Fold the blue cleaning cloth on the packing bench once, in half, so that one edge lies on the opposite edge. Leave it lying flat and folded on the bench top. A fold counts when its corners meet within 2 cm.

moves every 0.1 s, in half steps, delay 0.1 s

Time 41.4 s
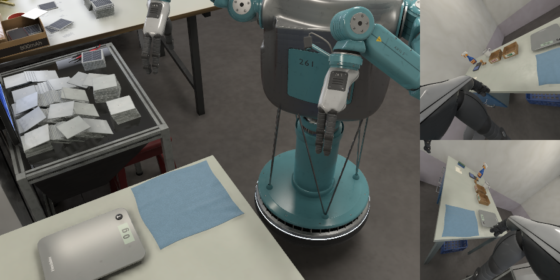C541 R459656508500600500467500406096t515488623i521606624m504606625e454624601 L551666439500600500533500594096t515512623i521394624m504394625e620659456

hold
R500504500 L500504500
R499514499e494522494 L499516499e500514494
R499528496e490542490 L500530497e500526489
R499540496501500499500e489556489 L499542496501500499500e501534484
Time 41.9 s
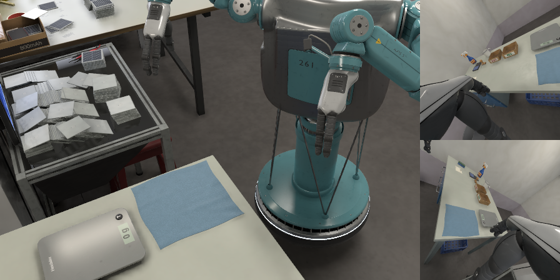C541 R459658508500600500467500406096t515488623i521606624m504606625e454625600 L551669439500600500533500594096t515512623i521394624m504394625e620660456

R500548497e489562489 L499548496e505534483
R500552500e489564492 L500550500e507534482
R499548499e493558493 L500546500e507534482
R499542499e496552493 L499542499e504532482
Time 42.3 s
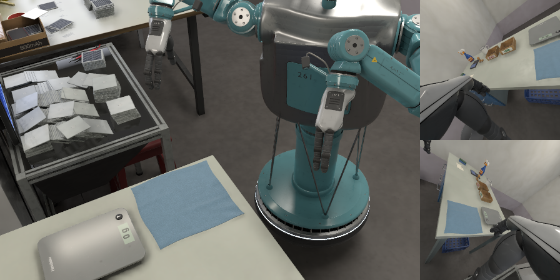C541 R459669507501600500467501406096t515488623i521606624m504606625e451639598 L551679438500600500533500594096t515512623i521394624m504394625e621668453

R500540500e496550493 L500542500e503532480
R500542500e497550494 L500542500e503532480
R500542500e499548496 L501542499503500500500e503530480
R501542501e501544496 L500542500e503530480
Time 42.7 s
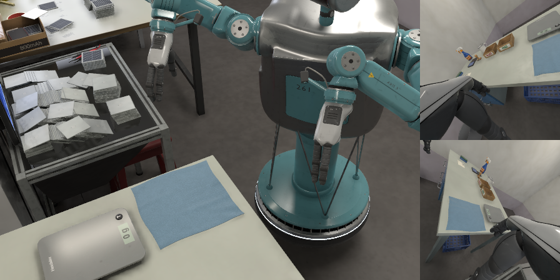C541 R459678506501600500467501406096t515488623i521606624m504606625e450650597 L551688438500600501533499594096t515512623i521394624m504394625e622675449

R501542501e503542497 L500542500e501530482
R500538500e504538499 L500536500e500528483
R499536501e506536500 L500534500e500526483
R499536501e506536500 L500534500e500526483
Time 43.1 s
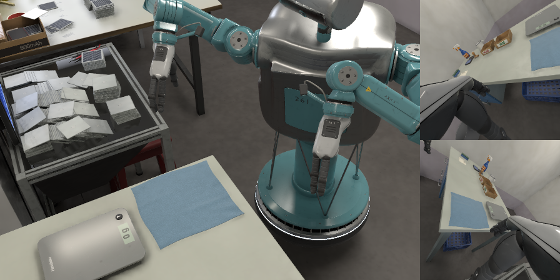C541 R459686507500600500467501406096t515488623i521606624m504606625e451659597 L551697438500600501533499594096t515512623i521394624m504394625e622681445

R500534500e507536499 L501534501e500526483
R501536501e510536501 L501536501e501526482
R501538504e511538503 L501536501499500501500e498526482
R501532504e511538503 L500530503e496524482
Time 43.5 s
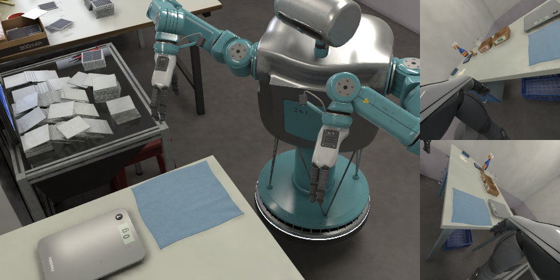C541 R459694507500600501467501406096t515488623i521606624m504606625e453667598 L551704439500600501533499594096t515512623i521394624m504394625e622687441

R500520503e510530501 L500518503e494516486
R500506503499500501500 L500506503499500499500
hold
hold
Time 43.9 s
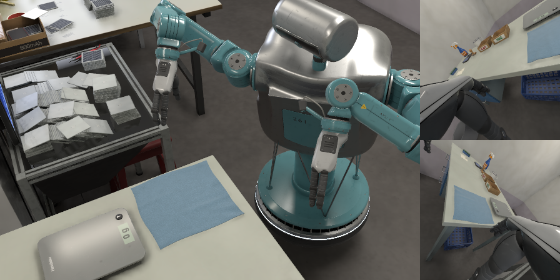C541 R459697508500600500467499406096t515488623i521606624m504606625e455673598 L551707439500600500533500594096t515512623i521394624m504394625e621690438

hold
hold
R500504489500506500500t500502501i500498501m500497500 L482498496501504501500t500498501i500502501m500503500e499488501
R501506476500512500500t500508501i500492501m500492500 L460496492500510503500t500492501i500508501m500508500e492472503
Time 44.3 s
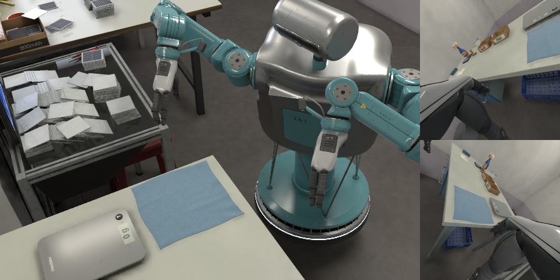C541 R459697507500600500466500406096t515488623i521606624m504606625e455673599 L551707439500600500533500594096t515512623i521394624m504394625e621690438

R500510460500520500500t500511501i500489501m500488500 L436496488501518504500t500489501i500511501m500512500e482456507
R500512449500526500500t500512500i500487500m500488500 L421498487501522504500t500488500i500513500m500512500e473452510
R501512445500528500500t500512500i500489500m500488500 L412496484500524506500t500488500i500511500m500512500e459470510
R502510443499528501500t500512500i500489500m500488500 L408498485501524507500t500488500i500511500m500512500e448496508
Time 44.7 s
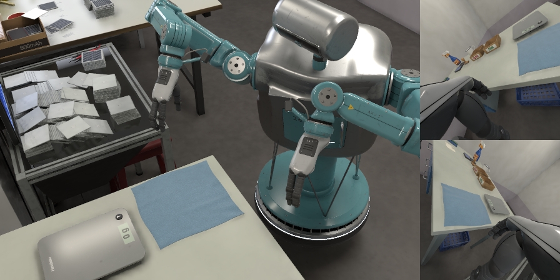C541 R459699499500600500452500412077t515501624i521592625m504593625e452667591 L537707437498600501545500589077t515499624i521408625m504407625e618682440

R501510442497530500500t500514500i500488500m500488500 L408502485501524507500t500486500i500512500m500512500e445510508
R501510442497530500500t500511500i500489500m500489500 L409506484501524507500t500493500i500507500m500508500e442510510
R499508443497528500500t500510500i500494500m500497500 L409506484501524507500t500489500i500506500m500503500
R499510443499528501500t500499500i500499500m500499500 L409508484501524507500t500501500i500502500m500502500
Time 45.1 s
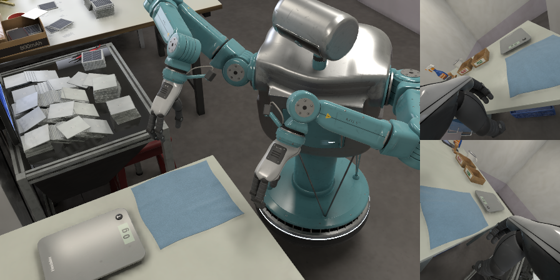C541 R460702487499600500434500425048t515515624i521578626m504579625e455651578 L517707434495600503560501580052t515486624i521420625m504420625e606682442

R499512443499528501500t500499500i500499500m500499500e519456423 L408510485500526506500t500497500i500503500m500504500
R501516445497528500500t501513498i500489498m500493499e508474421 L408512485500526506500t501489498i500509499m500506499e435500529
R501522448497528500500t500502500i500499500m500498500e502486421 L408516485501524507500t500499500i500502500m500502500e435486535
R501528453499528501500t500507499i500496499m500497499e501494422 L412516484501524507500t500493499i500505499m500503499e433480543
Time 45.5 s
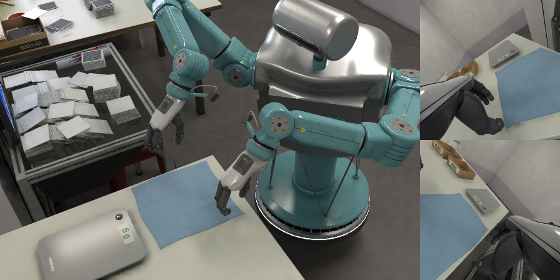C541 R460705475499600500420499440037t516522624i521572625m504576625e460641561 L498709430493600506574502567039t516479624i521427625m504424625e592683447

R501532465499524501500t499494501i500505501m500501501e497506435 L422514485500520506500t499505501i500497501m500499501e431486550
R500534477497520500500e491514452 L433512488500518506500i500497500e433494552
R500528489499514499500e490514468 L449508492500514506500
R501520496500510500500e490512479 L465506493499510504500
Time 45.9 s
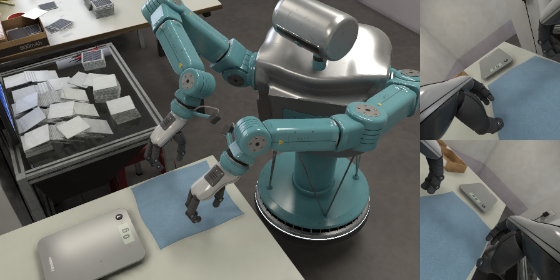C541 R460711468498600499411498454042t515518624i521575626m504576626e459642547 L483712428490599508583503556043t515482624i521425625m504424626e577680457

R500512500500506500500 L480506497
hold
hold
hold
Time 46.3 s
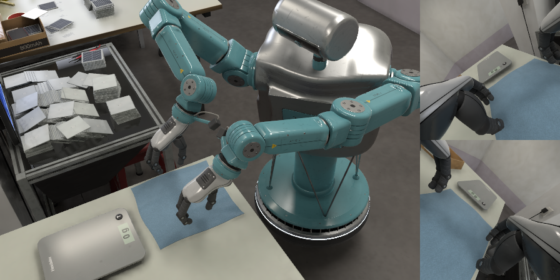C541 R460713468499600500409498458044t515517625i521576626m504576626e458643544 L479713427490599508584505553044t515483625i521424625m504423626e570681463

R501516493e490512487 L501518493497502497500
R504532487499498501500e481524476 L503536489496502496500
R501536490e481526479 L501538490
R500526497e484522487 L501528496499500499500
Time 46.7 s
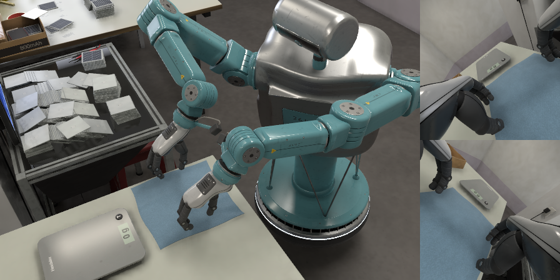C541 R460718466498600499410498457044t515517625i521576626m504576626e456646542 L479718426491599506585504553044t515483625i521424625m504423626e570683463

R500518500e486520492 L500520500
R500516500e487516496 L499516501
Re493510496
Rt501500500
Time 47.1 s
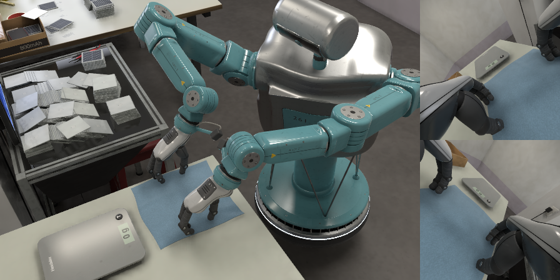C541 R460720466498600499410497457043t514518624i521576626m504576626e453650540 L480720426492600506585504553044t515482624i521424625m504423626e570685462

hold
Lt501501500
Rt501503500i500497500m500496499 Lt501497500i500502500m500504499
R499508499t501505500i500494500m500494499 L497508500t500495500i500505500m500506499
R500508497 Lt500496500
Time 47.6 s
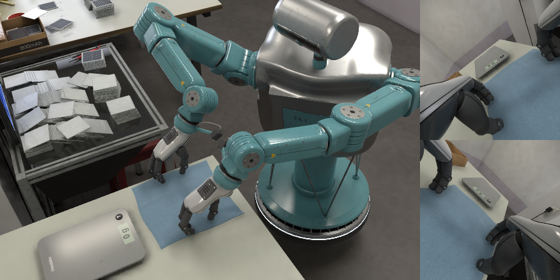C541 R461720466498600499410498457041t514518624i521574626m504574625e452650540 L480720426492600506585504553042t515481624i521424625m504425625e570685462

Rt501505500i500494500m500495500 Lt500496500i500504500m500505500
Rt501505500i500494500m500496500 L496508499499500501500t501496500i500504500m500504500
Ri500494500m500496500 Li500504500m500504500
Rt501505500i500494500m500495500 Lt501496500i500504500m500504500
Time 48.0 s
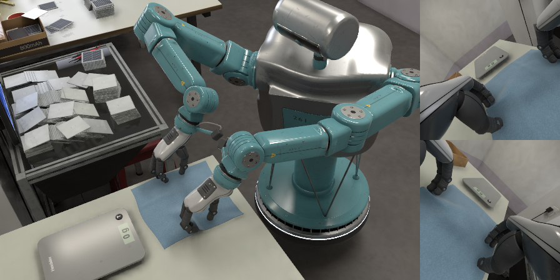C541 R461720466498600499410498457032t514521624i521567626m504568625e453650539 L480720426492600505585504553034t514479624i521430625m504431625e571685462

Rt501505500i500494500 L497508500500500503500t501495500i500504500m500504500
Rt501506500i500494500m500496500 Li500504500m500504500
R497508500500502503500t501506500i500494500m500495500 L497508497t501495500i500504500m500504500
Rt501507500i500494500 L496508499499500501500t500495500i500504500m500504500
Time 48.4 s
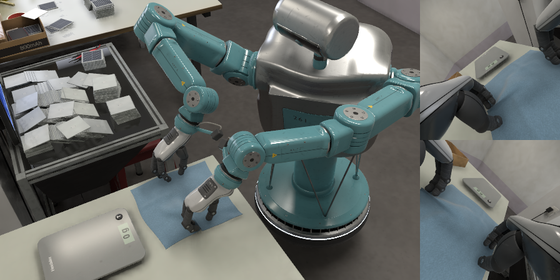C541 R461720466498600499410498457023t514524625i521560626m504563625e453650539 L480720426491599505585505553026t515476624i521435625m504436625e572685461

Rt501507500i500494500m500495500 Lt500495500i500504500m500504500
Rt501507499i500493499m500495500 L497508497499500501500t500495500i500505500m500505500
R497508500t501507500i500493499m500495500 L497508497t500495500i500505500m500505500
Rt501507500i500494499m500495500 L499508499500500503500t500495500i500505500m500505500
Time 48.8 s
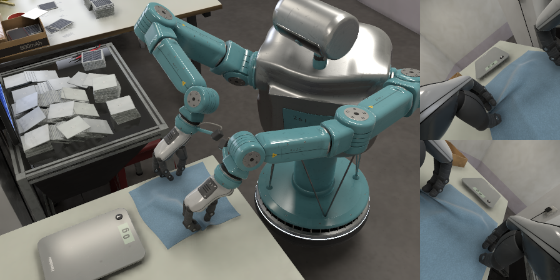C541 R461720466498600498410497457010t514530624i521552626m504557625e453650539 L480720426490599505585506553016t515472624i521440625m504441625e572685460

Ri500496499m500495500 Lt500495500i500505500m500505500
Rt500507500i500497499m500495500 Lt500495500i500505500m500505500
Rt500507500m500495500 Lt500495500i500505500m500505500
Rt500508500m500495500 Lt500495500i500506500m500505500
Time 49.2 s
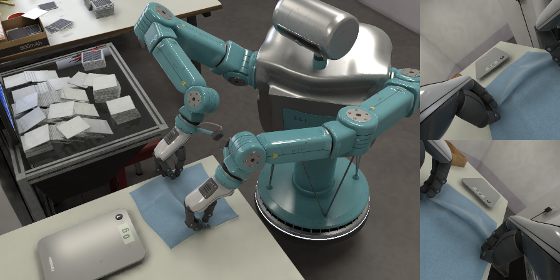C541 R461720466497600498410497457000t515535625i521547625m504551625e453650539 L480720426489599505585507553005t515466624i521446626m504447625e573685459

Rt501509499m500496500 Lt500495500i500506499m500505500
Rt501509499 Lt500494500i500505499m500504500
Rt501512496i499496498m500497498 Li500504499
Rt503527489i498485493m501491495 Lt501482494i498512496m500506497
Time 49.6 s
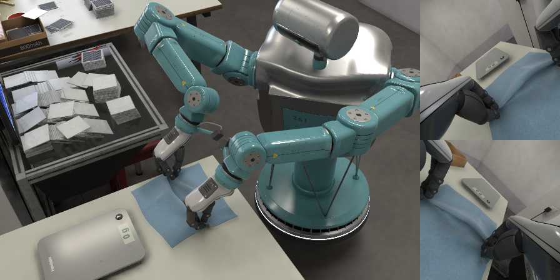C541 R461720466497600498410497457000t514539626i522549625m504548626e453650539 L480720426489599504585507552000t515464626i521450626m504451626e573685459

Rt506539478i496476487m501486492 Lt503466484i497522489m501512493
Rt507542474i497473484m501485490 Lt506456474i496529483m502516490
R499502499501500499500
R499496499i496475485m501485491 Lt505458475
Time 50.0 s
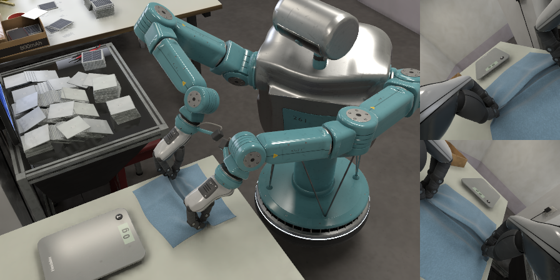C541 R461720466497600498410497457000t513543624i521546624m505548626e453650539 L479720426489599505585507552000t516461625i521450625m504454625e573685459

R500494500
R500496500t508536478 Lm502513492
Li495529483
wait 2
Rt503496502i500505502m501503500
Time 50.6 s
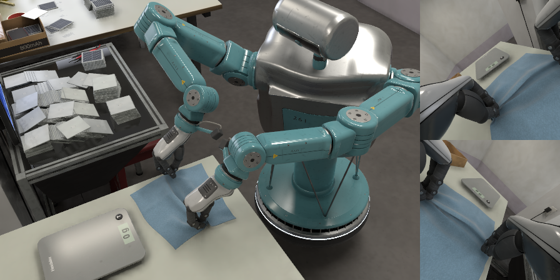C541 R461719466498600499410497457000t513547623i521545624m504547625e453650540 L479720426489599505585507552000t517461625i522451625m504454625e573685459

Lt505457475
R499502499
Rt501499500i500501500m500501500
Rt502506497i500496498m499499499
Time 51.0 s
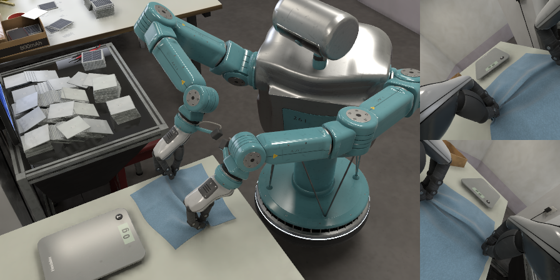C541 R460720466498600499410497457000t513544624i522550626m504550625e453650540 L479720426489599505585507552000t517461625i522451625m504454625e573685459

Rt501503498i500498499
Rt501500499i500501500m499500500
Rt501499500i501504501m500502501
R497500497t501492500i502513503m500508501
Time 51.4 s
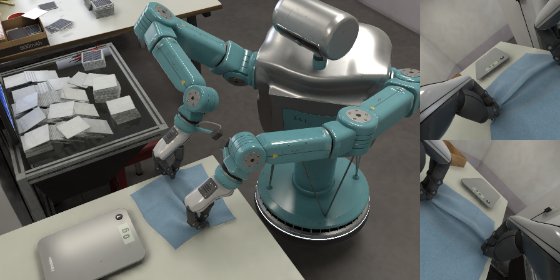C541 R460720466498600499410497457000t512543623i522548625m503550625e453650540 L479720426489599505585507552000t517461625i522451625m504454625e573685459

R493500496t501483500i501521502m499514501
R489502494t501478500i502523502m500520500
R484502493i500517500
R484502493t501491500i499509498
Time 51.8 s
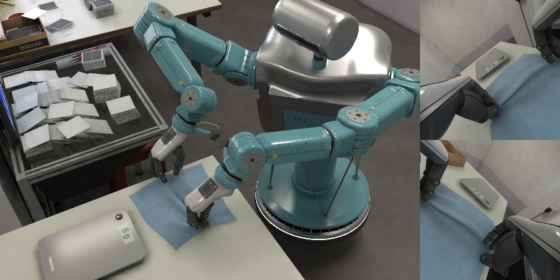C541 R459720465498600499410497457027t513526624i523567627m503567626e453650540 L479720426489599505585507552000t517461625i522451625m504454625e573685459

R487506493
R493510496t501500501m501501500
R499512499
Ri499500500
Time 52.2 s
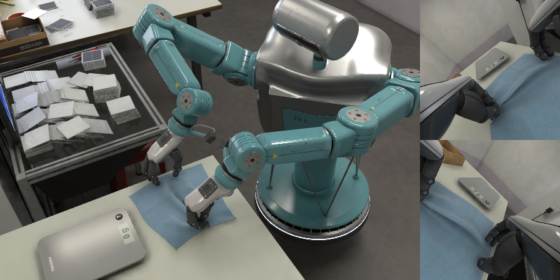C541 R457720464498600499410497457038t514520624i522573625m504572626e452651539 L479720426489599505585507552000t517461625i522451625m504454625e573685459

Rt502502500i499499500m500500499
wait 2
R500508497t502504500i500496500m500496500
Rt501505500i500495500
R500508497i500495500m500496500
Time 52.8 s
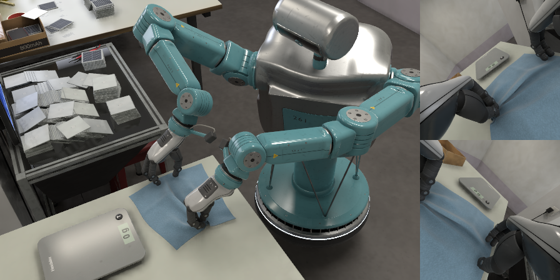C541 R457720464498600499410498457035t514521624i521571625m504572625e452651539 L480720426489599505585507552000t517461625i522451625m504454625e573685459

Rt501505500i500495500m500495500
Rt501505500i500495500
Rt501505500i500495500m500496500
Rt501505500i500495500m500495500
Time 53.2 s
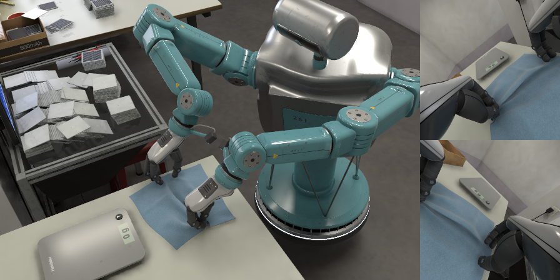C541 R457720464498600499410498457026t514524624i521565625m504566625e452651539 L480720426489599505585507552000t517461625i522451625m504454625e573685459

Rt501506500i500495500
Rt501506500i500494500m500495500
Rt501507500i500494500m500495500
Rt501507500i500494500m500495500
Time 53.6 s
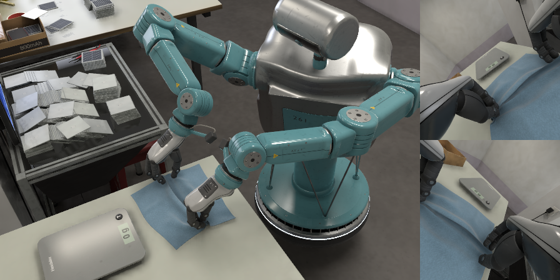C541 R457720464498600499410498457017t514527625i521559626m504561625e452651539 L480720426489599505585507552000t517461625i522451625m504454625e573685459

Rt501507499i500494499m500495500
Rt501508499i500494499m500495500
Rt501508499i500494499m500495500
Rm500495500
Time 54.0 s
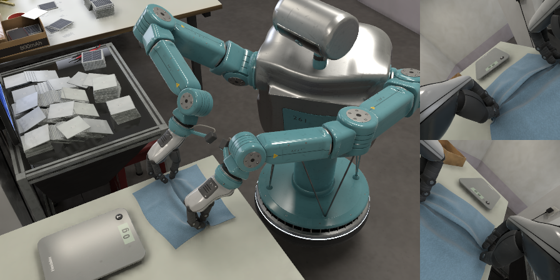C541 R457720464498600499410498457005t515533625i521552625m504555625e452651539 L479720426489599505585507552000t517461625i522451625m504454625e573685459

Rt500505500i500496499m500494500
Rt500501500m500495500
Rt501515495i498490496m501495497
Rt503531486i497479490m501490494
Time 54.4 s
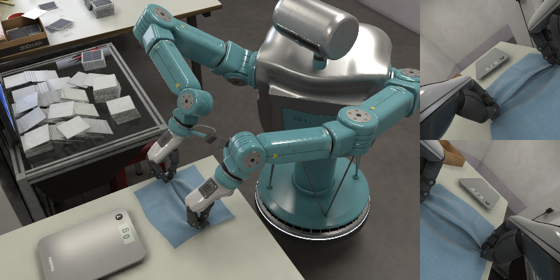C541 R457720463498600499410497457000t515537625i522550625m504550626e452651539 L480720426489599505585507552000t517461625i522451625m504454625e573685459

Rt506541476i496472483m501487491
hold
Rt507534479
hold
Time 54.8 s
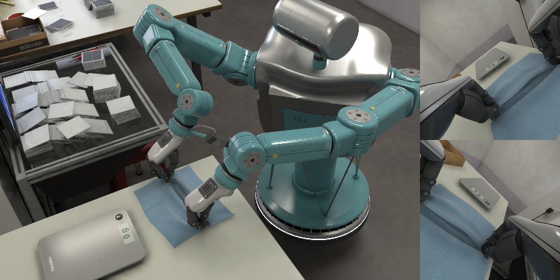C541 R457721463498600499410497457000t514545622i521546624m505546623e452651539 L479720426489599505585507552000t517461625i522451625m504454625e573685459

Ri496474485
R500500500
R500492500
R501482501t507531481m500489494
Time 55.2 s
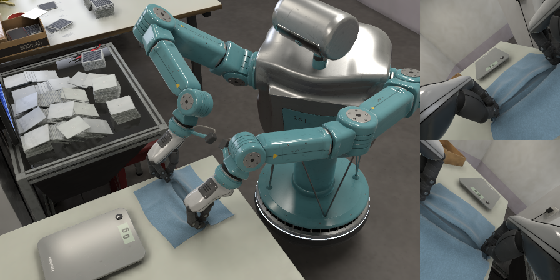C541 R457720464498600499410497457000t513547621i521545624m505546623e452651539 L479720426489599505585507552000t517461625i522451625m504454625e573685459

R504476501
R503482500
Ri496476485
R500500500
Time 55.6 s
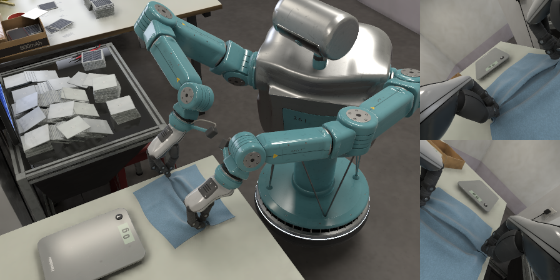C541 R458716464498600499410497457000t513547622i521545624m505546623e453649540 L479720426489599505585507552000t517461625i522451625m504454625e573685459

Rt506527485i497483489m500493495
hold
Rt507532481i497479487m500491494
Rt505530481i497479487
R517500508t504522486i498484491m498494496
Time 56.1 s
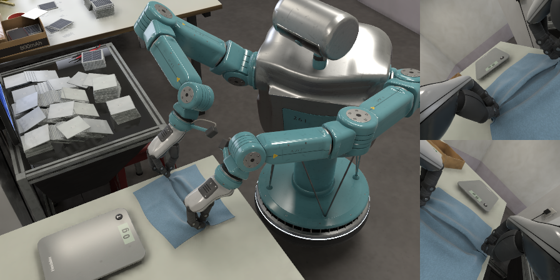C541 R458716464498600499410497457000t514548621i522547624m506547624e453649540 L479720426489599505585507552000t517461625i522451625m504454625e573685459

R540498522t502503496i501502499m499506500
R550502526t501485502i503515503m499513503e504496501
R547510524t501481503i503518504m499514504e496508493
R533520515i502514503m499514504e494510489
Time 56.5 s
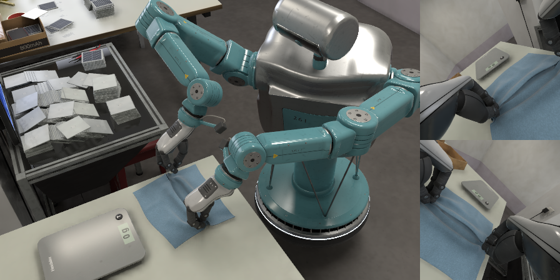C541 R464716468497600498410497457000t513548619i522551624m503551623e454648541 L479720426489599505585507552000t517461625i522451625m504454625e573685459

R520522508i500506501m500506501e498506487
R509520503m501502500
R503516500t501500500i499499499
R507512501i499499499m501500499
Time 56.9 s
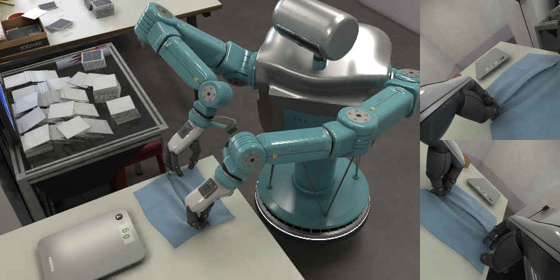C541 R469720470497600499410497457019t513530623i523564627m502564627e453650539 L479720426489599505585507552000t517461625i522451625m504454625e573685459

R516508504t501501501i498499499m501500499e497506492
R524506507t501497501i498497499m501499500e494512486
R528506508t501502499i499493498m500497499e500506486 L499508499
R531506508t502507498i499490497m501495498e504500484
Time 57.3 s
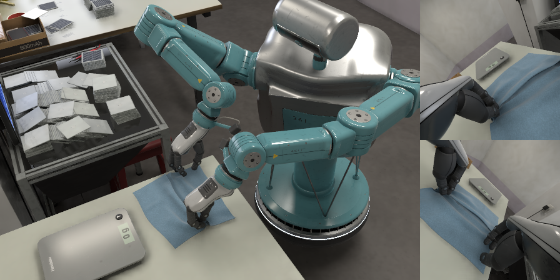C541 R472721471497600498410497457017t514531624i522563626m504563625e453651537 L479720426489599505585507552000t517461625i522451625m504454625e573685459

R528506508t502510497i499490497m500495498e504500484
R520504505t501509498e500504489
R511500503t501504499m500498500e496508493
R503490497t500500501i500499500e496504501
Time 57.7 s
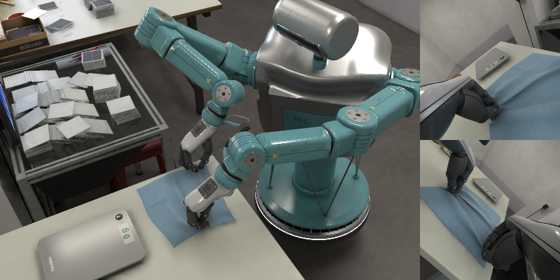C541 R478721473497600499410497457002t516538621i520553623m504558623e454651534 L479720426489599505585507552000t517461625i522451625m504454625e573685459

R497480497t500498501i500500501m500500501e497500509
R484470493t500497502
R470470488t500497501
R474480489t499494502i501509501m500505501
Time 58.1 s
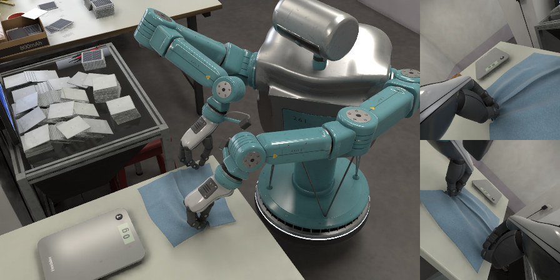C541 R477717472498600499410497457003t516537622i520553624m504557624e453651535 L479720426489599505585507552000t517461625i522451625m504454625e573685459

R489492494
hold
hold
R491500494501500499500t500499500i500502500m500501500
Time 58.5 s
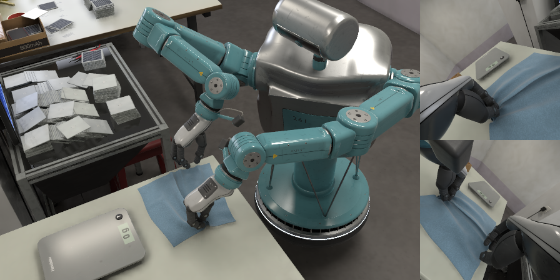C541 R474714471498600499410498457015t515532624i521561625m504562625e452652537 L479720426489599505585507552000t517461625i522451625m504454625e573685459

R482500490t500493500i500507500m500507500
R470504488t500488500i500512500m500512500
R465506485t500487500i500512500m500513500
R463508483m500508500
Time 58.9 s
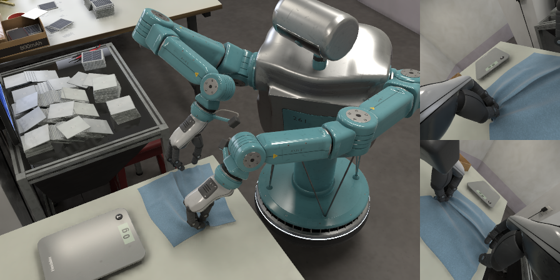C541 R471714469498600500410498457027t515526624i521568625m504568625e451653538 L479720426489599505585507552000t517461625i522451625m504454625e573685459

R469512486
R477514489
R484516493
R490518496
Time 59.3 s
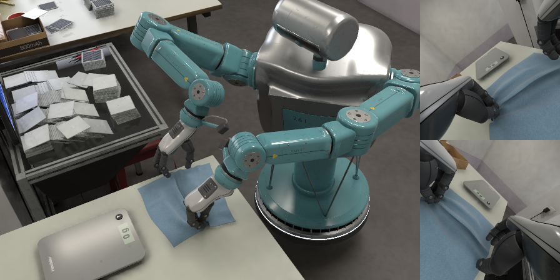C541 R464716466499600500410499457043t515518624i521576625m504576625e449656538 L479720426489599505585507552000t517461625i522451625m504454625e573685459

R494518497
R499516499
R500514497
R499512499
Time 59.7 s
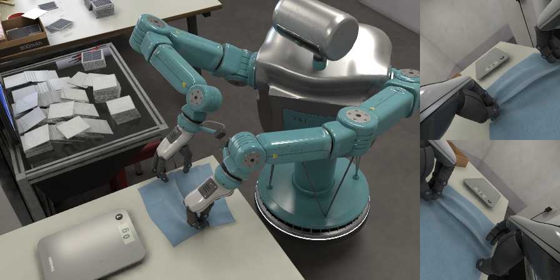C541 R463720466498600500410498457043t515517624i521576625m504576625e448657538 L479720426489599505585507552000t517461625i522451625m504454625e573685459

R500508500
hold
R500508500
Rt501500500
hold
Rt501503500i500498500m500497500
R499508499t501509500i500492500m500491500
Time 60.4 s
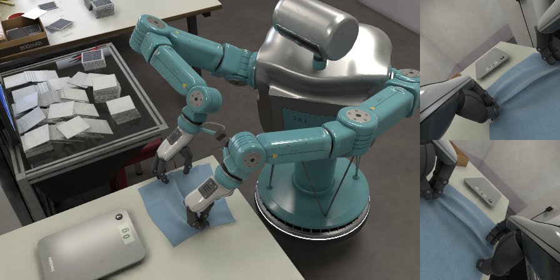C541 R463721466499600499410499457043t514517624i521576625m504576625e448657538 L479720426489599505585507552000t517461625i522451625m504454625e573685459

R500508497t501507500i500496500m500498500
Rt502524495i499486497m500493498
Rt504537486i499477492m501489495
Rt505538483i499475491m501486495
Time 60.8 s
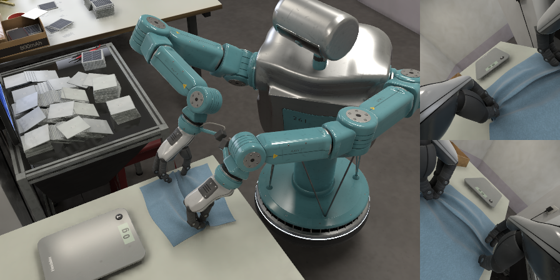C541 R463721465499600499410499457020t515532622i521565624m504569624e448657537 L479720426489599505585507552000t517461625i522451625m504454625e573685459

Rt503524489m500489497
Rt502514494i499488496m500494499
Rt502509497i500490497m500496500 Li495529483
Rt501504500i500492499m500497501
Rt500499501i500495499m500499501
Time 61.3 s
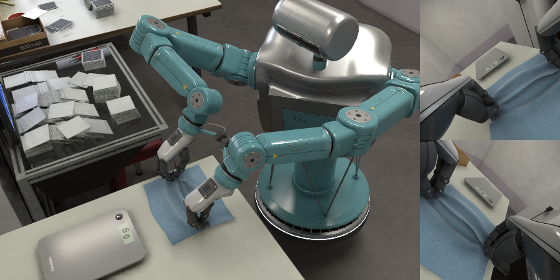C541 R463721465498600499410498457000t516545619i521558623m504559622e448657537 L479720426489599505585507552000t517461625i522451625m504454625e573685459

Rt500497502i500497500m500499501
Rt501509497i499489497m500495499
R500504497t503522489i499481492m500490496
Rt504527485i499478490m500489495
Rt504528484i499478489m501490495
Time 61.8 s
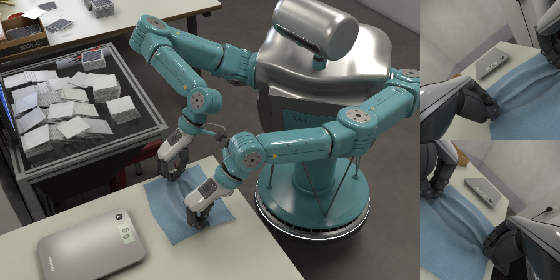C541 R463721465498600499410498457000t516544620i521556624m504556623e448657537 L479720426489599505585507552000t517461625i522451625m504454625e573685459

Rm501490496
Rt505528484i500477489
Rm500489496
Rt505529483i500476488m500489495
hold
Ri500475488m501489495
Rt505529483i499475488
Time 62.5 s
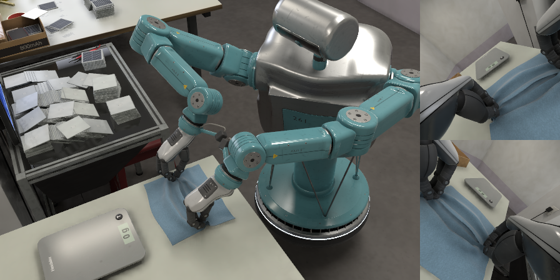C541 R463721465498600499410498457000t516545621i520556624m504555624e449657537 L479720426489599505585507552000t517461625i522451625m504454625e573685459

Rm501489495
Rt505530482
Ri498475487m501488494
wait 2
Rt504531482
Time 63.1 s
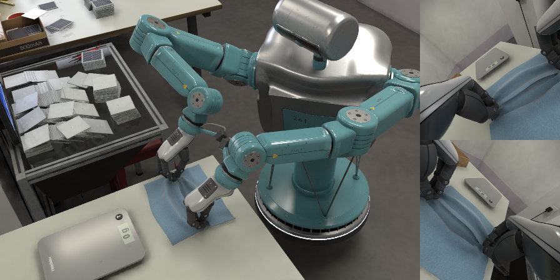C541 R463721465498600499410498457000t516544621i522555625m506554624e448657537 L479720426489599505585507552000t517461625i522451625m504454625e573685459

hold
R500504500 L499506499
R500498500m499488494 L499500499
R499492499500500500500 L499494499499500501500
R494484500499500501500 L500484500497500503500
R492472500497500506500 L499472499496500507500
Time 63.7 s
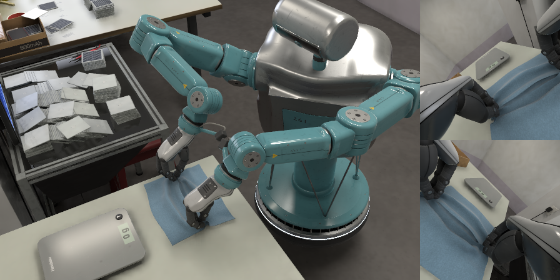C541 R463720465498600500410498457000t516545621i522556625m505555624e449657537 L479720426489599504585507552000t517461625i522451625m504454625e573685459

R490458499494500509500 L494456497494500514500
R493456496496500510500 L494456494494500514500
R496474496 L497474497497500509500
R499492499 L497492500
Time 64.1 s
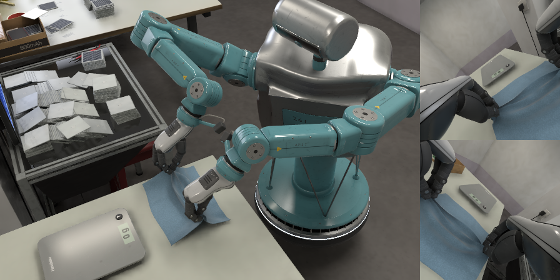C541 R461712465493600497410492457000t516545621i522556625m505555624e450654539 L478712425481598501584516552000t517461625i522451625m504455625e576682457

hold
R500500500
hold
R499498499 L500498500499500501500
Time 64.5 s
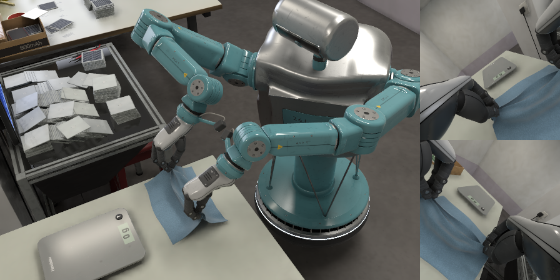C541 R461711465492600497410492457000t516545621i522556625m505555624e450654539 L478711425480598500584517552000t517461625i522451625m504455625e576682457

R491476497497500506500 L494476497496500510500
R483450495493500513500e503492511 L487452493493500518500
R479438493493500516500 L483440492490500524500
R477442492493500516500 L482442490490502524500e508478497
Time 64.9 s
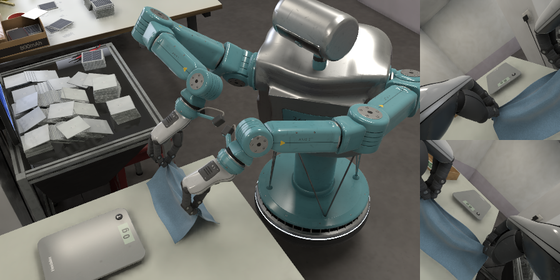C541 R458704464487599494411485458000t516545621i522556625m505555624e451653541 L476704424471596497582526551000t517460625i522451625m504454625e578681456

R482452490493500513500 L483450489490502521500e510476501
R487462493494500511500 L487462493493500518500e510484498
R494486497497500509500 L494488497496500513500
R504510501497502506500 L504512501
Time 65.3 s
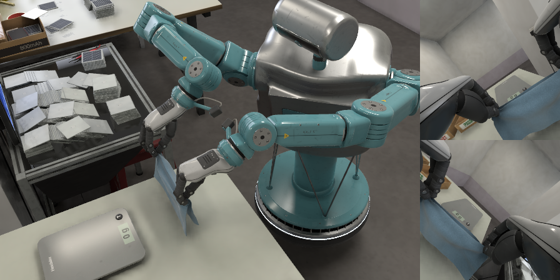C541 R455695462478597490412475458000t516545621i522556625m505555624e452650542 L472694422458590491577541549000t517460625i522451625m504454625e580677456

R516526507 L514524506500502500500
R527528512500502503500 L526528511
R538528518499504504500 L537528517501502499500
R548532522499506504500 L545534522503504497500
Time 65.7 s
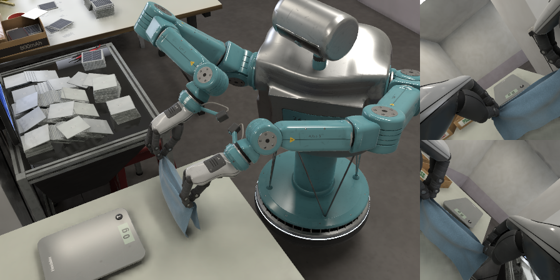C541 R458700464475596489413473460000t516545621i522556625m505555624e453649541 L476699424457590492577542548000t517460625i522451625m504454625e585678452

R554542525499506504500 L551542525
R555550526499504504500 L554548525501504496500
R554552525499504504500 L554552525501504496500
R550550524500504503500e526496447 L550552524503504497500
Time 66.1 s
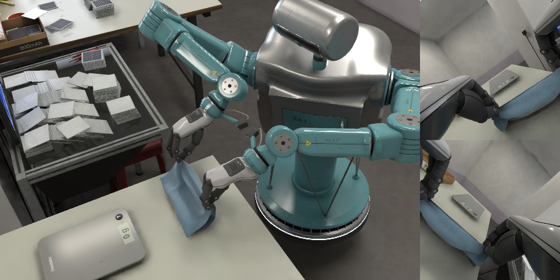C541 R470709469471595488412469464000t516545621i522556625m505555624e457646535 L487708429458591493579540546000t517460625i522451625m504454625e598679445

R543544519500504503500e522502449 L543544519503504497500
R534534517500504503500e508518452 L534534517
R527522512e497528460 L524524513
R517514508500502500500e493528470 L517516508
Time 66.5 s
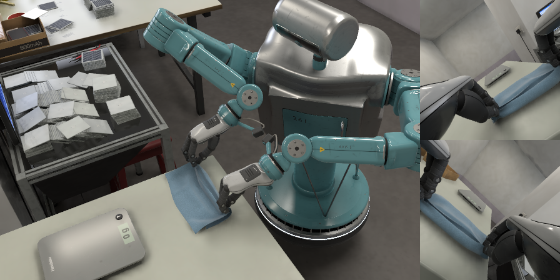C541 R478717473468594488412466466000t516545621i522556625m505555624e462647524 L495716433459591495581538545000t517460625i522451625m504454625e607683441

R509508506e494516483 L510508504
L504502501501502499500
L500500500
hold
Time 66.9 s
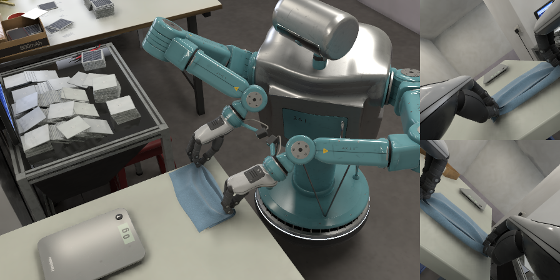C541 R480718474468594488412466467000t516545621i522556625m505555624e461651520 L497718434460592496581538545000t517460625i522451625m504454625e609684441

Lt504459476
R503498500t503522489i498482491m500492496 L501498501t503468484i497521489m501506495
R504498501t501501499i499497498m499503499 L504498501t500491495i499501497m500491499
R506496503500500497500t499484503i499510501m499511501 L506496503501500496500t499511499i500485500m500484500
R507496504503500491500t499480503i500512501m500512501 L506494503501500490500t498515500i500481501m500480501
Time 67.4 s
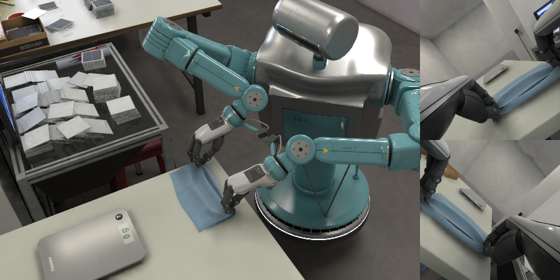C541 R480718474468594488412466467000t516545621i521556625m504556624e461650520 L498718434460592496581537544000t517460624i521449626m504452624e610684441

R509494506507500484500t500480503i500512501m500510501e483508517 L509494503504502482500t499518501i499482500m500483502
R511494506508500480500t500491501i500505500m500504500 L513494504507502476500t499509501i500492500m500492501
R513498507510500476500t500498500 L513498507508502472500t500502500i500500499m500498500
R514500508510500473500t500501500i500499500 L514502508508504472500m500501500
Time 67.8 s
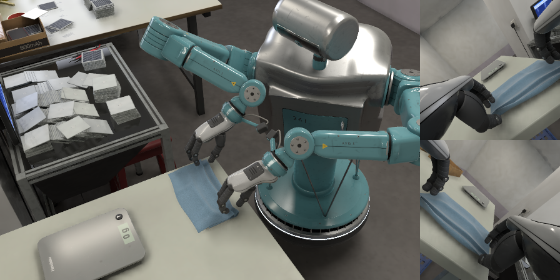C541 R483717475478597492409477466028t515525624i521568626m504568625e458651523 L500717435471596499586526545030t515475624i521430625m504432626e608679442

R511508508510500473500 L513510507508504472500i500502500
R509514506508500474500 L510514504508502472500t500499500
R506516503507500479500 L506514503507502476500
R503512503506500486500 L503512503505502483500
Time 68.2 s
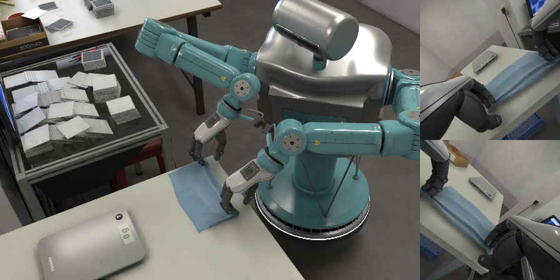C541 R486719477497600499406497465027t515526624i521567626m504568625e453654528 L503719437492599506590505544027t515474624i521432625m504432625e602676444

L501508501503502491500
R500504500
R500504500501500499500
hold
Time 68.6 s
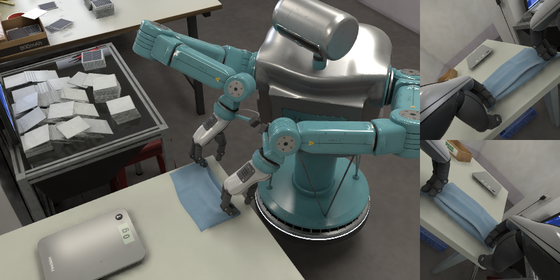C541 R486720478503600501406503465026t515526624i521567626m504568625e452656529 L504720437499600508590497542026t515474624i521433625m504433625e599676445

Rm500500501
hold
R500502500t500498500i500503500m500502501 Lt500503500i500496500m500497500
R500492500t500492500i500510500m500509501 L501492499t500508500i500490500m500490500
R500476500t500487500i500517499m500517500 L501478499t500514500i500482500m500482500
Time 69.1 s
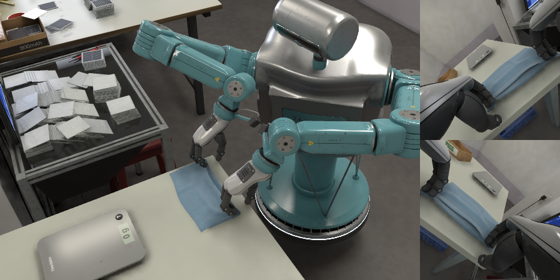C541 R487720478504600502406504465028t515525624i521568625m504568625e452656529 L504720437499600508590497542029t515475624i521431625m504432625e599676445

R500452503t500487500m500518499e502488516 L501454501t500513500i500484500m500482500
R503434506i500507500m500509499e504482521 L504434504i500493500m500492500
R503424511m500501500e509478525 L509422508m500499500
R506422517e514470531 L514422511i500502500m500503500
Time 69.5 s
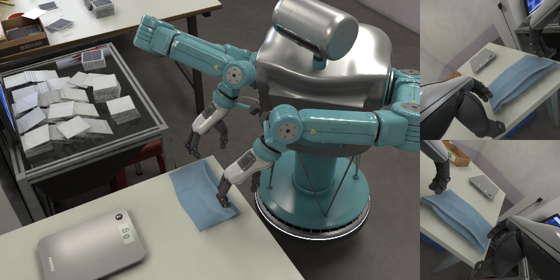C541 R487709478504600501406504465058t515512624i521584625m504585625e452653532 L505709438499600508590497543059t515489624i521415625m504414625e599672446

R507432521e519464535 L516432515
R507448521e517470531 L516446515
R504472513 L511470508
hold
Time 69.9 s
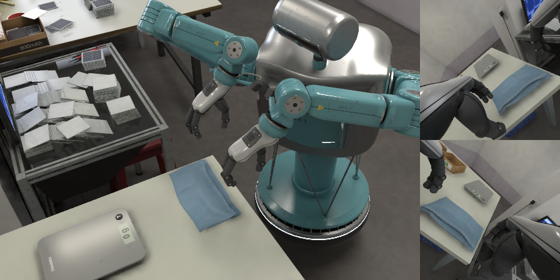C541 R488696483504600501406504465057t515511624i521583625m504583625e455647539 L508696441499600508590497543058t515490624i521417625m504417625e601665449

R500498500 L500500500
hold
hold
hold
R489508489t500495500i500504500m500504500 L487508493501500499500t500505500i500495500m500495500
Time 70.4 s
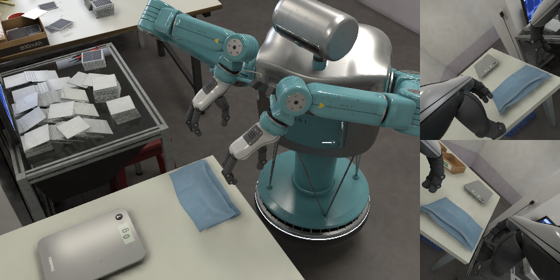C541 R488695483504600502406504465057t515511624i521583625m504583625e456647540 L508695441499600508590497543058t515490624i521417625m504417625e601665449

R477518478500498497500t500490500i500510500m500510500 L473516485503500497500t500510500i500490500m500489500
R466530466501494496500t500485500i500515500m500515500 L456530476503500497500t500515500i500485500m500485500
R459538459501494496500t500486500i500514500m500514500 L446538472503500497500t500514500m500486500
R456548459501494496500 L445546471504500496500i500492500m500492500
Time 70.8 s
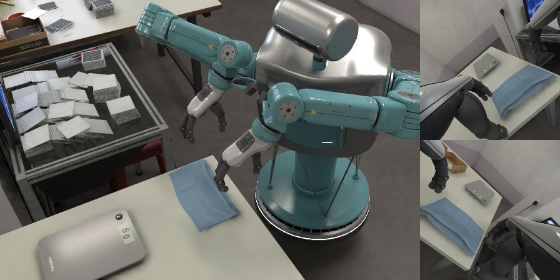C541 R484699479505600502407506463076t515502625i521593626m504592626e453649539 L503698438501600510590495542077t515499624i521407626m504407625e595668450

R457554464501494496500 L447552474504500496500
R467552473501494496500e477536492 L460552481503500497500
R479546482500494497500e480532495 L472546486501500499500
R486538489500496497500 L483538489
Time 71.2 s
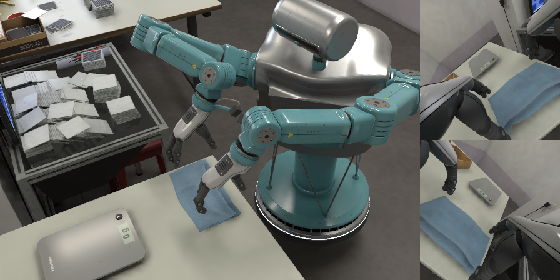C541 R476709471508600505409510459094t515493624i521602626m504601626e449657536 L493709433504599513590490542094t515508624i521399626m504399625e580675456

R491528494 L489528494500500500500
R496514499 L494516497
L499504499500500500500
R500500500500498500500
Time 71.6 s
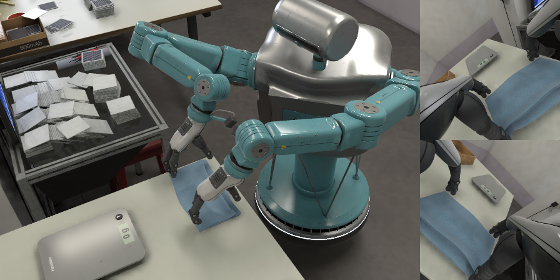C541 R474715470510599505410511458094t515493624i521601626m504601626e447660536 L490715431505599514590490542094t515508624i521399626m504399625e577679458

hold
hold
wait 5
R500508500 L500510500
R500518500 L500520500
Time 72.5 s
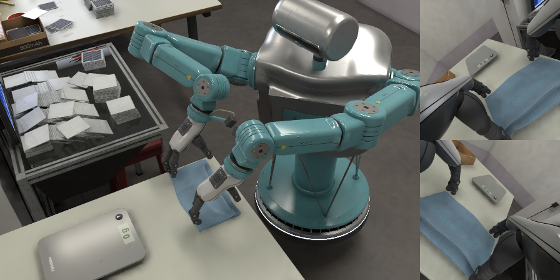C541 R474715470510599505410511457094t515493624i521601626m504601626e447660536 L490715431505599514590490542094t515508624i521399626m504399625e577679458

R500522500 L500522500
R500518500 L500518500
R501510501
L501506501
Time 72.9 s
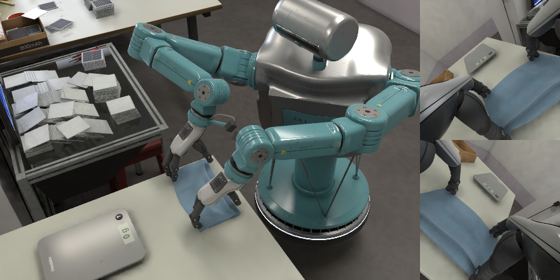C541 R474719470510599505410511457094t515493624i521601626m504601625e446661536 L490719431504599514590490542094t515508624i521399626m504399625e578681456

R506504503 L506504503e511494494
R511504506 L511504506e517492489
R516504507 L516504507e522494486
R516504507 L516504507
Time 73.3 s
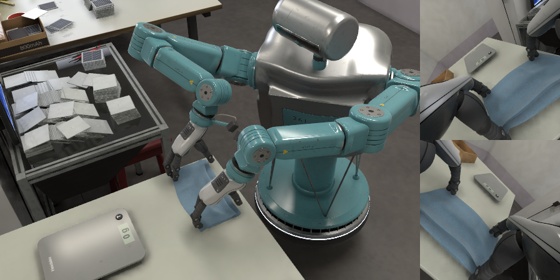C541 R475719470509599505410510457094t515493624i521602626m504603625e447661535 L491719432504599513590491542094t515508624i521399626m504398625e580680455

R516502507m500497500 L516504507
R513502507 L513504507
L509504506m500502501
R503502503 Lm500503501
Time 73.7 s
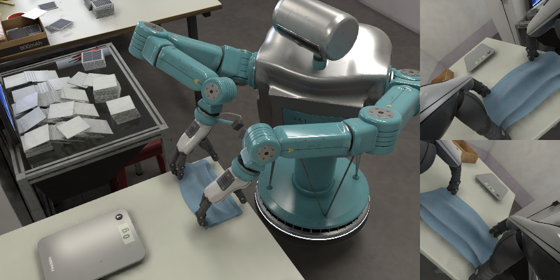C541 R478719472509599505410510457094t515493624i521602626m504602625e448660534 L494719433504599513590491542095t515508624i521399626m504397625e584679452

Rm501498501
Ri500499500
Lm499504501
R500494500 L500496500
R500484500 L500486500
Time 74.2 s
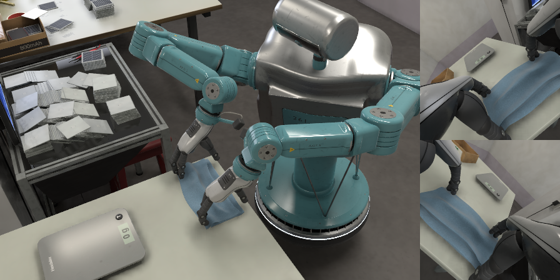C541 R478719472509599505410510457093t515493624i521601626m505601625e448659534 L494719433504599513590491542094t515508624i521399626m504398625e585679451

R497470497 L499472499
R497464497m499501500e501494507 L496462499m500499499
R497474497 L496474499m501498499
L497490500
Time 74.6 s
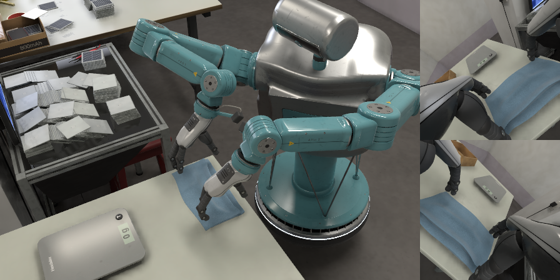C541 R478713472510599505410511457093t515493624i521601626m504600626e448658536 L494713433505599514590490542093t515508624i521399626m504401626e583677453

Rm500501500
hold
R499500501499498499500
R493496499499486496500
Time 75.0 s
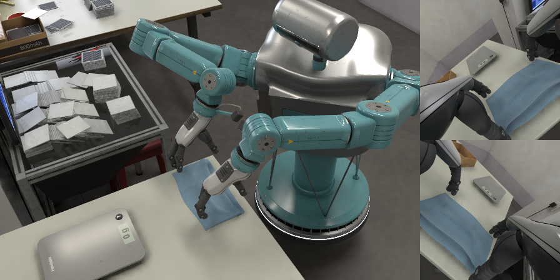C541 R478713471510599505410511457093t515493624i521601626m504601626e448658536 L494712433505599514590490542094t515508624i521399626m504399625e582676454

R489492494499470493500
R486490494500462492500
R486490494500462492500
R487492493497462492500 L501500504
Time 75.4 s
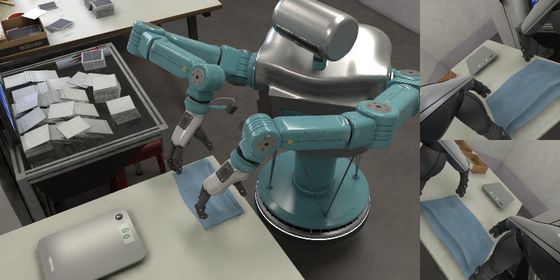C541 R475711471514599507422515439093t515493624i521601626m504601626e445662541 L494712433505599514590490542094t515508624i521399626m504399625e582676454

R487494490497462492500 L503498508
R487494490498462490500 L504496516499500501500
R489496492500462492500 L507496521497500503500
R489498492500462492500 L509496528494500503500
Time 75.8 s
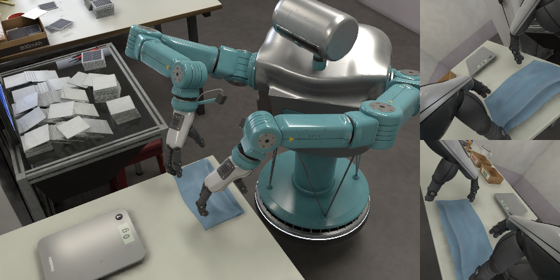C541 R473709469518598510444519420093t515493624i521601626m504601626e441667546 L495712436504599513590491542094t515508624i521399626m504399625e584676453

R489498489498462490500 L509494534494500503500e524480493
R489500489497462492500e490526504 L510496538494500503500e524474496
R490502487497462492500 L510498541494500503500e524480496
R490504487498462490500 L512502542494500503500e523486494
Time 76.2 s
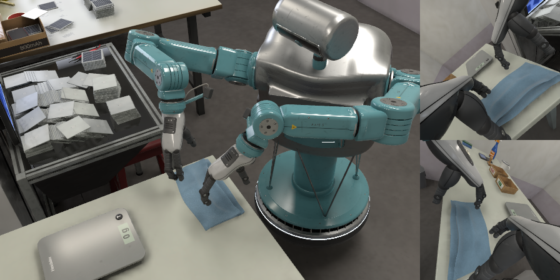C541 R471709467520597515470521407093t515493624i521601626m504601626e439672548 L497711443502600508590495542094t515508624i521399626m504399625e589672451

R491502486498460490500 L513504544494500503500e520482497
R491504486499460493500 L512504542494500503500e518484498
R493506485499462493500 L510506541494500503500
R491508483498462490500 L510510538494500503500
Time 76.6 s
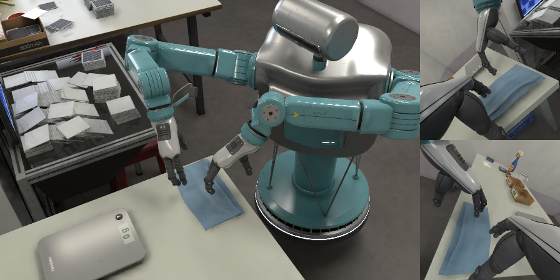C541 R469710464521596520499521402093t515493624i521601626m504601626e439675547 L499712452499600504590499543094t515508624i521399626m504399625e594668450

R491508483498462490500 L510510535494500503500
R491510483500462492500 L507510532496500501500
R494512483499462493500 L507508527496500501500
R494514480497462492500 L504508518
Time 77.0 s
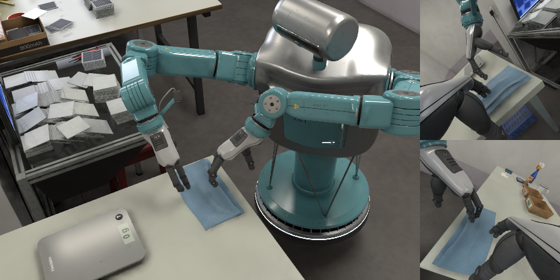C541 R467712461522594526527519406093t515493624i521601626m504601626e439676541 L501714459497600500590503543094t515508624i521399626m504399625e595666451

R496512482497464492500 L503504511
R497508489500476494500 L500502506500500500500
L501500501
hold
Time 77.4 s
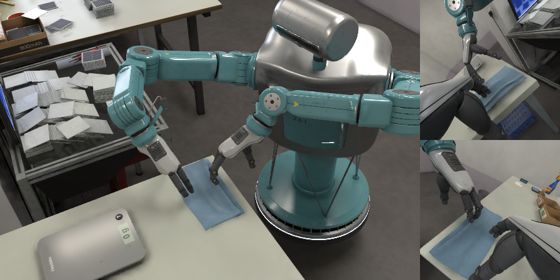C541 R466714458521593529548517414093t515493624i521601626m504601626e440677534 L501715461497600499590504543094t515508624i521399626m504399625e596666451

hold
R496510499 L499514499
R494520497 L497524500
R496524499 L497528500e496508499
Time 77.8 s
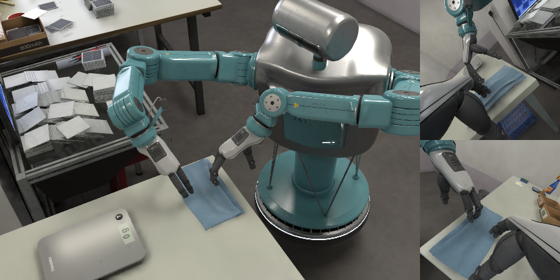C541 R466715458520593529548517414093t515493624i521601626m504601626e440677534 L501716461497600499590504543094t515508624i521399626m504399625e596666451

R500520500 L500524500e500500500
R501510501 L501518501e500500500
L499514499e499504499
L494504497e496508499
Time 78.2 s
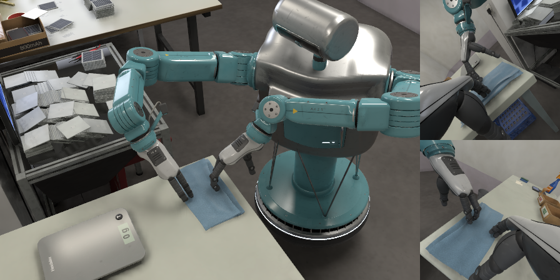C541 R466718457521594528547516413093t515493624i521601626m505600625e440679534 L501721461496600499590504543094t515508624i521399626m505400625e595667450

Rm499501500 L490504496m499499500
R500506500 L484504493
Rm499501500 L482504490e483518500
L480504489m500498501e484522499
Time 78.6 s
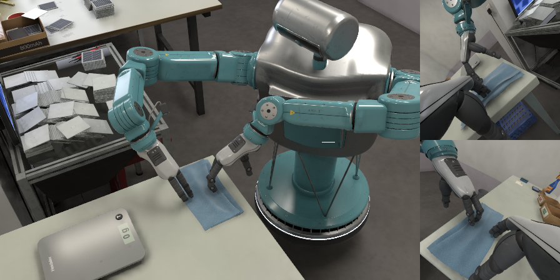C541 R466718458521594528547516413093t515493624i521601626m505601625e440679534 L499721460496600499590504543094t515508624i521399626m504400625e594668451

L482504490e484524499
Rm499502500 L489504494
hold
hold
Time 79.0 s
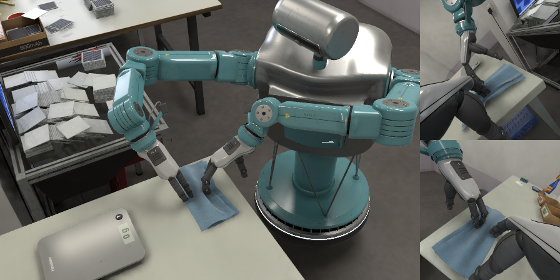C541 R466718458521594528547516413093t515493624i521601626m504601625e440679534 L496721459496600499590504543094t515508624i521399626m504399625e591672450

Rm499502501
R500506500500500506500
R504506501496500516500
R507506504492500526500
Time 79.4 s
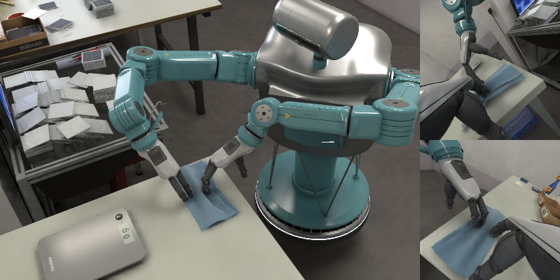C541 R466718458518595527547516413093t515493624i521601626m505600625e440678534 L496721459496600498590504543094t515508624i521399626m504399625e591672450

R507508504488500530500m498503500
R507508504486500534500
R507508504486500534500e497498514
R507506504489500528500e499498510
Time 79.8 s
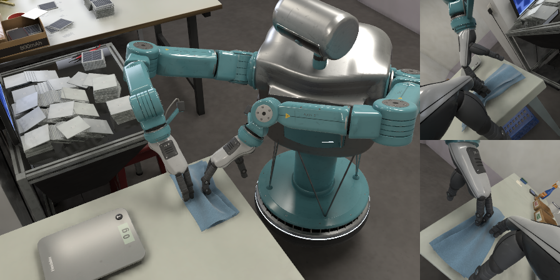C541 R467718458497599517543517411093t515493624i521601626m504602625e439676539 L496721459496600498590504543094t515508624i521399626m504399626e591672450

R503506503495502517500 L501504499
Ri500501500 L504504501
L510504504m500499500
Rm500500501 L514504506
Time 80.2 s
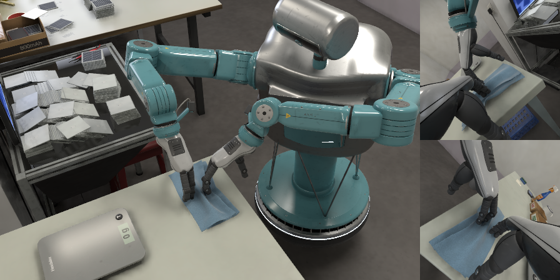C541 R467718458487598512541516410094t515493624i521601626m503603625e439676540 L496721459496600498590504543095t515508624i521399626m504397625e591672450

Rm500499500 L518504507m500501500
L520502508m500502500
L518502507m500503500
Rm501499500 L516502507m500503500
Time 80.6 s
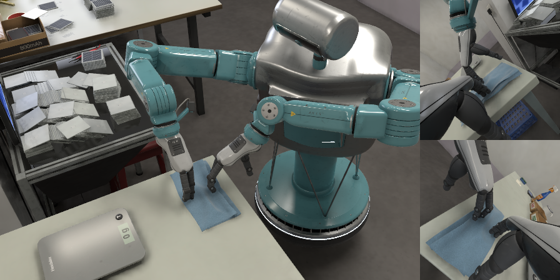C541 R467718458487598512541516410094t515493624i521601626m503602625e439676540 L500721460496600498590504543095t515508624i521399625m504396625e594671449

L511502506m500503500
L509502503m500503500
Lm500503500
L503502500m500503501
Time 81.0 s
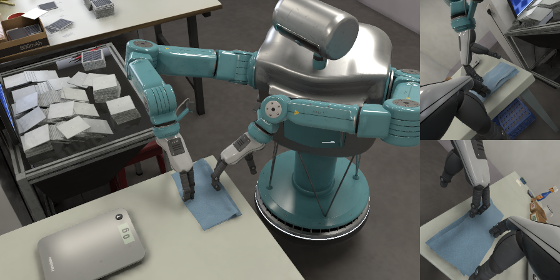C541 R467718458487598512541516410094t515493624i521601626m504601625e439676540 L502721461496600499590504543095t515508624i521398625m504398625e596671448

Lm500503501
Ri499500499
R500500500 L500498500i499502500
R500484500 L500478500m500504500
R501472493503500497500m500499500 L503462494
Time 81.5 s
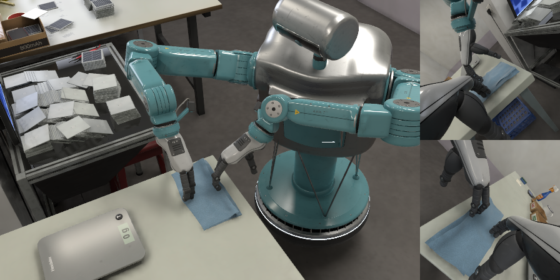C541 R467718458487598513541517410094t515493624i521601625m504601625e439676540 L502720461497600499590504543094t515508624i521399625m504399625e596671448

R510472476506500489500i500500501 L511462477501500499500i500499500m501500500
R515482456510500482500 L517476457503500494500m500498500
R522490440514500474500 L522486440504500493500i501499500e525498491
R523494436514500472500 L525488438503500494500
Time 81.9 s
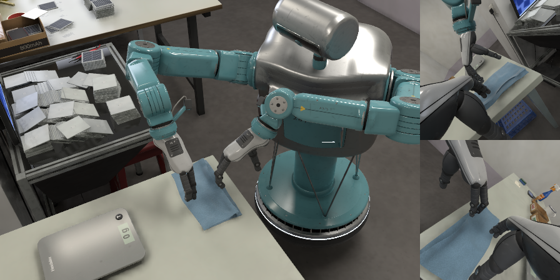C541 R470713452497598518543518411094t515493624i521602625m504601625e441673534 L505714455499600500590501543094t515508624i521399625m504400625e598669448

R523500439512500473500m500501500 L526494442503500494500m500499500
R521506447510500476500 L522502449503500494500
R517510457508500480500 L518504456501500496500
R511510469507500484500 L514504469501500496500
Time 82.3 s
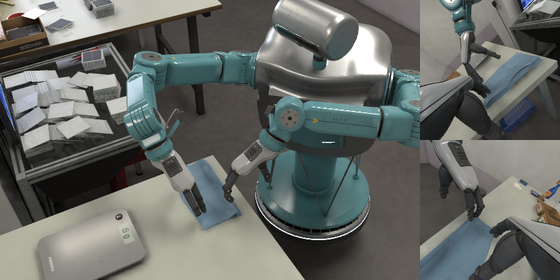C541 R475713440515595527547517413094t515493624i521601626m504601625e447674519 L510713443503600502590496543094t515508624i521399625m504399625e603670446

R505506483 L507504484
hold
L500500500
hold
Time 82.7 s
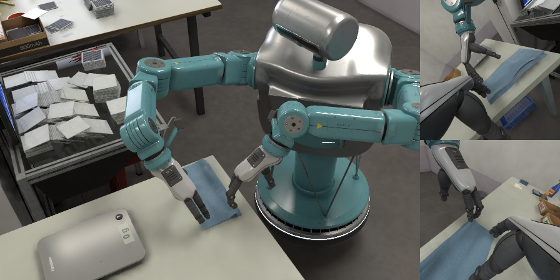C541 R476714437520593529548517414094t515493624i521601626m504601625e450675513 L512713440504600503590495543094t515508624i521399625m504399625e604672445

R500504500 L499504499
R500512500 L497516497
R499520499 L496526499
R499520499 L497530500
R500516500 L499526501
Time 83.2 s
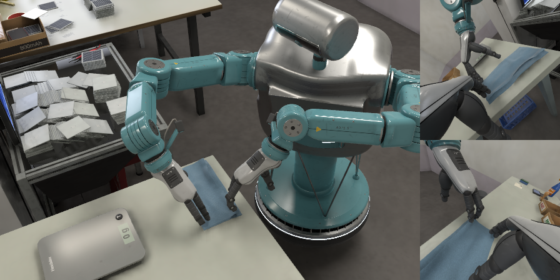C541 R476716437520594529547517413094t515493624i521601626m504601625e450676514 L511716440504600503590495543094t515508624i521399625m504399625e604673445

L500516500
L497508497
R499506501 L491506494
L486506492
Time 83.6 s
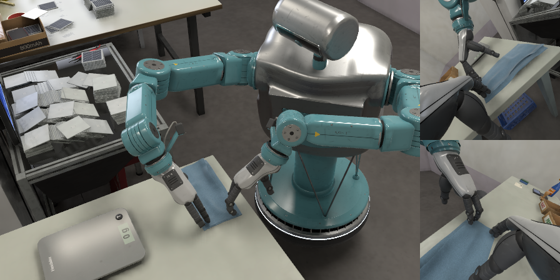C541 R476718437520594528547516413094t515493624i521601626m504601625e449677514 L511719440504600502590495543094t515508624i521399625m504399625e604675444

L483504492
R501506501501500504500 L486504494
R504508501496500516500m500499501 L491504497m500498500
R507508504490500524500
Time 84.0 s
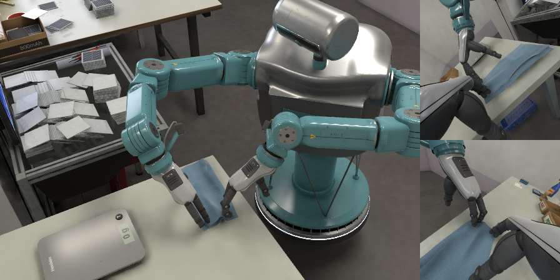C541 R476718437520594528547516413094t515493624i521601626m504602625e449677514 L508719439504600502590496543094t515508624i521399625m504400625e601676445

R509508506488500530500
R509510506488500533500m499500500 Lm500498501
R507508504488500535500
R504508504489500531500
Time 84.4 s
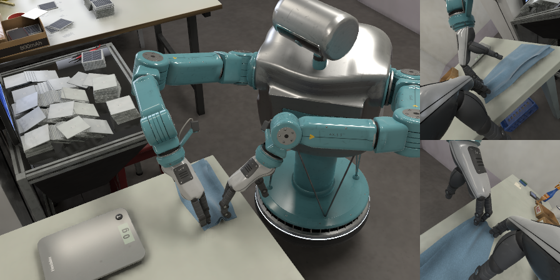C541 R478718438501598518544516412093t515493624i521601626m505601625e448672518 L508719439504600502590496543094t515508624i521399625m504399625e601676445

R503506503495500517500 L500506500
L504506501m499498500
Ri501499500 L509506503
L513506504e510494498
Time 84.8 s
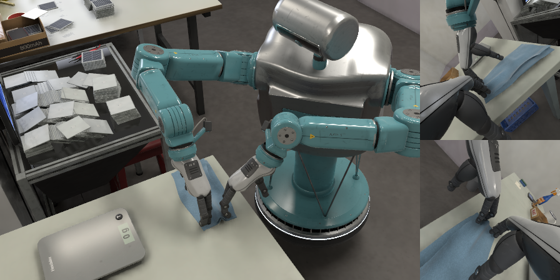C541 R478718438487598512542516411094t515493624i521601626m504601625e449669520 L508719439504600502590496543094t515508624i521399625m504398625e601676445

Ri501499499 L516504507e513492498
L517504508m500503501e514496497
L517504508e514496497
L516504507m501504501
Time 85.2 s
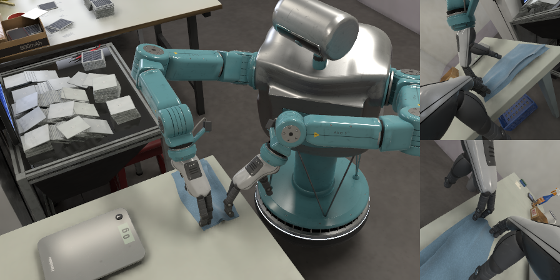C541 R478718438487598512542516411094t515493624i521602625m504601625e449669520 L511720440503600502590496543096t515508624i521399625m503395625e604674444

Ri500498501 L514506506m501505500
L511506506
Rm501500500 L510506504m500506500
Ri500498501 Lm500507501
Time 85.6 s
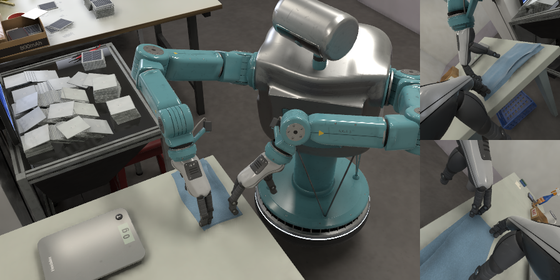C541 R478718438487598512542516411094t515493624i521602625m504601625e449669520 L513720441503600502590496543096t515508624i521398625m504395625e607674444

L504504501m500508501
Li500501500m500509501
Lm500509501
Ri498499501m499501500 Lm500510501
R497500500 L501500501
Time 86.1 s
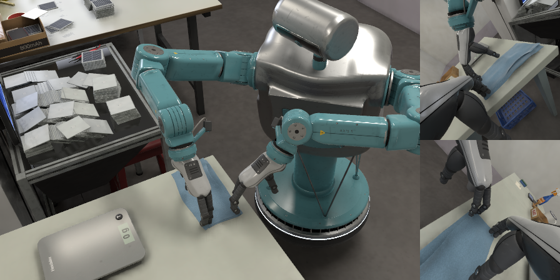C541 R478718438487598512542516411093t515493624i522601625m505601625e449669520 L514720441503600502590496543095t515508624i521399625m504396625e607674444

R497486500 L503480503i499501501m500510501
R494474506 L499464507
R486474526504500496500 L486466526i500501500m500499500
R474484547506500489500i501501500m500499500 L472480548m500494500
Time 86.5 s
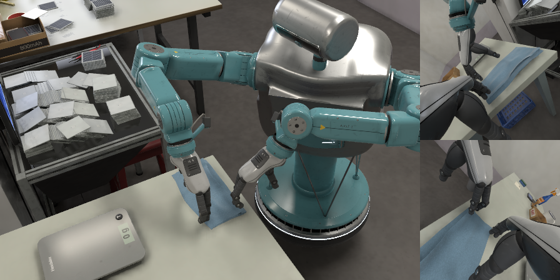C541 R477715439487598513542517411093t515493624i520600626m504602625e449668521 L514715443504600503590495543091t515508624i521399626m504406626e607672444

R462490564508500483500 L464490565i500499500
R460490573510500482500 L460490573m500496500e454474527
R458494577510500482500 L458492577
R457498575510500482500 L457494575
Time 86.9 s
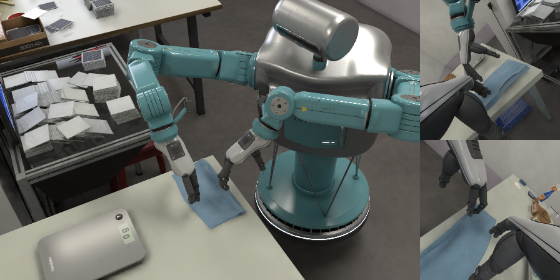C541 R470713453499598519544517412093t515493624i521601626m504601625e443671531 L506712456505600503590495543093t515508624i521401626m504400626e599668448

R457500575511500480500 L457498575
R460502573510500482500 L461500574
R462506567510500484500 L464504568
R468506558508500486500 L468506558
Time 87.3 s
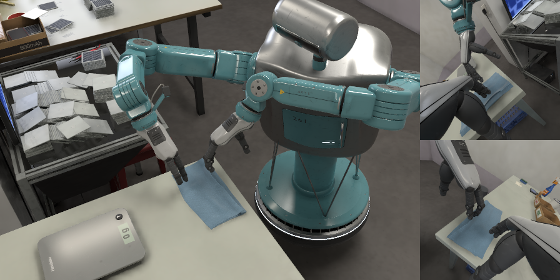C541 R462713469512596525546516413093t515493624i521601626m504601625e438677545 L497712472505600503590495543093t515508624i521400626m504399626e588665455

R474506547507500487500 L474506547
R481506534506500491500 L481504534
R490504518 L490502518
R497500506501500499500
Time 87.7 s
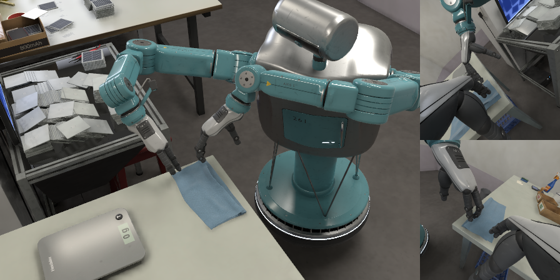C541 R457714478520594529547516413093t515493624i521601626m504601625e437682553 L492713482505600503590495543093t515508624i521400626m504399626e580665461

R500500500
hold
hold
R501512499 L497516497e497498503
R503522497 L496530493e499504499
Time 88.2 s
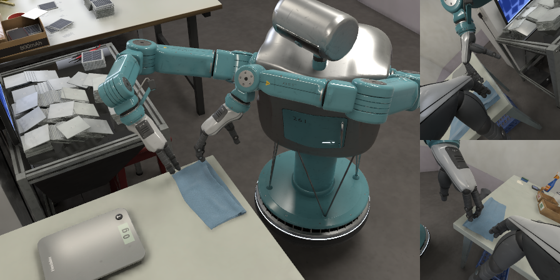C541 R457714479520594529547517414093t515493624i521601626m504601625e437682553 L492713482505600503590495543093t515508624i521400626m504399626e580665461

R501524499 L496532496e497512494
R501518499 L499526499
R500510500 L500518500
Rm500501500 L499510499
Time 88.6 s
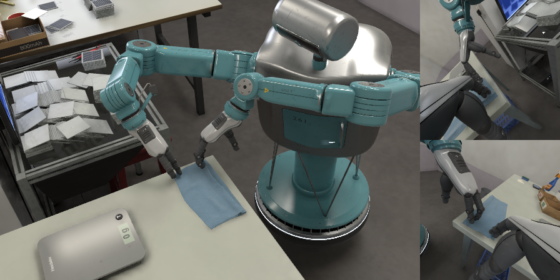C541 R457718478520594529547516413093t515493624i521601626m504600625e436683554 L491719481505600503590495543093t515508624i521400626m504399626e579667461

L493506496
L489504494i501499499
L489504494m500499500
R500506500501500501500m500502501 L489504494i501498498
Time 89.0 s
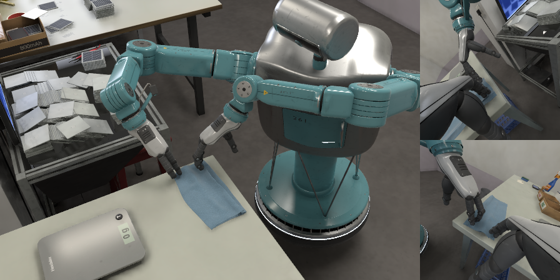C541 R457718478520594528547516413093t515493624i521601626m504600625e436683554 L490720480504600503590495543093t515508624i521400626m504400625e578667461

R503506503496500513500 Li501496498m500498500
R507508504490500524500 L496504499i501495497
R509508506489500531500 L499504499i501494496
R507508504488500533500m499503501 Li500495496m499498499
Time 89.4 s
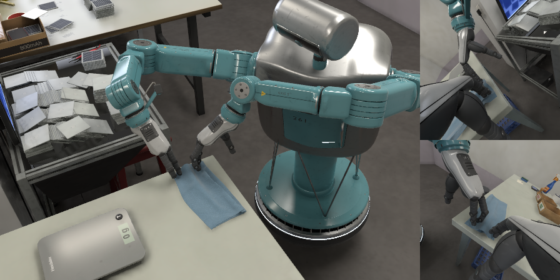C541 R458718478512596524546516412093t515493624i521601626m505600625e436683556 L489720480504600502590495543093t515508624i521401626m504400625e577668462

R507508504488500533500 Li500497498
R507508504489500531500 Li499500502m499498500
R504508501495500520500m498503500 Li500502502
L503502500i500503502
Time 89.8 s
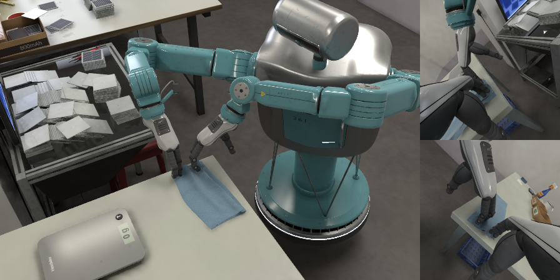C541 R459718479490599513542516411094t515493624i521601626m505601626e436684560 L489720480504600503590495543096t515508624i521396623m504398624e577668462

L507504501
Ri500500499m499501500 L510504504
Ri500500499 L511502506i500502501m500501501
R499506501i500500499 L514502506m500502501
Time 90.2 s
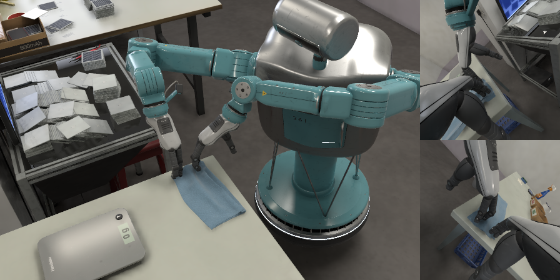C541 R459718479487598512542516411094t515493624i521601626m504602626e436684561 L490720480504600502590496543096t515508624i521398625m504396625e578668461

Ri500501498m500501499 L513504504m500503501
L511504506
Ri500502497 L511504506i500502500m500504500
L511504506m500505500
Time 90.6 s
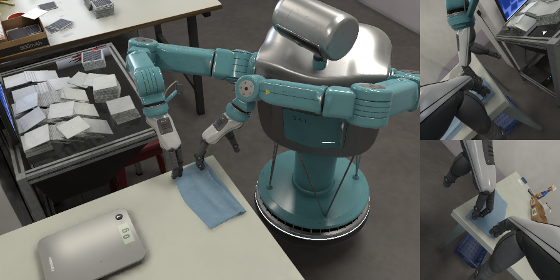C541 R459719479487598512542516411094t515493624i521601625m504602625e436684561 L492720481503600502590496543096t515508624i521398626m504396625e580667460

Ri500501500 L510504504i500503500
Rm500499501 Lm500505501
Ri500500501
Ri500499501 L501504501m501504501
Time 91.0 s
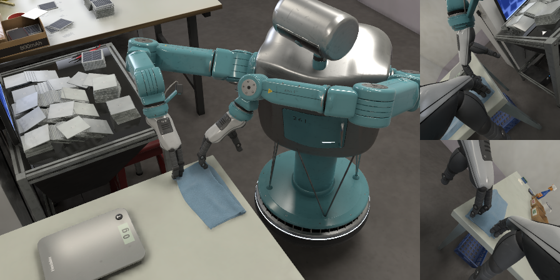C541 R459719479487598512542517411095t515493624i521603624m504602625e436684561 L494720482504600502590496543095t515508624i521398625m504398625e581667460

hold
Ri500498502m500499501
L501502501
Rm500498501 L501486501i500502501m500504500
R499502499m500498500 L503468500
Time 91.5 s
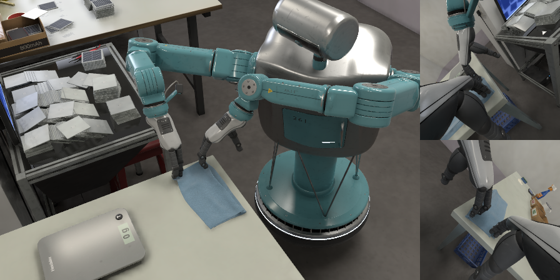C541 R459718479487598512542516411094t515493624i521602626m504602626e436684561 L494720482504600502590496543094t515508624i521399625m504398625e581666460

R499488501e499500493 L506458489499500501500i500500501m500501500
R499472501 L508460472496500507500i500499500m500498500
R497458506m500501500 L514460446493500513500m500497500e544484478
R494454509 L516458426493500516500e555486473
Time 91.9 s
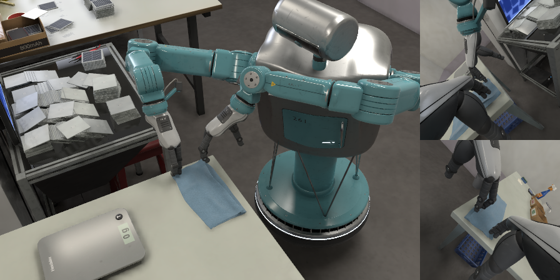C541 R459716479487598513542517411092t515493624i521600626m504600626e436684560 L495712479502600501590498543092t515508624i521400626m504401625e584664459

R494462511 L518464414492500517500
R494476511 L513476407492500517500i500499500
R496486507 L512482405492500517500
R499494504 L512486405492500517500
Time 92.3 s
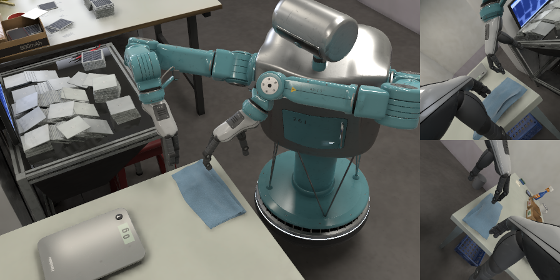C541 R457708481487598513542517411093t515493624i521600626m504601626e437683560 L498705462490599495590511542094t515508624i521399626m504399625e595663452

L510494404492498517500e545520474
L509496402493498518500
L509496405492500517500
L509502402492500517500
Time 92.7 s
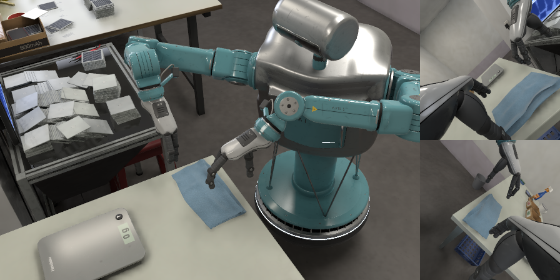C541 R457707482487598513542517411093t515493624i521600626m504601626e437682560 L499702441477597489587525542094t515508624i521399626m504399625e604668446

L508502404492500517500
L506502405490500518500e524534484
L505506404490500518500e518532487
L505510404492500517500e513532490
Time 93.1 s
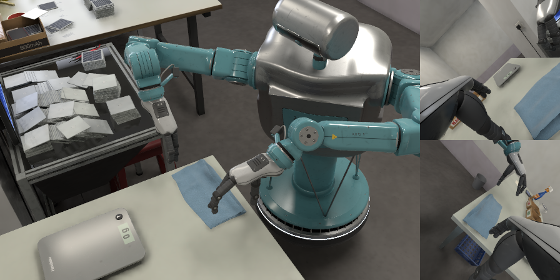C541 R457707482487598513542518411093t515493624i521600626m504601626e437682560 L501702420465592484583539540094t515508624i521399626m504399625e610676442

L506508402492500517500
L505510404492500517500
L505514404492500520500
L502514407492500520500
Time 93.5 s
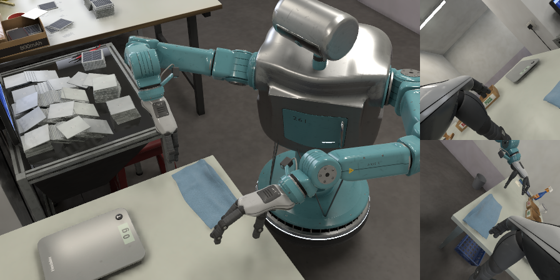C541 R457707482487598513542517411093t515493624i521600626m504601626e437682560 L501704400454586479578551537094t515508624i521399626m504399625e611684440

L501512417492498514500
R500500500 L501510431492498511500
L501508448493500510500
L501508462496500507500
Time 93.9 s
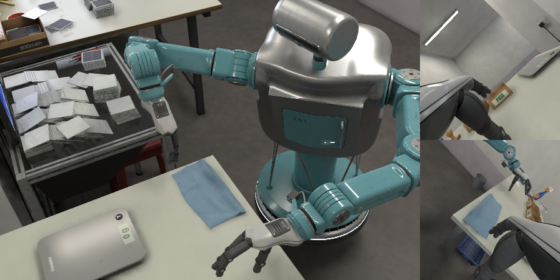C541 R457707482487598513542518411093t515493624i521600626m504601626e437682560 L501706382445579474571561534094t515508624i521399626m504399625e605694441

L498506479
L499502493499500501500
hold
hold
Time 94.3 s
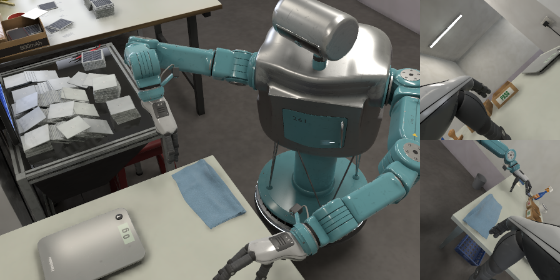C541 R457707482487598513542518411093t515493624i521600626m504601626e437682560 L501707377442577473569564533094t515508624i521399626m504399625e600697442

R499484504 L513482510
R497464509 L527464521
R496442513 L543444531e576456485
R493434516 L547436538
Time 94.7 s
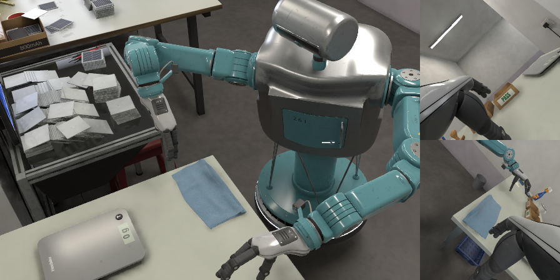C541 R457704482487598513542517411093t515493624i521600626m504601626e437681560 L504704379442577473569564533094t515508624i521399626m504399625e606695440

R495438517 L547438538
R496450513 L540450531
R496470507 L521472518
L506490506
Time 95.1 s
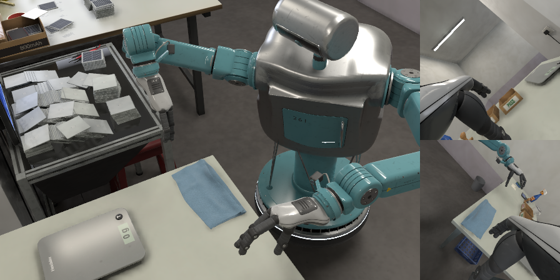C541 R456691486487598513542517411093t515493624i521600626m504601626e438676559 L513691386442576472569565533094t515508624i521399626m504399625e620686439

L500500500500500500500
hold
hold
hold
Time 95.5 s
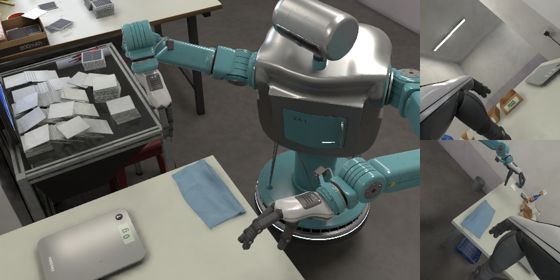C541 R456690486487598513542518411093t515493624i521600626m504601626e438676559 L514690387442576472569565533094t515508624i521399626m504399625e622685439

hold
hold
hold
hold
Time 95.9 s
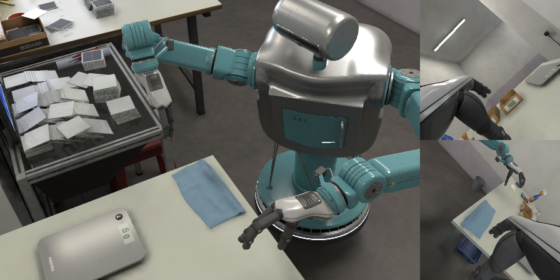C541 R456690486487598513542518411093t515493624i521600626m504601626e438676559 L514690387442576473569565533094t515508624i521399626m504399625e622685439

hold
hold
hold
hold
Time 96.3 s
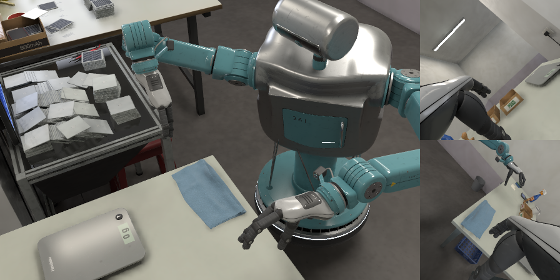C541 R456690486487598513542518411093t515493624i521600626m504601626e438676559 L514690387442576473569565533094t515508624i521399626m504399625e622685439

done
